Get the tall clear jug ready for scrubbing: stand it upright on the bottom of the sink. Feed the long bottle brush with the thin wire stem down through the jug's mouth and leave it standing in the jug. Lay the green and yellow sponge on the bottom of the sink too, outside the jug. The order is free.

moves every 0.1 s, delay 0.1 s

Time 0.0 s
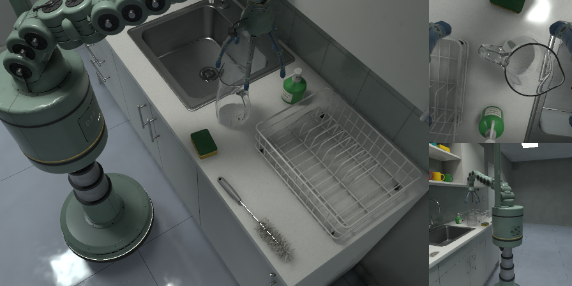C556 R530709458500600499520500598182t500400692i595469692m559581692r441581692l405469692e480636451

hold
R498502502500500499500t500506500i494502500m497495500r503495500l506502500e496497496
R493506505500500498500t500512500i489504500m493491500r507491500l511504500e488489493
R488509506501500497500t500511500i489503500m493491500r507491500l511503500
R483513509502500496500t500508500i490503500m494491500r506491500l510503500e472478500
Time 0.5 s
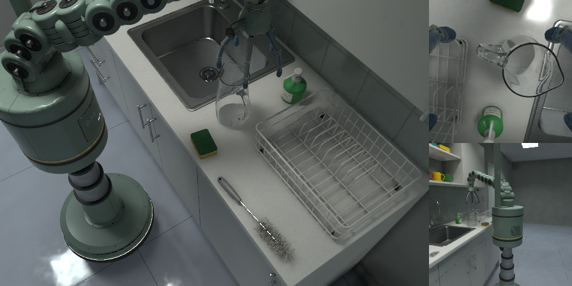C556 R528711460502600499520501598168t500410692i586472692m553573692r447573692l414472692e478635449

R479517511501500495500t500505500i490503500m494491500r506491500l510503500e467484507
R478521510501500494500t500505500i496501500m498497500r502497500l504501500
R481520511501501494500t500506500i496501500m498497500r502497500l504501500
R485516509501501495500t500501501i492503501m495493501r505493501l508503501
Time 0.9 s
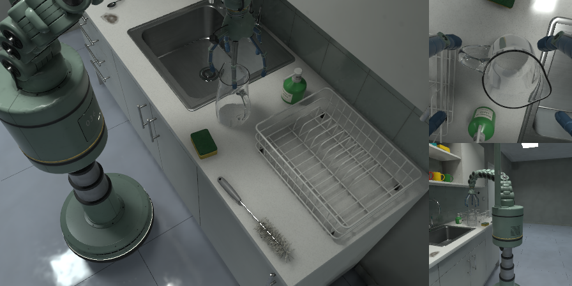C556 R520719464510600501520497598150t500418692i576475692m547565692r453565692l424475692e465627453

R489511507501500497500t500496500i501500500m500501500r500501500l499500500
R494504504t500502499i501500499m500500499r500500499l499500499
R498501503t500512500i487504500m492489500r508489500l513504500
R500500501499500500500t500502500i501500500m501501500r499501500l499500500
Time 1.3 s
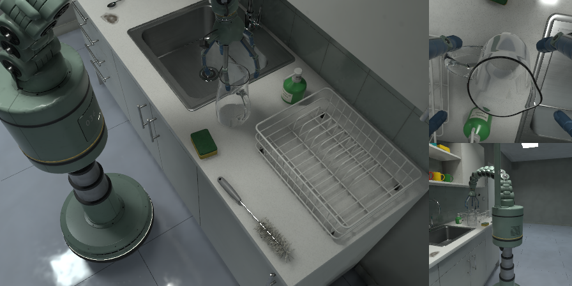C556 R517723467514599502521495598143t500420692i573476692m545562692r455562692l427476692e458625461

Rt500500499i503499500m502503500r498503500l497499500
Rt500497499i508498499l493498499
R500502500l498499499
R501507500
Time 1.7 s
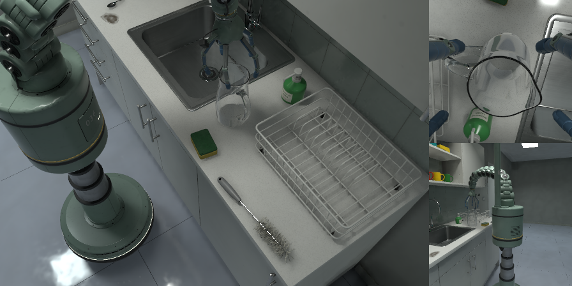C556 R517723467514599501521496598142t500423691i573476692m545562692r455562692l427476692e458625462

R501513501
R501520501
R501525501
R502528501
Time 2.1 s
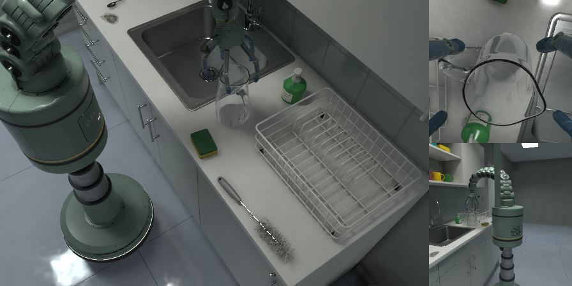C556 R517729467513599501521496598142t500422691i574476691m545562692r455562692l426476691e459628462

R503526500
R501521500500501499500
R499514501
R499507501
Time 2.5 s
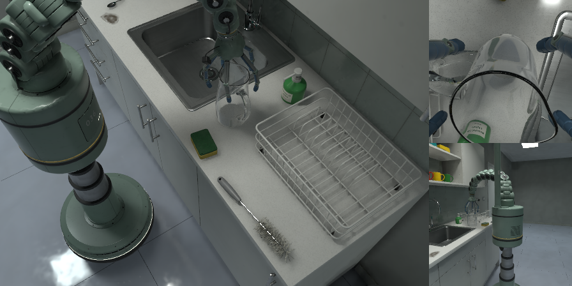C556 R518739467513599501521496598142t500422691i574476691m545562692r455562692l426476691e462635462

hold
hold
hold
R501502500t500506500i496501500m498498499r502498499l504501500
R501503499t500511500i491503500m495493499r505493499l510503500
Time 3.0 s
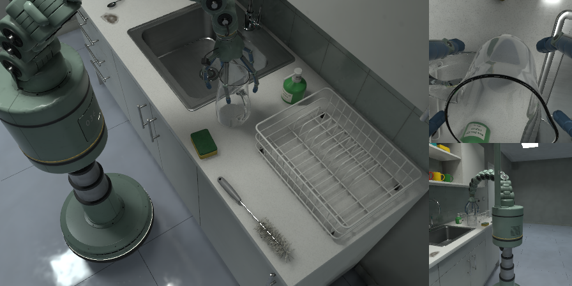C556 R518740467514599501522496598142t500422691i574476691m545562692r455562692l426476691e462636462

R501504499501500500500t500512500i488504500m493491500r507491500l512504500
R501504500i488504500m492489500r508489500l512504500
Rt500504500i488504500m492490500r508489500l512504500
Rt500503500i488504500m493490500r507490500l512504500
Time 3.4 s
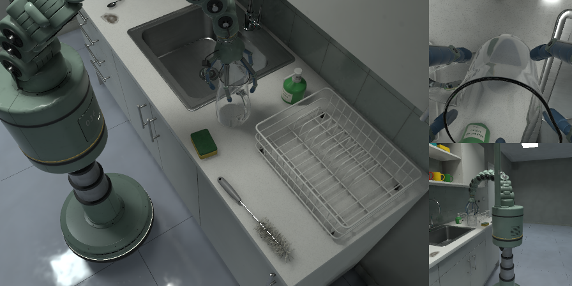C556 R518742467514599502522495598117t500435691i561480691m538552691r462552691l439480691e463637461

Rt500506500i488504500m493490500r507490500l512504500
Rt500508500i499500500m493490500r507490500l511504500
Rt500509500i501500500m500500501r500500501l499500500
R500500499t500510500m501501500r499501500l499500500
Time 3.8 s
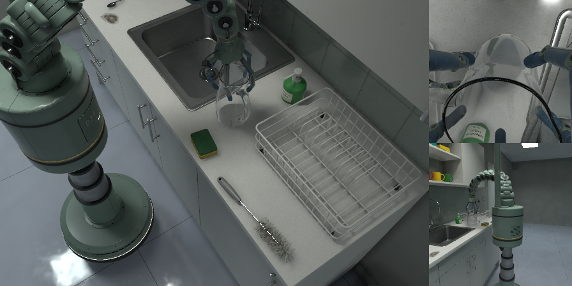C556 R518742467514599502521495598095t500442691i553483692m531542691r470541691l450484691e463637461

Rt500504500i492503499m495493499r505493499l508503499
Rt500515498i475508497m483476495r517476495l526508496
Rt500528495i459513491m472462488r527463488l540513490
Rt500533493i454515488m470459485r530460485l545515487
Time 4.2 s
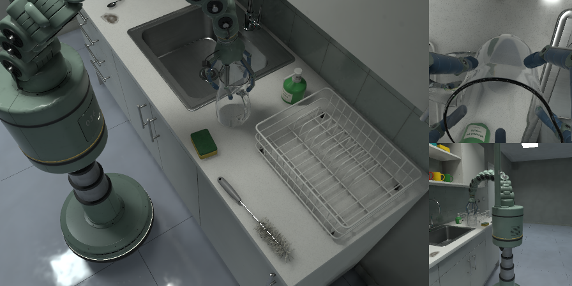C556 R518742467514599502522495598092t500447691i552483691m531543691r470541692l451484691e463637461

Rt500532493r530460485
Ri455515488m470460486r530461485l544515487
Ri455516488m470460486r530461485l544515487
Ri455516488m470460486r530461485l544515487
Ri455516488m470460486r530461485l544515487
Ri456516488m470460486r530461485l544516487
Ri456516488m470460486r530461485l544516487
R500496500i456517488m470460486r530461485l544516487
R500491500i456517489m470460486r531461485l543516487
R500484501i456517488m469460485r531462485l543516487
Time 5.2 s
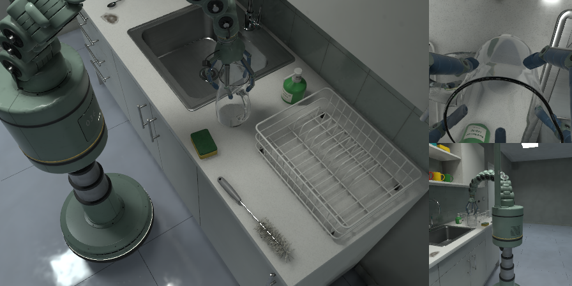C556 R518742467513599502521495598090t500448691i552483691m530542691r471540691l452485691e463637461

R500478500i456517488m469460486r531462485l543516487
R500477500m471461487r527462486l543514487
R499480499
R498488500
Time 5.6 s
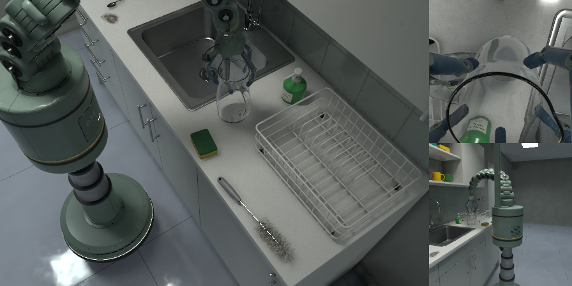C556 R518735467514599502522495598089t500448691i552483691m530542691r471539691l454485691e461632461

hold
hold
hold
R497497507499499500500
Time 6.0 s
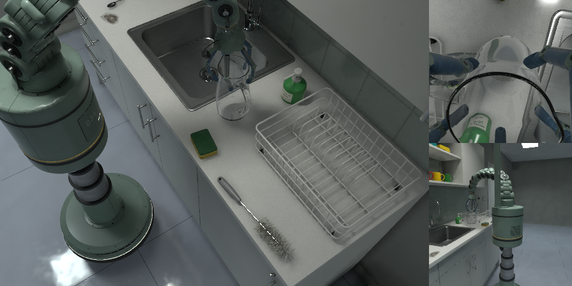C556 R518733467513599502521495598089t500448691i552483691m530542691r471539691l454485691e461631462

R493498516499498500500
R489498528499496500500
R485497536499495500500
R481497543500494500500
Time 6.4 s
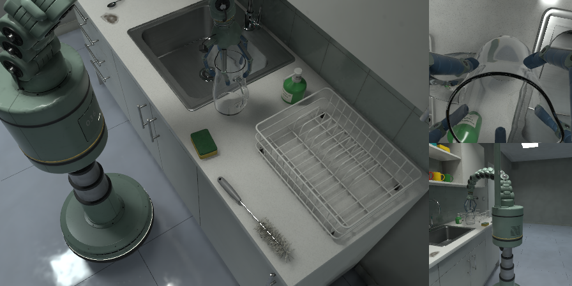C556 R515733476513599502517496598089t500448691i552483691m530542691r471539691l454485691e459631467

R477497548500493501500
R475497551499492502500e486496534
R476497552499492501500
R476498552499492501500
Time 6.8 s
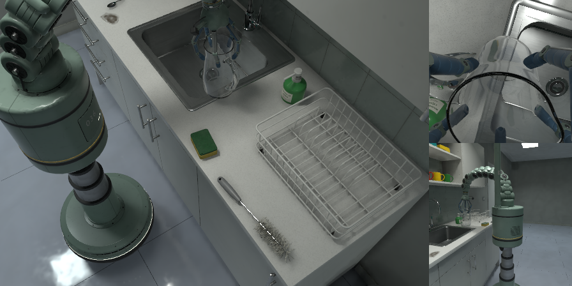C556 R505733496511599502507497600089t500448691i552483691m530542691r471539691l454485691e452630480

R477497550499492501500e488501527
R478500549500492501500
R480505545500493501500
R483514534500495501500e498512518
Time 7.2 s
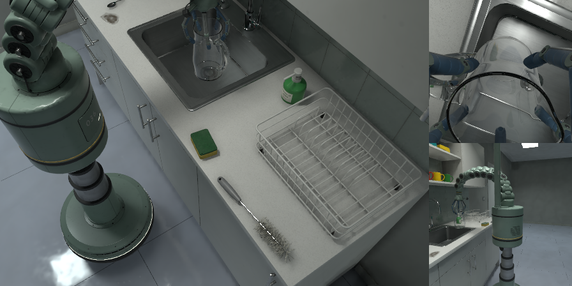C556 R496734518510599502496498600089t500448691i552483691m530542691r471539691l454485691e447631492

R488522525500496501500e501514516
R492536515
R495545508500498500500
R499550503
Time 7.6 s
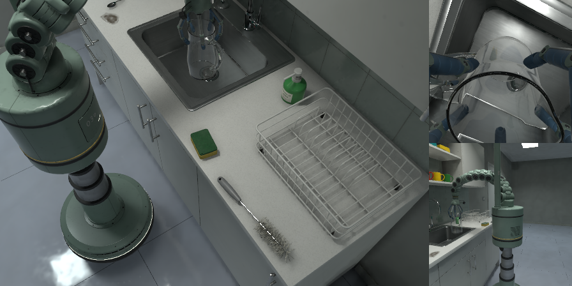C556 R491746527508600502491498600089t500448691i552483691m530542691r471539691l454485691e448639499

R500552501
R501548501
R500543500
R500535500
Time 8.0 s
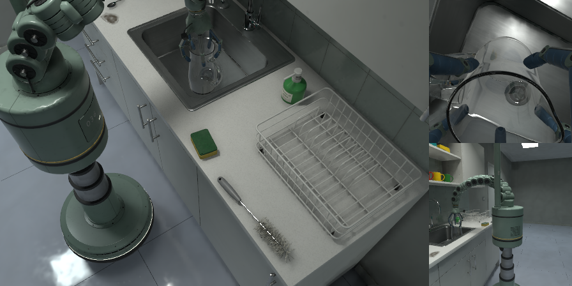C556 R491769528508600502490499599089t500448691i552483691m530542691r471539691l454485691e453655500

R501527499
R501518498
R502509499
R500503499
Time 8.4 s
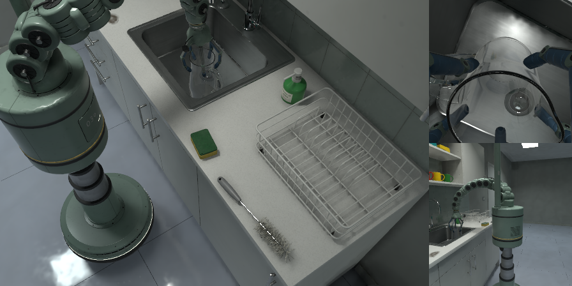C556 R491780528508600503490498599089t500448691i552483691m530542691r472539691l454485691e457665500

R499499499500500499500
hold
hold
R500498500
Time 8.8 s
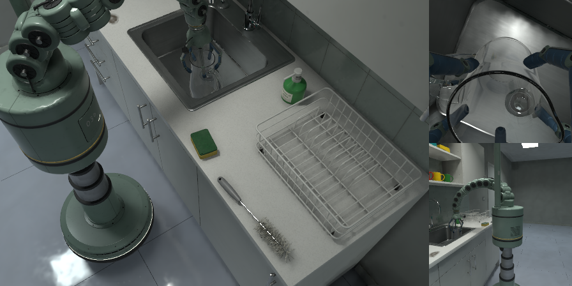C556 R491781528509600503490498599089t500448691i552483691m530542691r472539691l454485691e457665500

R500500500
R499502500
R499502499
R499502499
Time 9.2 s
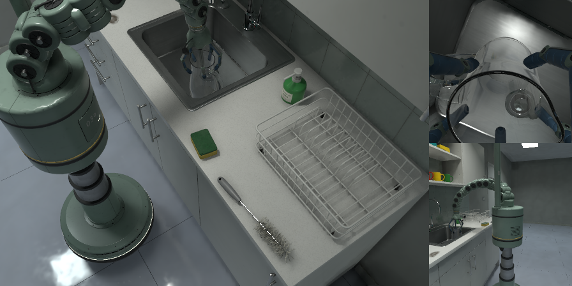C556 R491782528509600503490498599089t500448691i552483691m530542691r472539691l454485691e457666500

R500502500
R500502500
R500497500
hold
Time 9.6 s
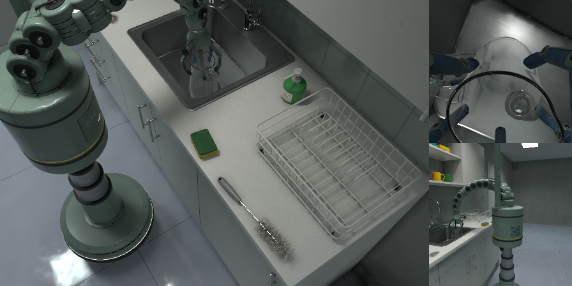C556 R491784528509600503490498599089t500448691i552483691m531542691r472539691l454485691e458668500

R500498500
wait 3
Rt500530494i457515490m472462488r527465488l541514488
R499499500t500514498i479507497m486481496r513482496l520507496
R499498500t500499500i500500501m500500501r500500501l500500501
R499496500i501500500m501501500r500501500l499500500
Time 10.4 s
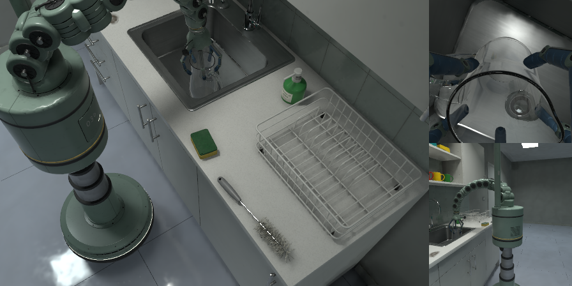C556 R491784528509600503490498599090t500448691i552483691m531542691r471539691l454485691e458667500

R499494500t500499500i501500500m501501500r499501500l499500500
R499493500t500499499i501500499m501501499r499501499l499500499
R500492500t500497500i502499500m501502500r499502500l498499500
R500488499t500491500i508498500m505507500r494509500l489497500
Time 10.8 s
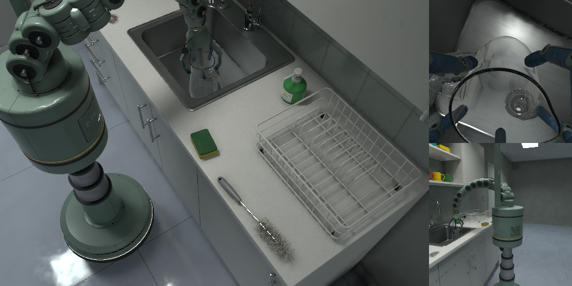C556 R491782528509600503490498599095t500445691i554482691m532545692r470542692l451484692e457666500

R499482499t500487501i512496500m509512500r491513500l484495500
R499474499t500485500i515495500m511515499r489515500l483494500
R500468497t500485500i516495500m509513500r490514500l485495500e491473502
R500466490t500485500i515495500m508510500r491513500l486495500
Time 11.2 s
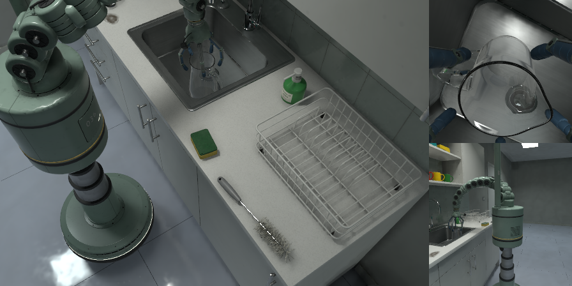C556 R491774528510600503490498599126t500431691i567478691m542557691r460555692l435479692e454660500

R500467483i508497500e489468500
R499475473t500496500i502499500
R499484464i499500500
R501493454
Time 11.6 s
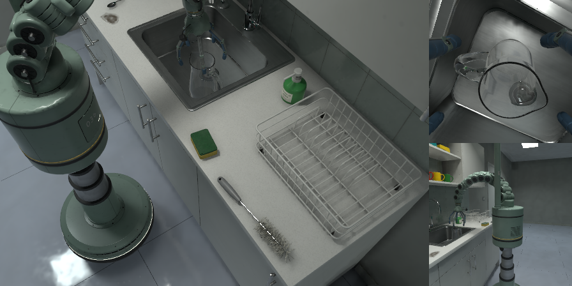C556 R491761521509599504490497599154t500416692i581474692m549567692r451567692l421474692e449647499

R499501448497501501500
R500504447
R502505446
R502505445
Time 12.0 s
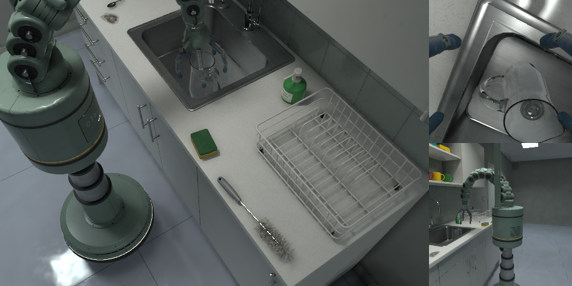C556 R491760500509600503491498600154t500416691i580474692m549567692r451567692l421474692e450641492

R502505444497500500500
R501505444
R500505443
R501505443498500500500
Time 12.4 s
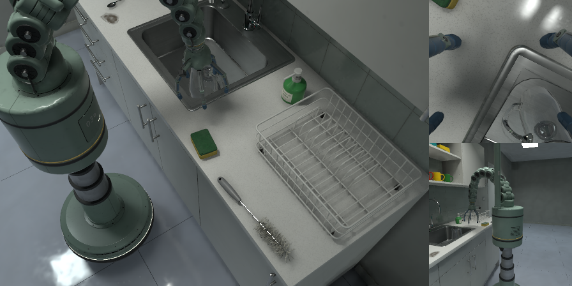C556 R492761477509600502491499600154t500416691i580474692m549567692r451567692l421474692e456639478

R501505443
R501506444
R502506446498500500500
R501505453
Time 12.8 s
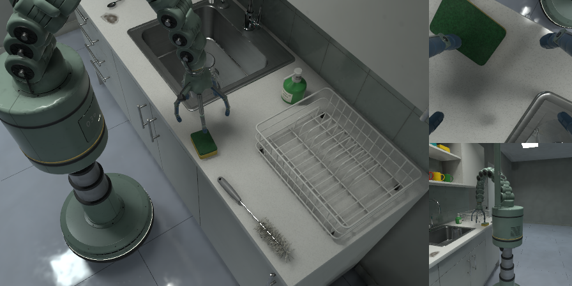C556 R493763453509600501491500600154t500416691i580474692m549567692r451567692l421474692e462638458

R501504461498500500500
R501503470e502504483
R501502478
R500501488
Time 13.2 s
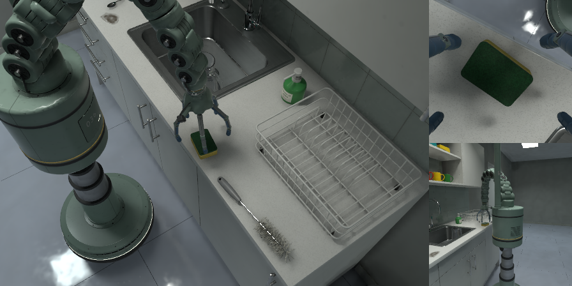C556 R493765436509600500491501600154t500416691i580474692m549567692r451567692l421474692e464640445

R499500496499501500500
hold
hold
R501506500t500503500i498501500m498498500r501499500l502501500
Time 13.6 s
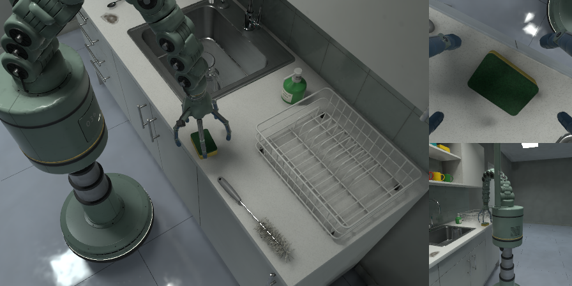C556 R493765433509600499491502600154t500416691i580474692m549567692r451567692l421474692e464640443

R501512501t500509500i492502500m495493500r504494500l507502500
R501519501t500512500i489504500m493490500r506491500l510503500
R501522501t500509500i489504500m493490500r506491500l510503500
R501520501t500505500i490503500m497496500r506491500l510503500
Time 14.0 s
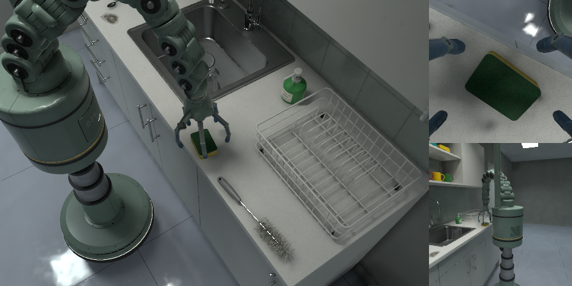C556 R494770433509600499491502600138t500425691i572477692m544561691r455562692l428476692e466644443

R501515500t500503500i495502500m497496500r502497500l504501500
R501507500t500505500i497501500m498497500r502497500l504501500
Rt500499500i493502500m495493500r504494500l507502500
Rt500511501i477507499m486481499r515480499l523508499
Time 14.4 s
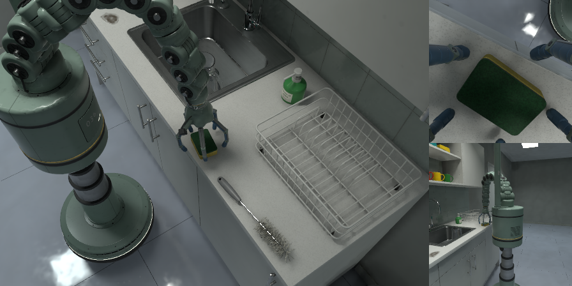C556 R494776433509600499491502600123t500432691i563479691m539554691r460555692l436479692e468649442

R500500500t500502500i501500500m500501500r500500499l499500500
Ri501500500m501501500r499502500l498499500
R500502500499499500500t500501499i501500500m500500501r499501500l499500500
R499503500t500510500i489504500m493490500r507491500l511504500
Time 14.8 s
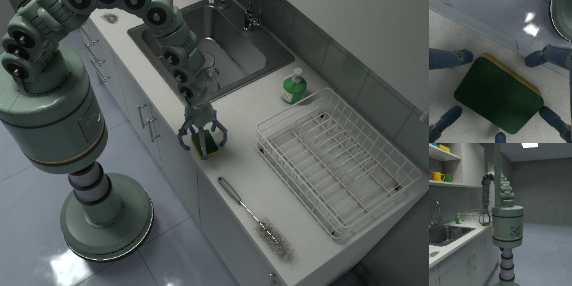C556 R494776433509600499491502600110t500436692i556482692m535548692r465548691l443481692e468649442

R499504500t500513500i489504500m493490500r507490500l511504500
R499504500t500512500i489504500m493490500r507490500l511504500
R499505500t500512500i489504500m493490500r507490500l512504500
R498505500t500512500i489504500m493490500r507490500l512504500
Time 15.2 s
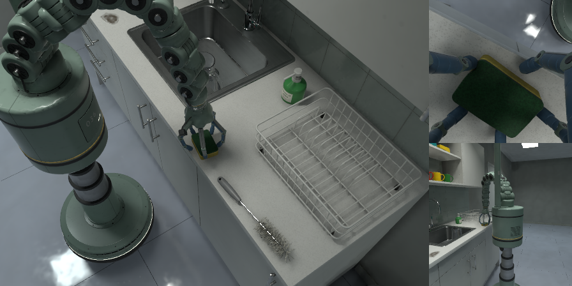C556 R494778433509600498490503599087t500446692i543486692m528539692r472538691l455485692e468651443

Rt500500499i488504500m492489500r507490500l512504500
Ri489504500m500500499r508490500l513504499
R499503500t500505499i497501499m497496498r503496499l505502498
Rt500513499i492502497m493490497r505492497l510503497
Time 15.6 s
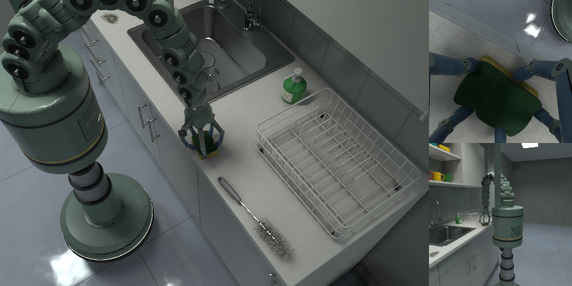C556 R494778433509600498491503600078t500447691i532490692m526535693r477532693l463488693e468651442

Rt500517498i486504495m488484496r509488495l515505495
R499501500t500515498i485505495m488484496r510486495l517505495
R499494499t500514498i487504496m489485496r509487496l516505496
R499485500i488504497r509488497l515505497
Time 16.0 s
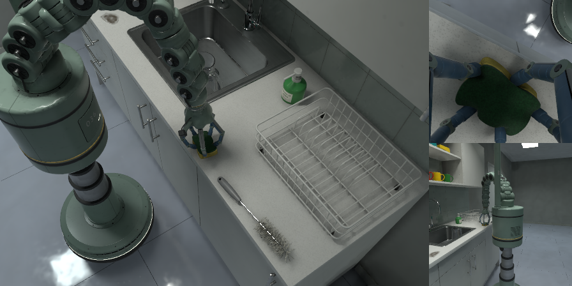C556 R494778433509600498491503599066t500456691i527491690m522531690r480528690l467489690e468651442

R498477503500499500500t500512498i488504497m491487497l515505497
R497473508500498500500t500512498i488504497m491487497r509488497
R496473516500496501500i488504497m491487497l514505497
R496476525500495501500t500511498i487504497m491487497r509488497
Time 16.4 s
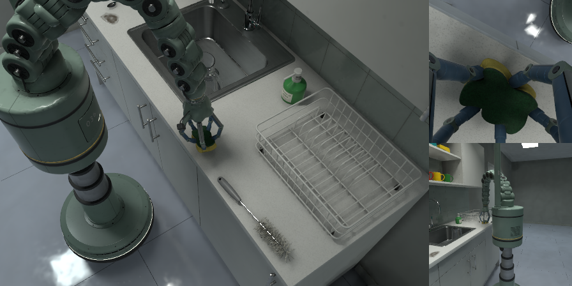C556 R493770434510600498489503599058t500460691i525492690m520528690r482525690l471491690e465643444

R494482535500492500500t500511498i487504496l514505496
R490490543500490501500t500512498i487504496m490487496r509488496
R487496549500489501500i487504496l514505496
R486499553500488501500t500511498i487504496m490487496r509488496
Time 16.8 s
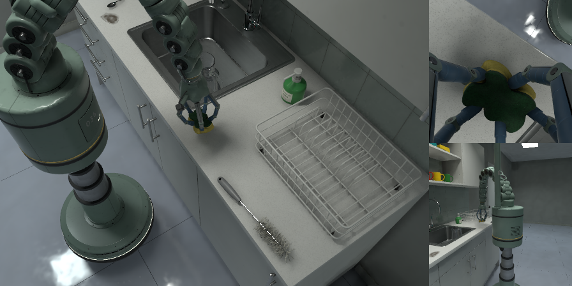C556 R490762448510600499478503598054t500462691i523492690m519526690r483524690l473491690e460636456

R485501554500488500500t500511498i487504496l515505496
R486501554501488500500i487504496m490486496r509488496e486501541
R486501553501487501500t500511498i486504495r509488496
R486501553501487501500
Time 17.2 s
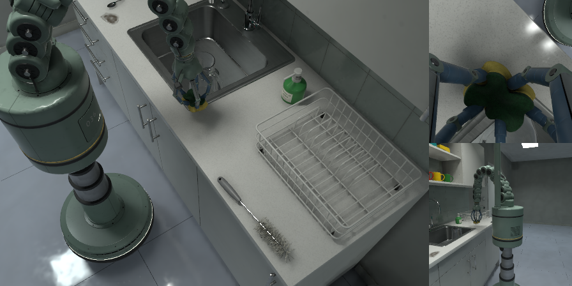C556 R484762471510600500462504592051t500464691i522493691m518525690r483523690l475492690e454636474

R486500552501488500500t500511498r509488496l514505496
R486499551501488500500i486505495m490487496
R486499551501488500500t500511497r509487496
R486500552501488501500m490486496l514505496
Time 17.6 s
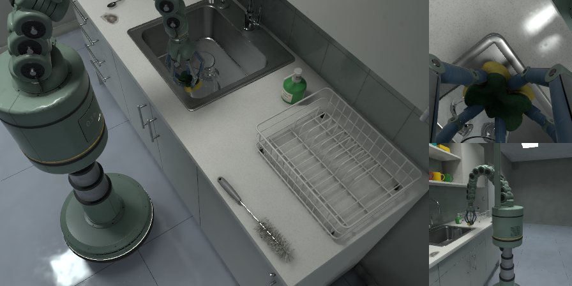C556 R478762494509600501445504584049t500465691i522493691m518524690r484522690l476492690e447637491

R487501552501487501500t500511497i486505495
R488500552501487500500
R487500552501488500500
R487499553502488500500t500511498
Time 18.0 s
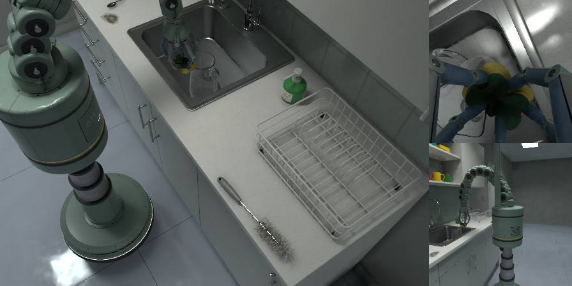C556 R472762516509600502431504572047t500466691i521493691m517524691r485521690l477493691e439639506

R488500553502488501500
R488502553501488501500i486504496m490487496r509488496l513504496
R488501553501488500500t500511497i486504495r509487495l513504495
R488501553502488501500t500511497m490486495
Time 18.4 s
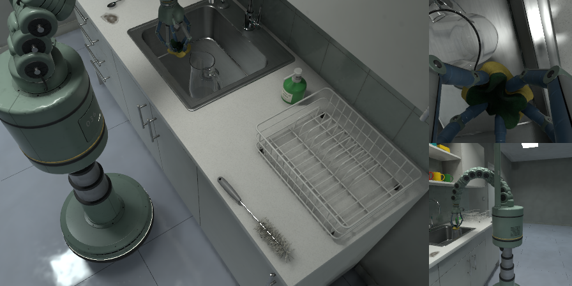C556 R466762539508600503419504559045t500467691i519494690m517523691r485521690l479493690e432644516

R490504549503488501500t500511497i487504495l513504495
R492508543502490501500l512504496
R494516534502492501500
R496523524502494501500r509487496
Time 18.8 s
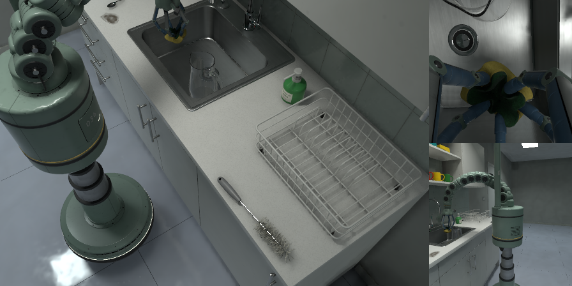C556 R461764560507600505411505545043t500468691i516495690m516522691r486520690l482494689e433651523

R500531514t500511498l510503497
R501537506502499500500
R502537502502499500500i488504496m489485495
R502532500t500511497r509487495l509503497
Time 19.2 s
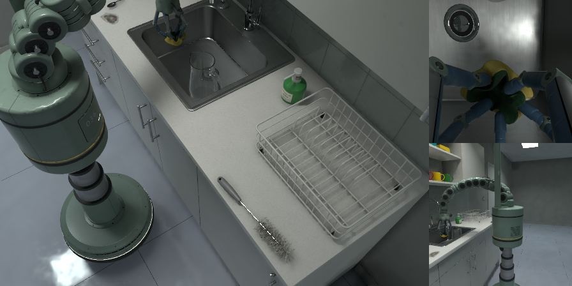C556 R460776567506600505408503539041t500470691i516495690m516522691r486519691l484495689e437664526

R502525498i488504496m489485495l509503497
R502518498
R502509499t500508498i492503497m491488496r508489496l499500501
R501504500t500506498i495502498m493490497r507491497l496499502
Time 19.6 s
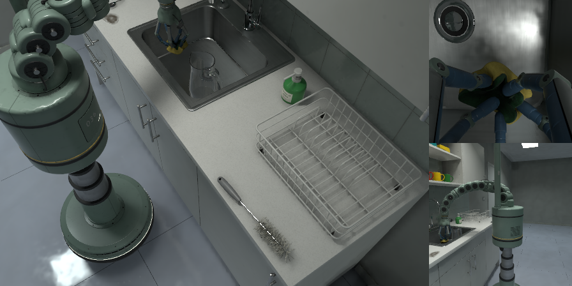C556 R460787567506600506408503539039t500472691i513496690m515521691r486519691l493498686e440673526

Rt500504499i497501499m494492498r505493498l493498503
Rt500503500i498501500m495493499r505494498l493498503
Rt500503499i498501499m495494498r505494498l495498502
Rm495493498l497499501
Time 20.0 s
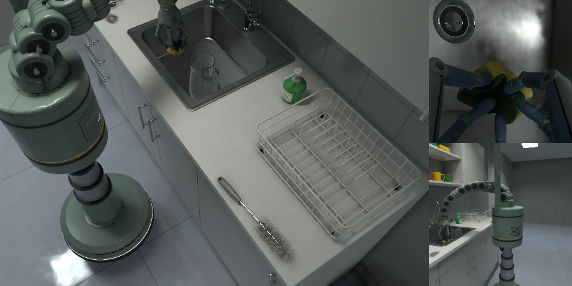C556 R461788567506600507408503539045t500469692i516495691m516523692r484521692l487496689e440674526

Rt500505499i497501499m495493498r505493498l498499501
Rt500508499i494502498m493491497r507491497l501500500
R500501500t500512497i487504495m489486494r511485494l507502497
R500505500t500514496i485505494m488484494r512484493l509503496e500505500
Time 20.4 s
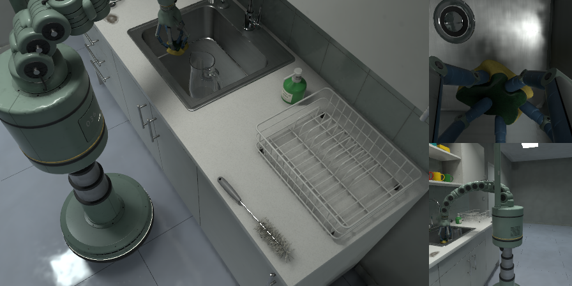C556 R461788567506600507408503539048t500467692i518494692m517524693r483523693l484495690e440674526

R500511500t500510497i490503496m491488496r509487495l503501499e500512500
R500519500t500506498i495502498m494491497r507491497l497499501e500519500
R500524500t500504499i497501499m495493498r505493498l494498503e501524500
R500528500t500504499i498501499m496494498r505493498l494498502e501528501
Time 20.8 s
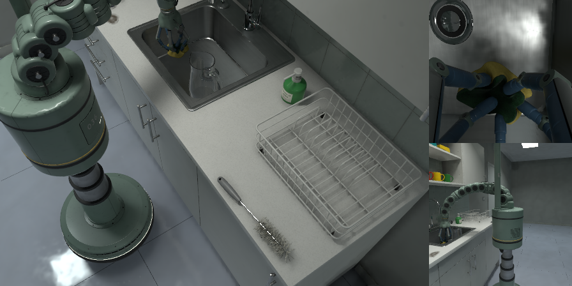C556 R461793567506600507408503539043t500470691i515495691m516522692r485521692l490497688e440679526

R500528500e501527501
R500524500i495502498m494492497l499500500e499523500
R500521500t500508498i492503497m492489497r508489496l503501499e500521500
R500521500t500510498i490503496m491487496r509487495l505502498e500522500
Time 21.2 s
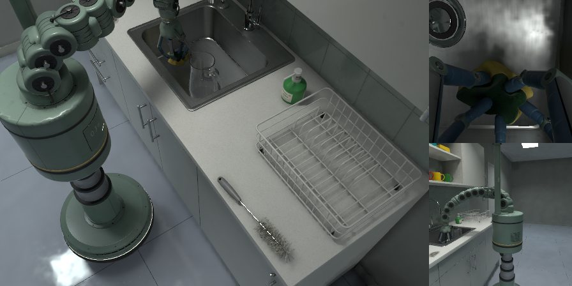C556 R461804567506600507408503539047t500468692i518494691m517523692r484522693l484495690e440690526

R500523500t500511497i489504496m490486495r510486494l506502498e500523500
R500522500m491488495r510487495l503501499e500522500
R500521500t500507499i493502498m493491497r507490497l499500501e500521500
R500521500t500506499i495502498m494492497l497499501e500521500
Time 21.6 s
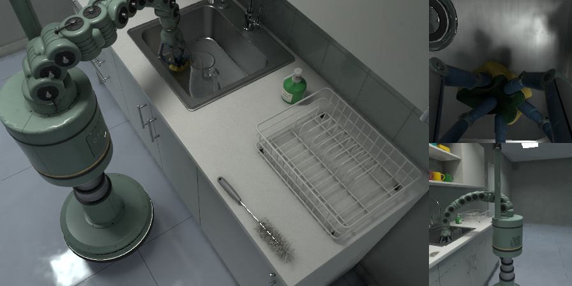C556 R461813567506600507408503539043t500470691i515495691m516521692r485521692l490497688e440699526

R500520500t500505499i497501499m495493498r506492498l495498502e499520500
R500516500t500505498i498501499m495494498r505493497e499516500
R500512500l496499501
Rt500510498i493502498m492489497r509488496l501500500
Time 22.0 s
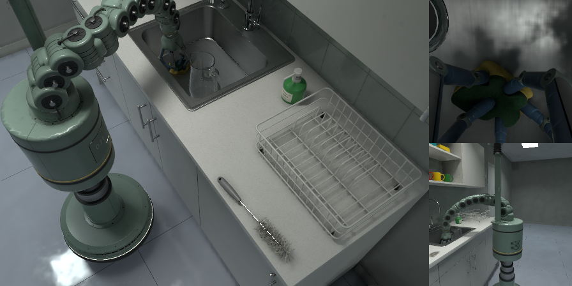C556 R461820567506600507408503539049t500466692i516495690m517523692r483523693l487496689e440706526

Rt500516496i487504496m488484494r513482494l506502498
Rt500517496i485505495m487482493r514480493l508503497
hold
hold
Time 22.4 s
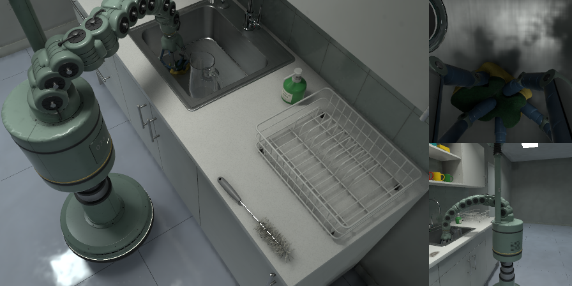C556 R461820567506600507408503539044t500469691i513496689m516522691r484522692l490497688e440706526

Ri491503497m489485495r512484494l504501499
Rt500511497i493502498m490487496r511485495l502501500
Ri494502498m491488496r510486495l500500501
Rt500510498i495502499m492488497r509487496
R500506500t500504499i502499500m495494498r505493497l493498502
R501505500t500488500i522493503m507509500r494509500l474492504
R501503500t500475500i540487502m517523500r483523500l457486504
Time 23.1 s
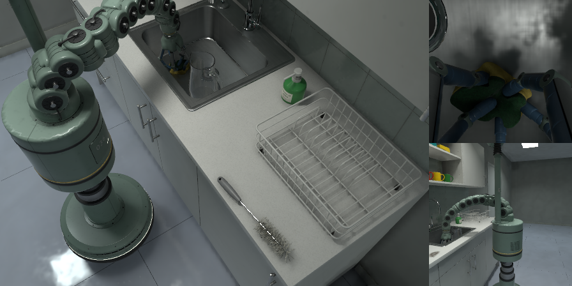C556 R461820567506600507408503539049t500466692i515495690m517523692r483524692l488496688e440706526

R501502500t500477499i540487501m517524499r483523499l456486503
R501496500t500483499i526492499m514520499r486519498l455485502
R501488500t500491499i509497499m505507499r492511498l460487500
R501478501t500499500r498502500l475492499
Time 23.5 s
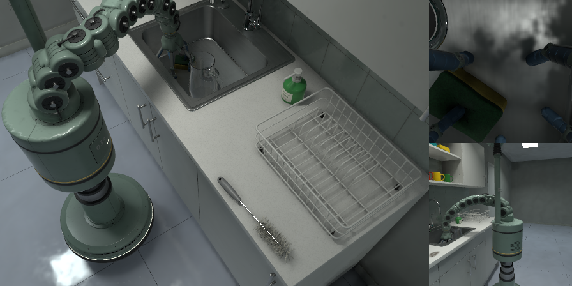C556 R461819566506600507408503539113t500437691i558481691m537550691r463551691l442481691e439705526

R500469501t500503501r502497501l494498500
R500461501t500504501l510503502
R500453500l515505501
R500447500l511504501
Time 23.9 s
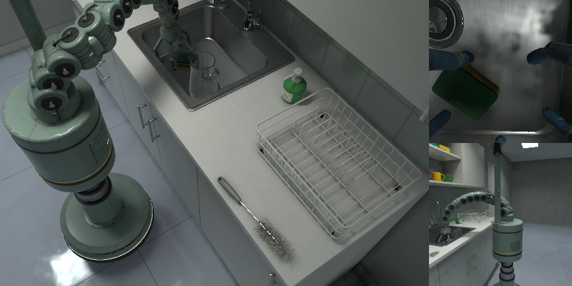C556 R461804567507599508408503539111t500439692i558481691m536550691r464550691l434479691e437696524

R501443501
R501443500
R501443500e493463496
R501451492498501500500
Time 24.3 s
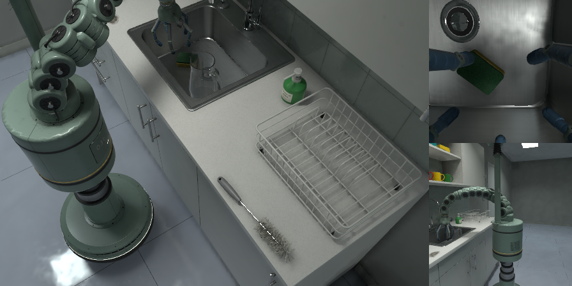C556 R461781567507599508408503539110t500439692i558481691m536550691r464550691l442481691e433680521

R504460485497502499500
R507471474496502498500
R510482465495503497500
R513491456494504496500
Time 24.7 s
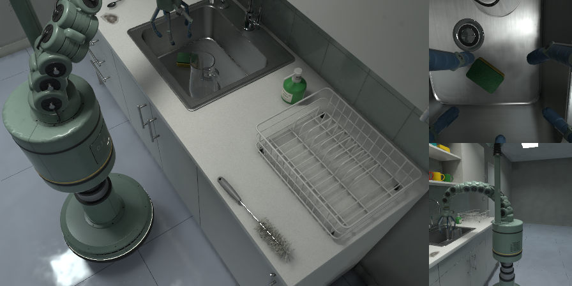C556 R464765559510599505409507541110t500439692i558481691m536550691r464550691l442481691e428666518

R514498450493505495500
R515501446493505495500
R515501445493505494500
R516501445492505494500
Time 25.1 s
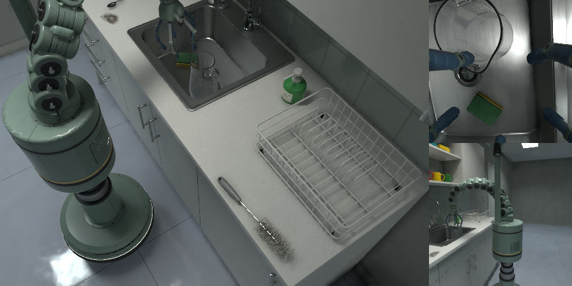C556 R470764538517599498413516546110t500439692i558481691m536550691r464550691l442481691e422660513

R516503445492505494500
R516504446493505493500
R514503445493505493500
R514502446492505493500
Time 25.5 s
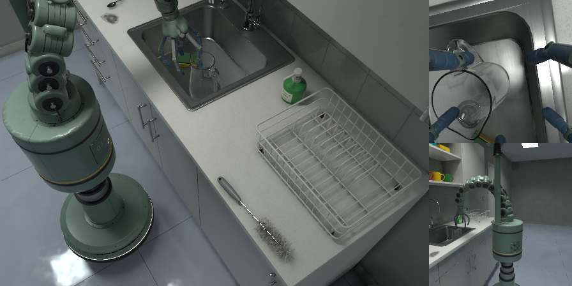C556 R478765514525596488418527551110t500439692i558481691m536550691r464550691l442481691e419658509

R517501445492506494500
R518500444493506494500
R517501445493505493500
R515501445493505493500
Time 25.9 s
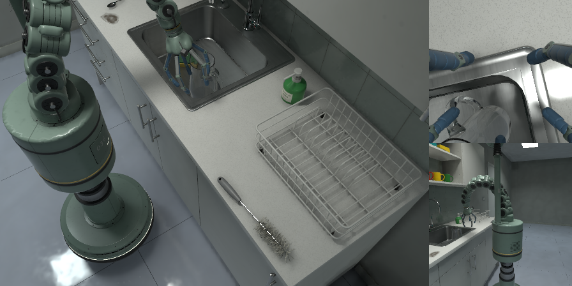C556 R485765491531593478425538554110t500439692i558481691m536550691r464550691l442481691e420658504

R514501445493505494500
R515500446493505493500
R515501445493505493500
R517501446493505493500
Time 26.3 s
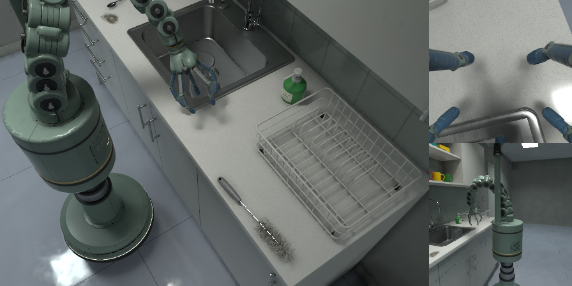C556 R491765467537587468433549555110t500439692i558481691m536550691r464550691l442481691e424660498

R518502446493505494500e514517492
R518502447493505494500
R516502446493505494500
R515502445493505493500
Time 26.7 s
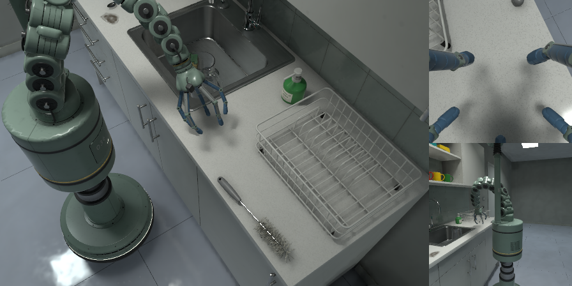C556 R499765444541581458441558556110t500439692i558481691m536550691r464550691l442481691e431665493

R515502445493505493500
R515501446494505493500
R516501447494505493500
R515501447494505493500
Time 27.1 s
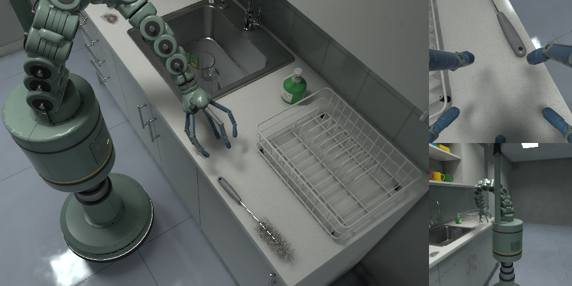C556 R506765421544574448450568554110t500439692i558481691m536550691r464550691l442481691e439671485

R517502447494504493500
R515503453494504494500
R511503462495503495500
R509502471496502496500
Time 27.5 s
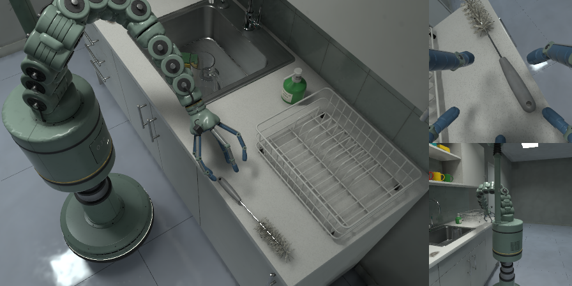C556 R513765400545566440460576552110t500439692i558481691m536550691r464550691l442481692e446680476

R506503475497502497500
R504503481498501497500
R502502491
hold
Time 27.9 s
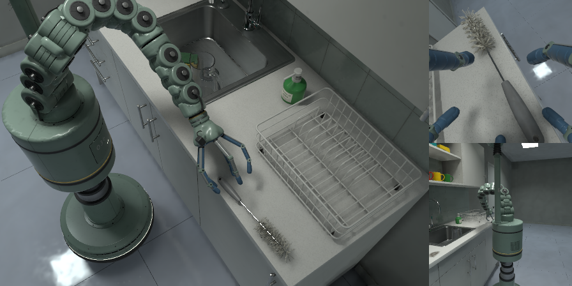C556 R515766390546562436464579550110t500439692i558481691m536550691r464550691l442481692e450683469

hold
R503504496t500499500i498501501m499498501r501499500l502501500
R506509491t500505500i492502501m495494501r504494500l507502500
R508515488t500510500i488504500m493490500r507490500l511504500
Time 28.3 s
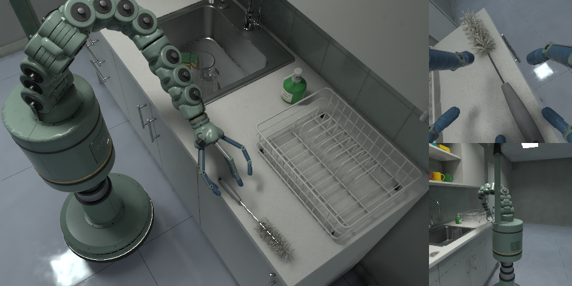C556 R516767389547561436464579550109t500439692i557482691m536549691r464549692l443482692e450684468

R508518489t500511500i489504500m493490500r507490500l511504500
R506517491t500511500i489504500m493490500r507490500l511504500
R502513494t500511500i495502500m497496500r503496500l505502500
Rt500505500i495502500m497496500r503496500l505502500
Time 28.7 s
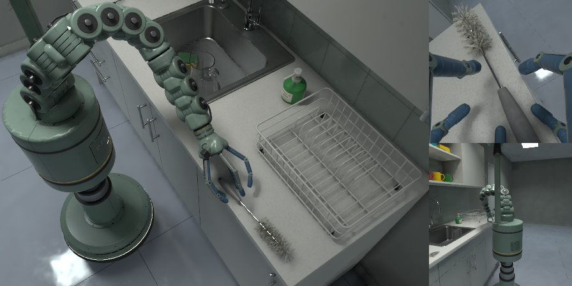C556 R519774385546561436464579550078t500454692i542486692m526536692r474536691l457486692e455688461

R501502500i499500500l501500500
Rt500505499i492503499m496494499r504494499l508503499
Rt500510498i486504497m492489498r508489498l514504497
R500500500t500512497i484505496m491487496r509487496l516505496
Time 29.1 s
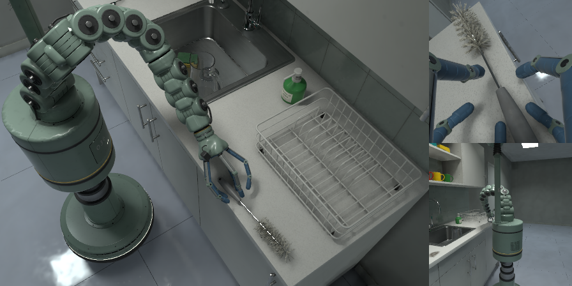C556 R519775384547561436464579550063t500461691i536488691m522530691r478530691l463488691e455689460

R500501500t500516497i480507495m488483495r512483495l520507495
R500502500t500498502i504499503m502503503r497504503l496499503
R500503499t500498503i504499504m502502504l496499504
R500504500t500500503i502499504m504506503l498499504
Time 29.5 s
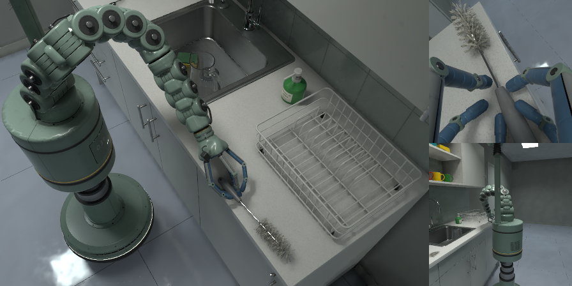C556 R519775384547561436464579550043t500470690i524492690m515521690r484522690l475492690e455690460

R501504499t500504500i497501500l503501500
R500503500t500506500i495502500r499502500l505502500
R500505500t500506500i495502500l505502500
R500506500t500505500
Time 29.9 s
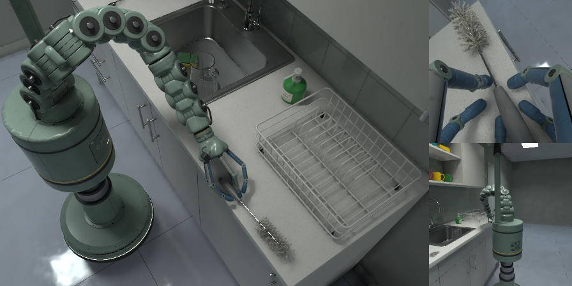C556 R519776384547561436464579550044t500475692i522493691m517524691r482524691l478493691e456690460

R500506500t500506500i495502500l505502500
R500506499t500506500i495502500l505502500
R501506499t500505500i495502500l505502500
Rt500506500i495502500l505502500
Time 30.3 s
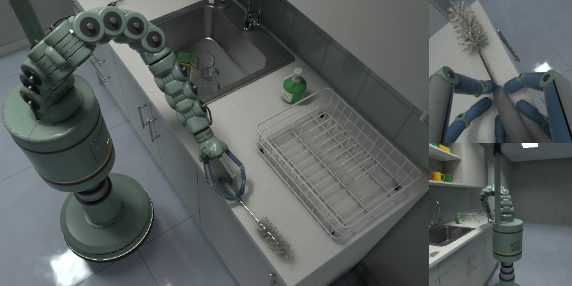C556 R519777384547561436464579550035t500483692i515495692m516522690r484522690l484495692e456691460

Rt500506500i495502500l505502500
Rt500506500i495502500l505502500
Rt500506500i495502500l505502500
Rt500506500i495502500l505502500
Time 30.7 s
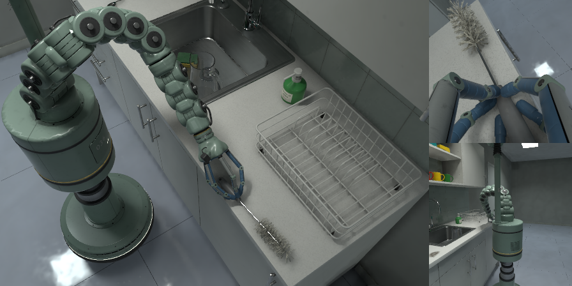C556 R519777384547561437464579550030t500490692i509497692m516521690r484522689l490497692e456690459

Rt500506499i494502499l500500499
Rt500505498i493502497m498498500r501499501l507502497
Rt500508495i488504494m495493498r504494499l512504494
Rt500508496l512504495
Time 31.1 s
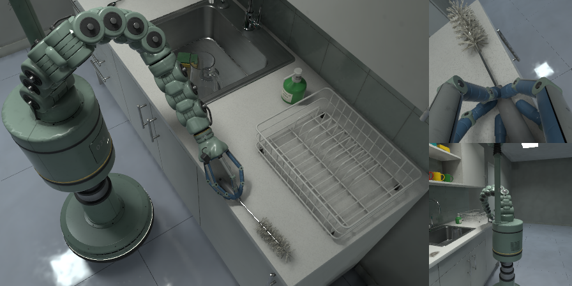C556 R519777384547561436464579550026t500493692i508498692m515520690r485521690l491497692e456691459

hold
Rt500508497i488504495r503496499l513504495
Rt500510496i486505494m495493498r503495498l515505494
Rt500511495i484505493m494492497r504494498l516505493
Rt500512495i483506492m493491497r505492497l518506492
Rt500513494i481506491m493490496r506491496l520506491
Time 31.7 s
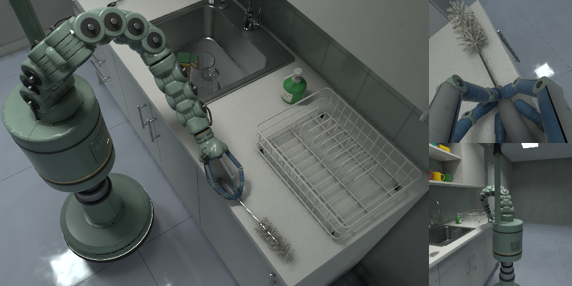C556 R519777384547561436465580549022t500494691i507498692m513519690r486519689l491497691e456691460

Ri480507490m492489495r506490496l521506491
R501500500t500514493i478507489m491487494r507489495l522506490
R501496500t500515493i477507488m490486494r508487495l523507489
R501490500t500516492i476508487m489485493r509486494l524507488e503488499
R500486500r508486495l524507489
R500487500500500500500t500515493i476508488r508486495l525507489
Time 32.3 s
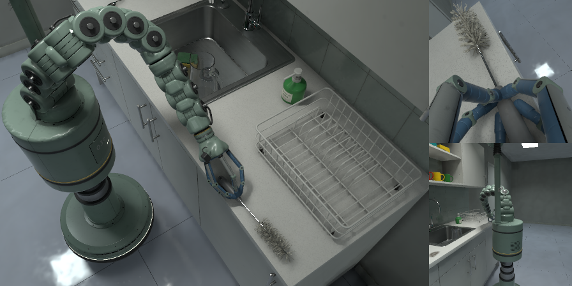C556 R520775384547561436464579549021t500496690i507498691m513518690r487518689l492497691e456689460

R500489500r508487495l524507489
R500494500r508486495l524508488
Rr508486495e503494496
Rr508486495
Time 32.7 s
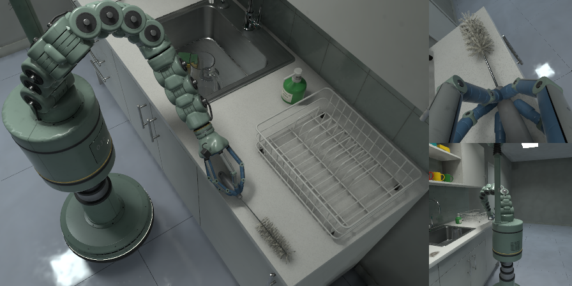C556 R519771384547561436464579549020t500496690i507498691m513518689r487518689l492497691e456685460

Rr508487495
Rr508487495
R501499500t500517491i472509485m487482491r510483492l528509485
R502493500t500520490i468510482m484478489r513480490l532510482e504490497
R503486499t500521490m484477489r513479490
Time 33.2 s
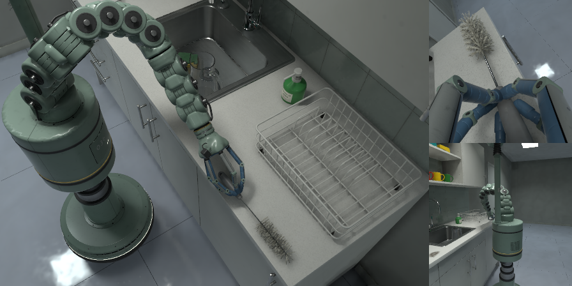C556 R520771384547561436464579549019t500496690i507498691m513518689r487518689l492497691e457684459

R505478499i467511481r513479490l533511481
R507471498t500520490r513479491
R509466498r513480491
R510464498r513480491
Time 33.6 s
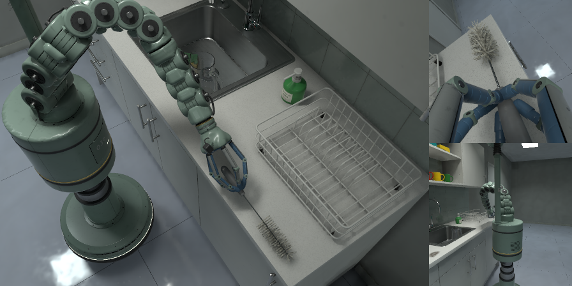C556 R522762383547561436464579549017t500497690i506498691m513518689r488517689l493498691e457675456

R511464498499500500500m484477489r512481491l532510482
R510465497r512481491
R509473497r512481491
R506481497m484477489r513481491
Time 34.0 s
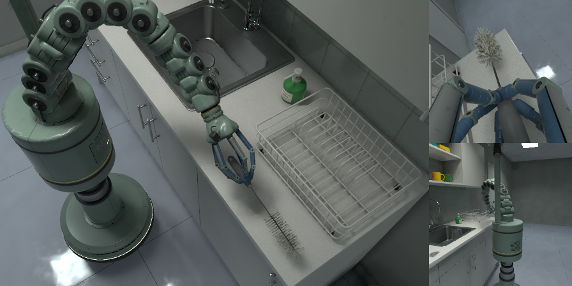C556 R526747382547561436464579549017t500497690i506498691m513517689r488516689l493498691e456660448

R503490498m484477489r513481491
R502496500500500500500m484477489r513481491
Rm484477489r513481491
Rm485477489r513481491
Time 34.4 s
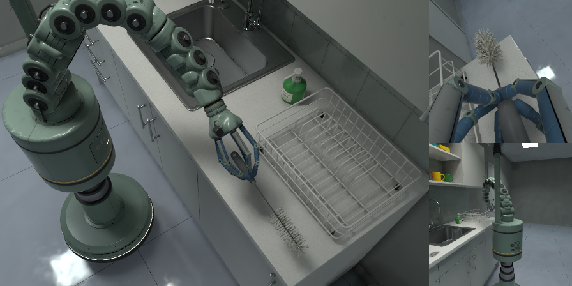C556 R528741381547561436464579549017t500497690i506498691m513517689r488516689l493498691e456656445

R499499501m485477489r513481491
R497494506501501500500m485477489
R494489513504502500500m485477489
R490483521507502501500m485477489
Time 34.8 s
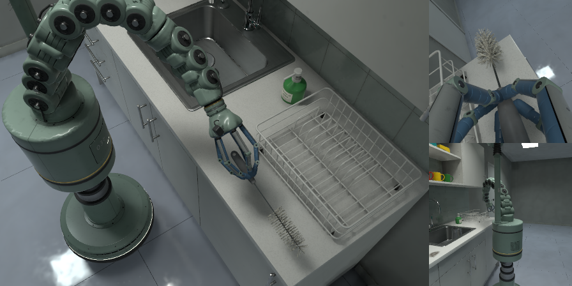C556 R527741382547561436464579550017t500497690i506498691m513517689r488516689l493498691e455655445

R487479527509503501500m485477489
R484474534511504501500m485477489
R481473539512505502500m485477489
R479472542514505503500m485477489
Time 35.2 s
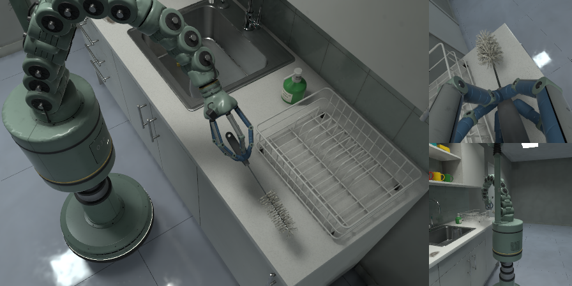C556 R522732394544569443466572561017t500497690i506498691m513517689r488516688l493498691e447644444

R479472542514505503500m485477489
R480473542514505503500m486477489
R480473542514505503500m486477489
R480474543514505503500m486477489
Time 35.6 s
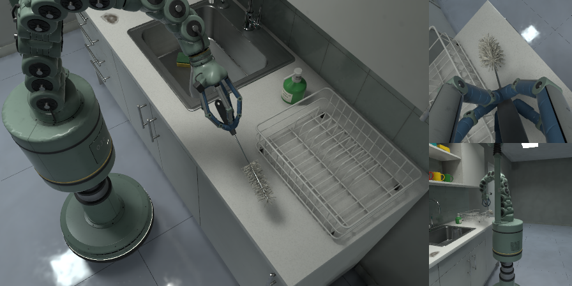C556 R513721412539580455469557576016t500497690i506498691m512517689r488516688l493498691e436634442

R481475544514505502500m486477489r514482491
R481480544514505502500m486477489r514482491
R482483544514505503500m486477489r514482491
R482483545515505503500m486477490r514482491
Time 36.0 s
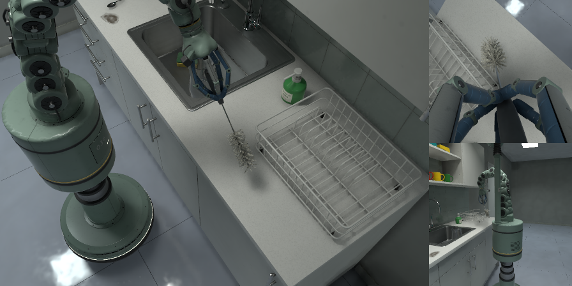C556 R504712431534589470473540588016t500497690i506498691m512517689r489516688l493498691e428627442

R479483547515505503500m487477490r514482491
R479484546515505502500m487477490r514482491
R479486545515505502500m487477490r514483491
R481489546515505503500m487477490r514483491
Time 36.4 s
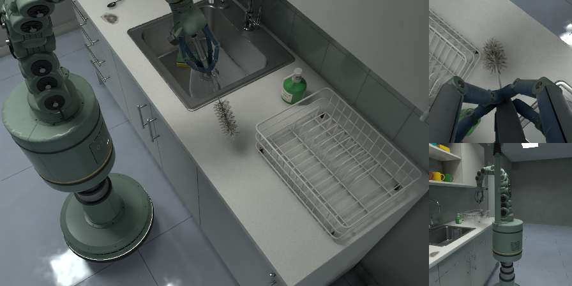C556 R496705452530594487479520596016t500497690i506498691m512516689r489516688l493498691e423623444

R482491548516505503500m487477490r514483491e496499498
R483494549517505502500m487477490r514483491
R481496548517505502500m487477489r514483491
R481498548517506503500m487477489r514483491
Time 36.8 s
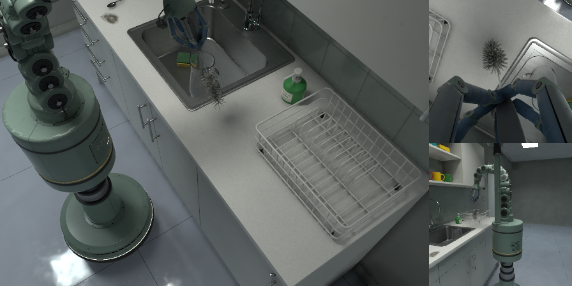C556 R488702473527596507485497599016t500497690i506498691m512516689r489516688l493498691e420622443

R483501550517506503500m487477490r514483491
R483506548517505503500m487477490r514483491
R483508547518505502500m487477490r514483491
R485510542517505502500m487477490r514483491
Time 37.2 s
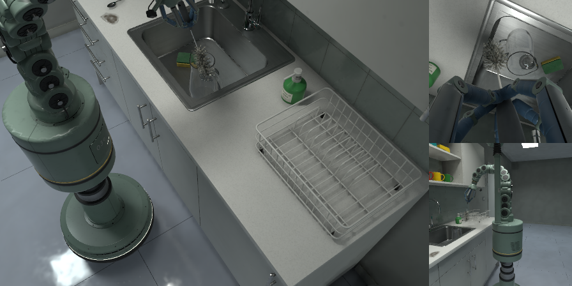C556 R480702495526593527494474596016t500497690i506498691m512516689r489516688l493498691e418622443

R488510537515504502500m487477490r514483491
R491508529512503501500m487477489r514483491
R493505521509503501500m487477489r514483491
R496502510m487478489r514483491
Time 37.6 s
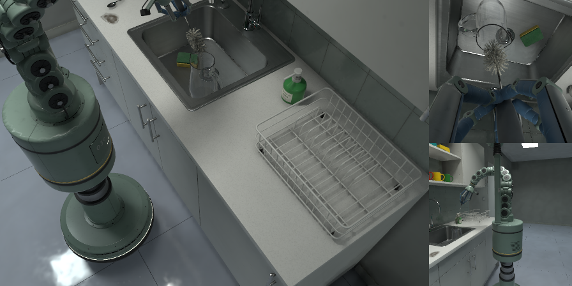C556 R475706512526586543501455589015t500497690i506498691m512516689r489516688l493498691e417626443

Rm488478490r514483491
Rm488478490r514483491
Rm488478490r514483491
R500501500m488477490r514483491
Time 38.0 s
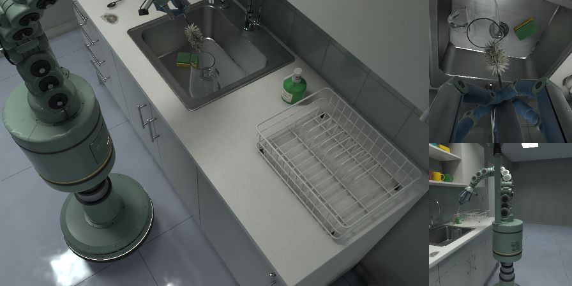C556 R474706515526585546502452588015t500497690i506498691m512516689r489516688l493498691e417626443

R500502501497500500500m488477490r514483491
R500504502494501500500m488477490r514483491
R502509505492502501500m488477490r514483491
R505515506491502501500m488477490r514483491
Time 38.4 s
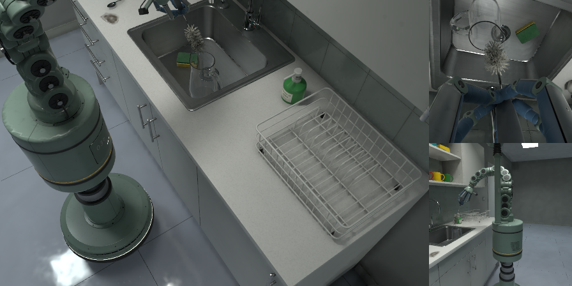C556 R474707515526587542503455589015t500497690i506498691m512516689r489516688l493498691e417625446

R509525507492502502500m488477490r514483491
R510535508494501503500m488477490r514483491
R512539509496501503500m488477490r514483491
R514540509497500503500m488477490r514483491
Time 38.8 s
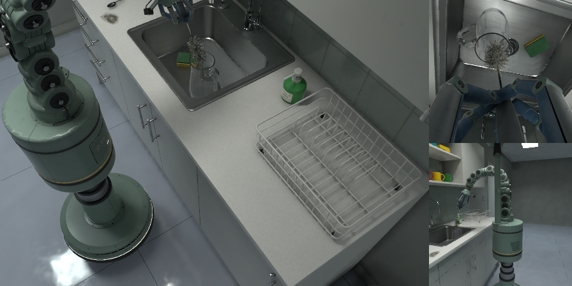C556 R477718517524592532506466594015t500497690i506498691m512516689r489516688l493498691e422627458

R514542509498500503500m488477490r514483491
R514542507498500503500m488477490r514483491
R510540505499500502500m488478490r514483491
R506539503m488478490r515483491
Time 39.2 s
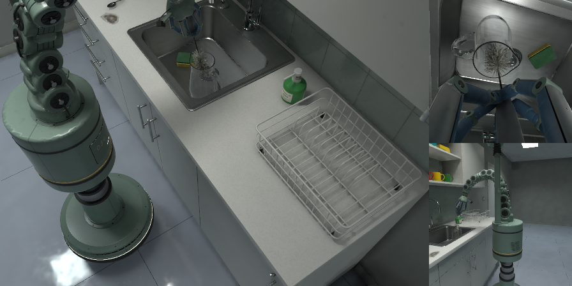C556 R483736520518594528508471595015t500497690i506498691m511516689r489516688l493498691e434636467

R500536499501501498500m488478490r514483491
R494533496502500496500m488478490r514483491
R491530493503500495500m488478490r515483491
R491528492503500495500m488478490r515483491
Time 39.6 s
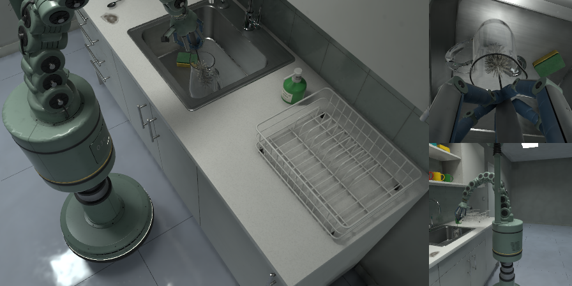C556 R483751521520594528508470595015t500497690i506498691m511516689r489516688l493498691e439644470

R493521494503500496500m488478490r515483491
R494515496502500498500m488478490r515483491
R497507498m488478490r515483491
Rm488478490r515483491
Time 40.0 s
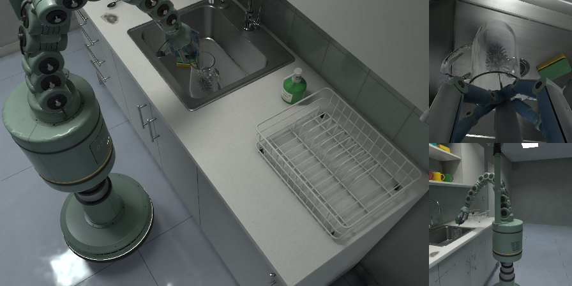C556 R481761519525592531506466594015t500497690i506498691m511516689r489516688l493498691e438648470

Rm488478490r515483491
Rm488478490r515483491
Rm488478490r515483491
R499502500m488478490r515483491
R499504500m488478490r515483491
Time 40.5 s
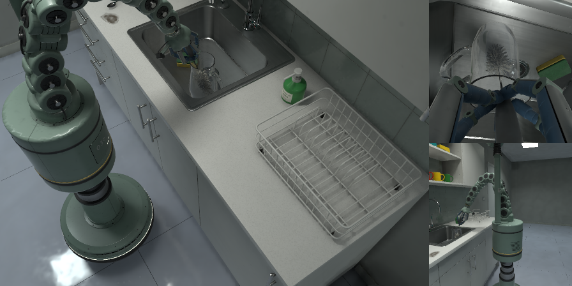C556 R480761519525592532506466594015t500497690i506498691m511516689r489516688l493498691e438648469

R500505500m488478490r515483491
R500505500m488478490r515483491
R500505500m488478490r515483491
R499505500m488478490r515483491
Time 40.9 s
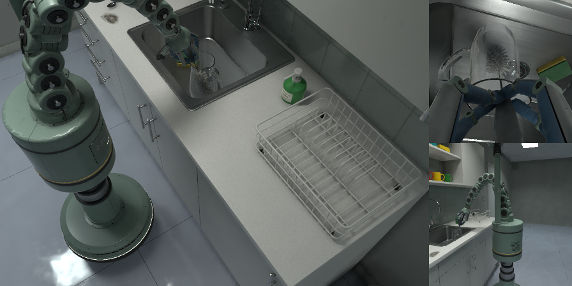C556 R480763519525592532506466594015t500497690i506498691m511516689r489516688l493498691e439649470

R500500500m488478490r515483491
R500499500m488478490r515483491
Rm488478490r515483491
Rm488478490r515483491
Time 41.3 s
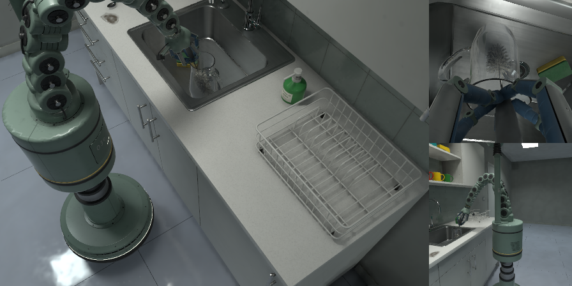C556 R480763519525592532506466594015t500497690i506498691m511516689r489516688l493498691e439649470

Rm488478490r515483491
Rm488478490r515483491
Rt500513494i479507489m492485494r510489495l521507489
R500499500t500503499i495502498m498496499r502497499l505502498
R499497500t500499500i501500500m500501500r500501500l499500500
R499496500t500499500i501500500m501501500r499501500l499500500
R499496500t500499499i500500499m501501499l499500499
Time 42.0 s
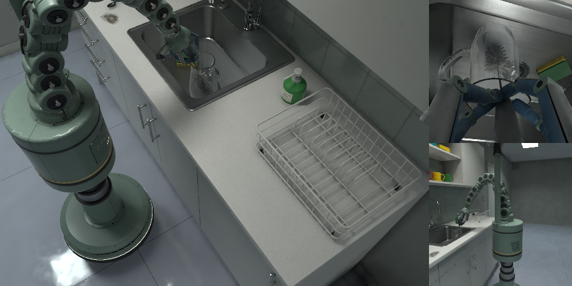C556 R480763519525592532506466594019t500495690i509497692m512517689r487518689l490497692e439649470

R499495499t500498499i501500499m501502500r499501499l499500499
R499493498t500491500i507498499m505507501r496506500l493498499
R499489499t500482501i514495500m509513502r491513502l486496500
R498485499t500479501i518494500m511515502r488516502l482494500
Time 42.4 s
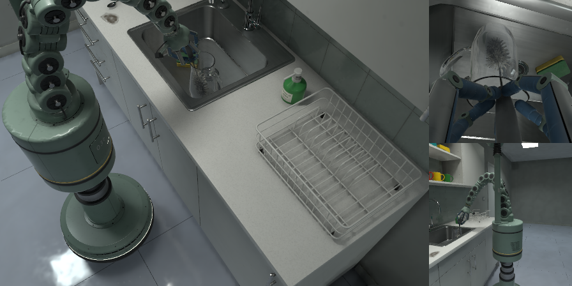C556 R479760518525592531506466594032t500488690i514496691m516522690r484522689l485495691e437648469

R496480498t500480501i518494500m511516501r488516502l482494500
R494476496t500482501i517494500m511515501r489515501l484495500
R492470495t500485500i514495500m509512500r491512500l486496500
R490465494t500491500m505506500r495506500
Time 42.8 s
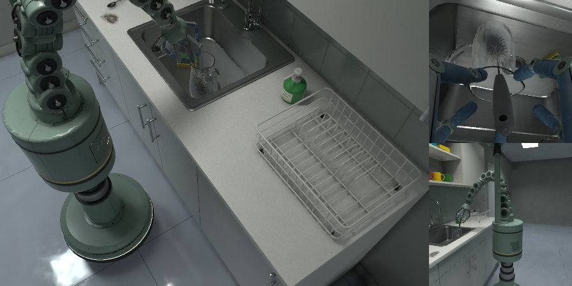C556 R477751517525591532506466594084t500461692i537488691m531542692r469543692l463488691e433642466

R487465492m501501500r499501500
R483470489m499498500r501498500
R480474487m498497500r502497500
R477478485m497496500r502497500
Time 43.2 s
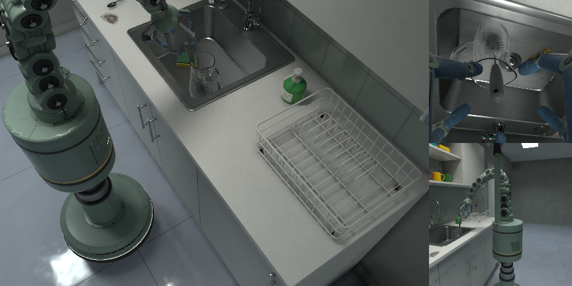C556 R471737513526591532506465594092t500455691i543486691m533545691r467545691l457486691e423634459

R479483486m497496500r503496500
R481488486m497496500r503496500
R484492488m498497500r503496500
R488496492m498497500r503497500
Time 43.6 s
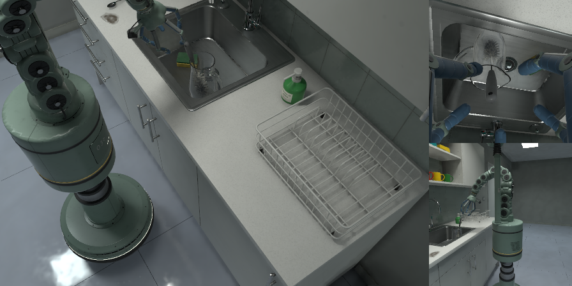C556 R463730508526591532506465594084t500455691i543486691m529540691r470541691l457486691e413629452

R494499496r502497500
Rm499498500
hold
hold
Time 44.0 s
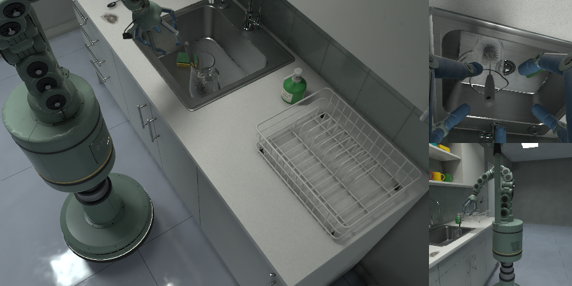C556 R460730506525592532506466594080t500455691i543486691m527538691r473538691l457486691e410628449

hold
hold
hold
hold
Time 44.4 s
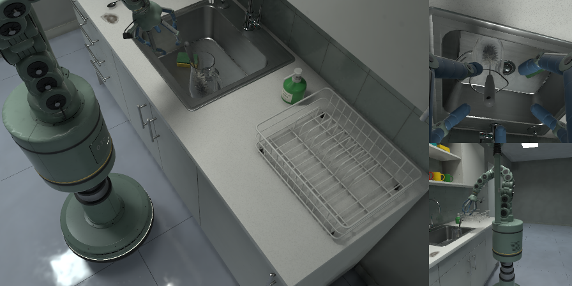C556 R460730506525592532506466594080t500455692i543486691m527537691r473538691l457486691e410628449

hold
hold
hold
hold
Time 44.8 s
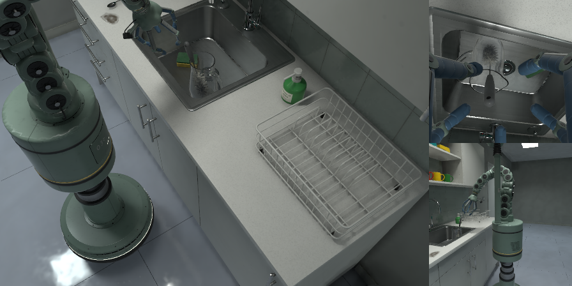C556 R460730506525592532506466594080t500455692i543486691m527537691r473538691l457486691e410628449

done
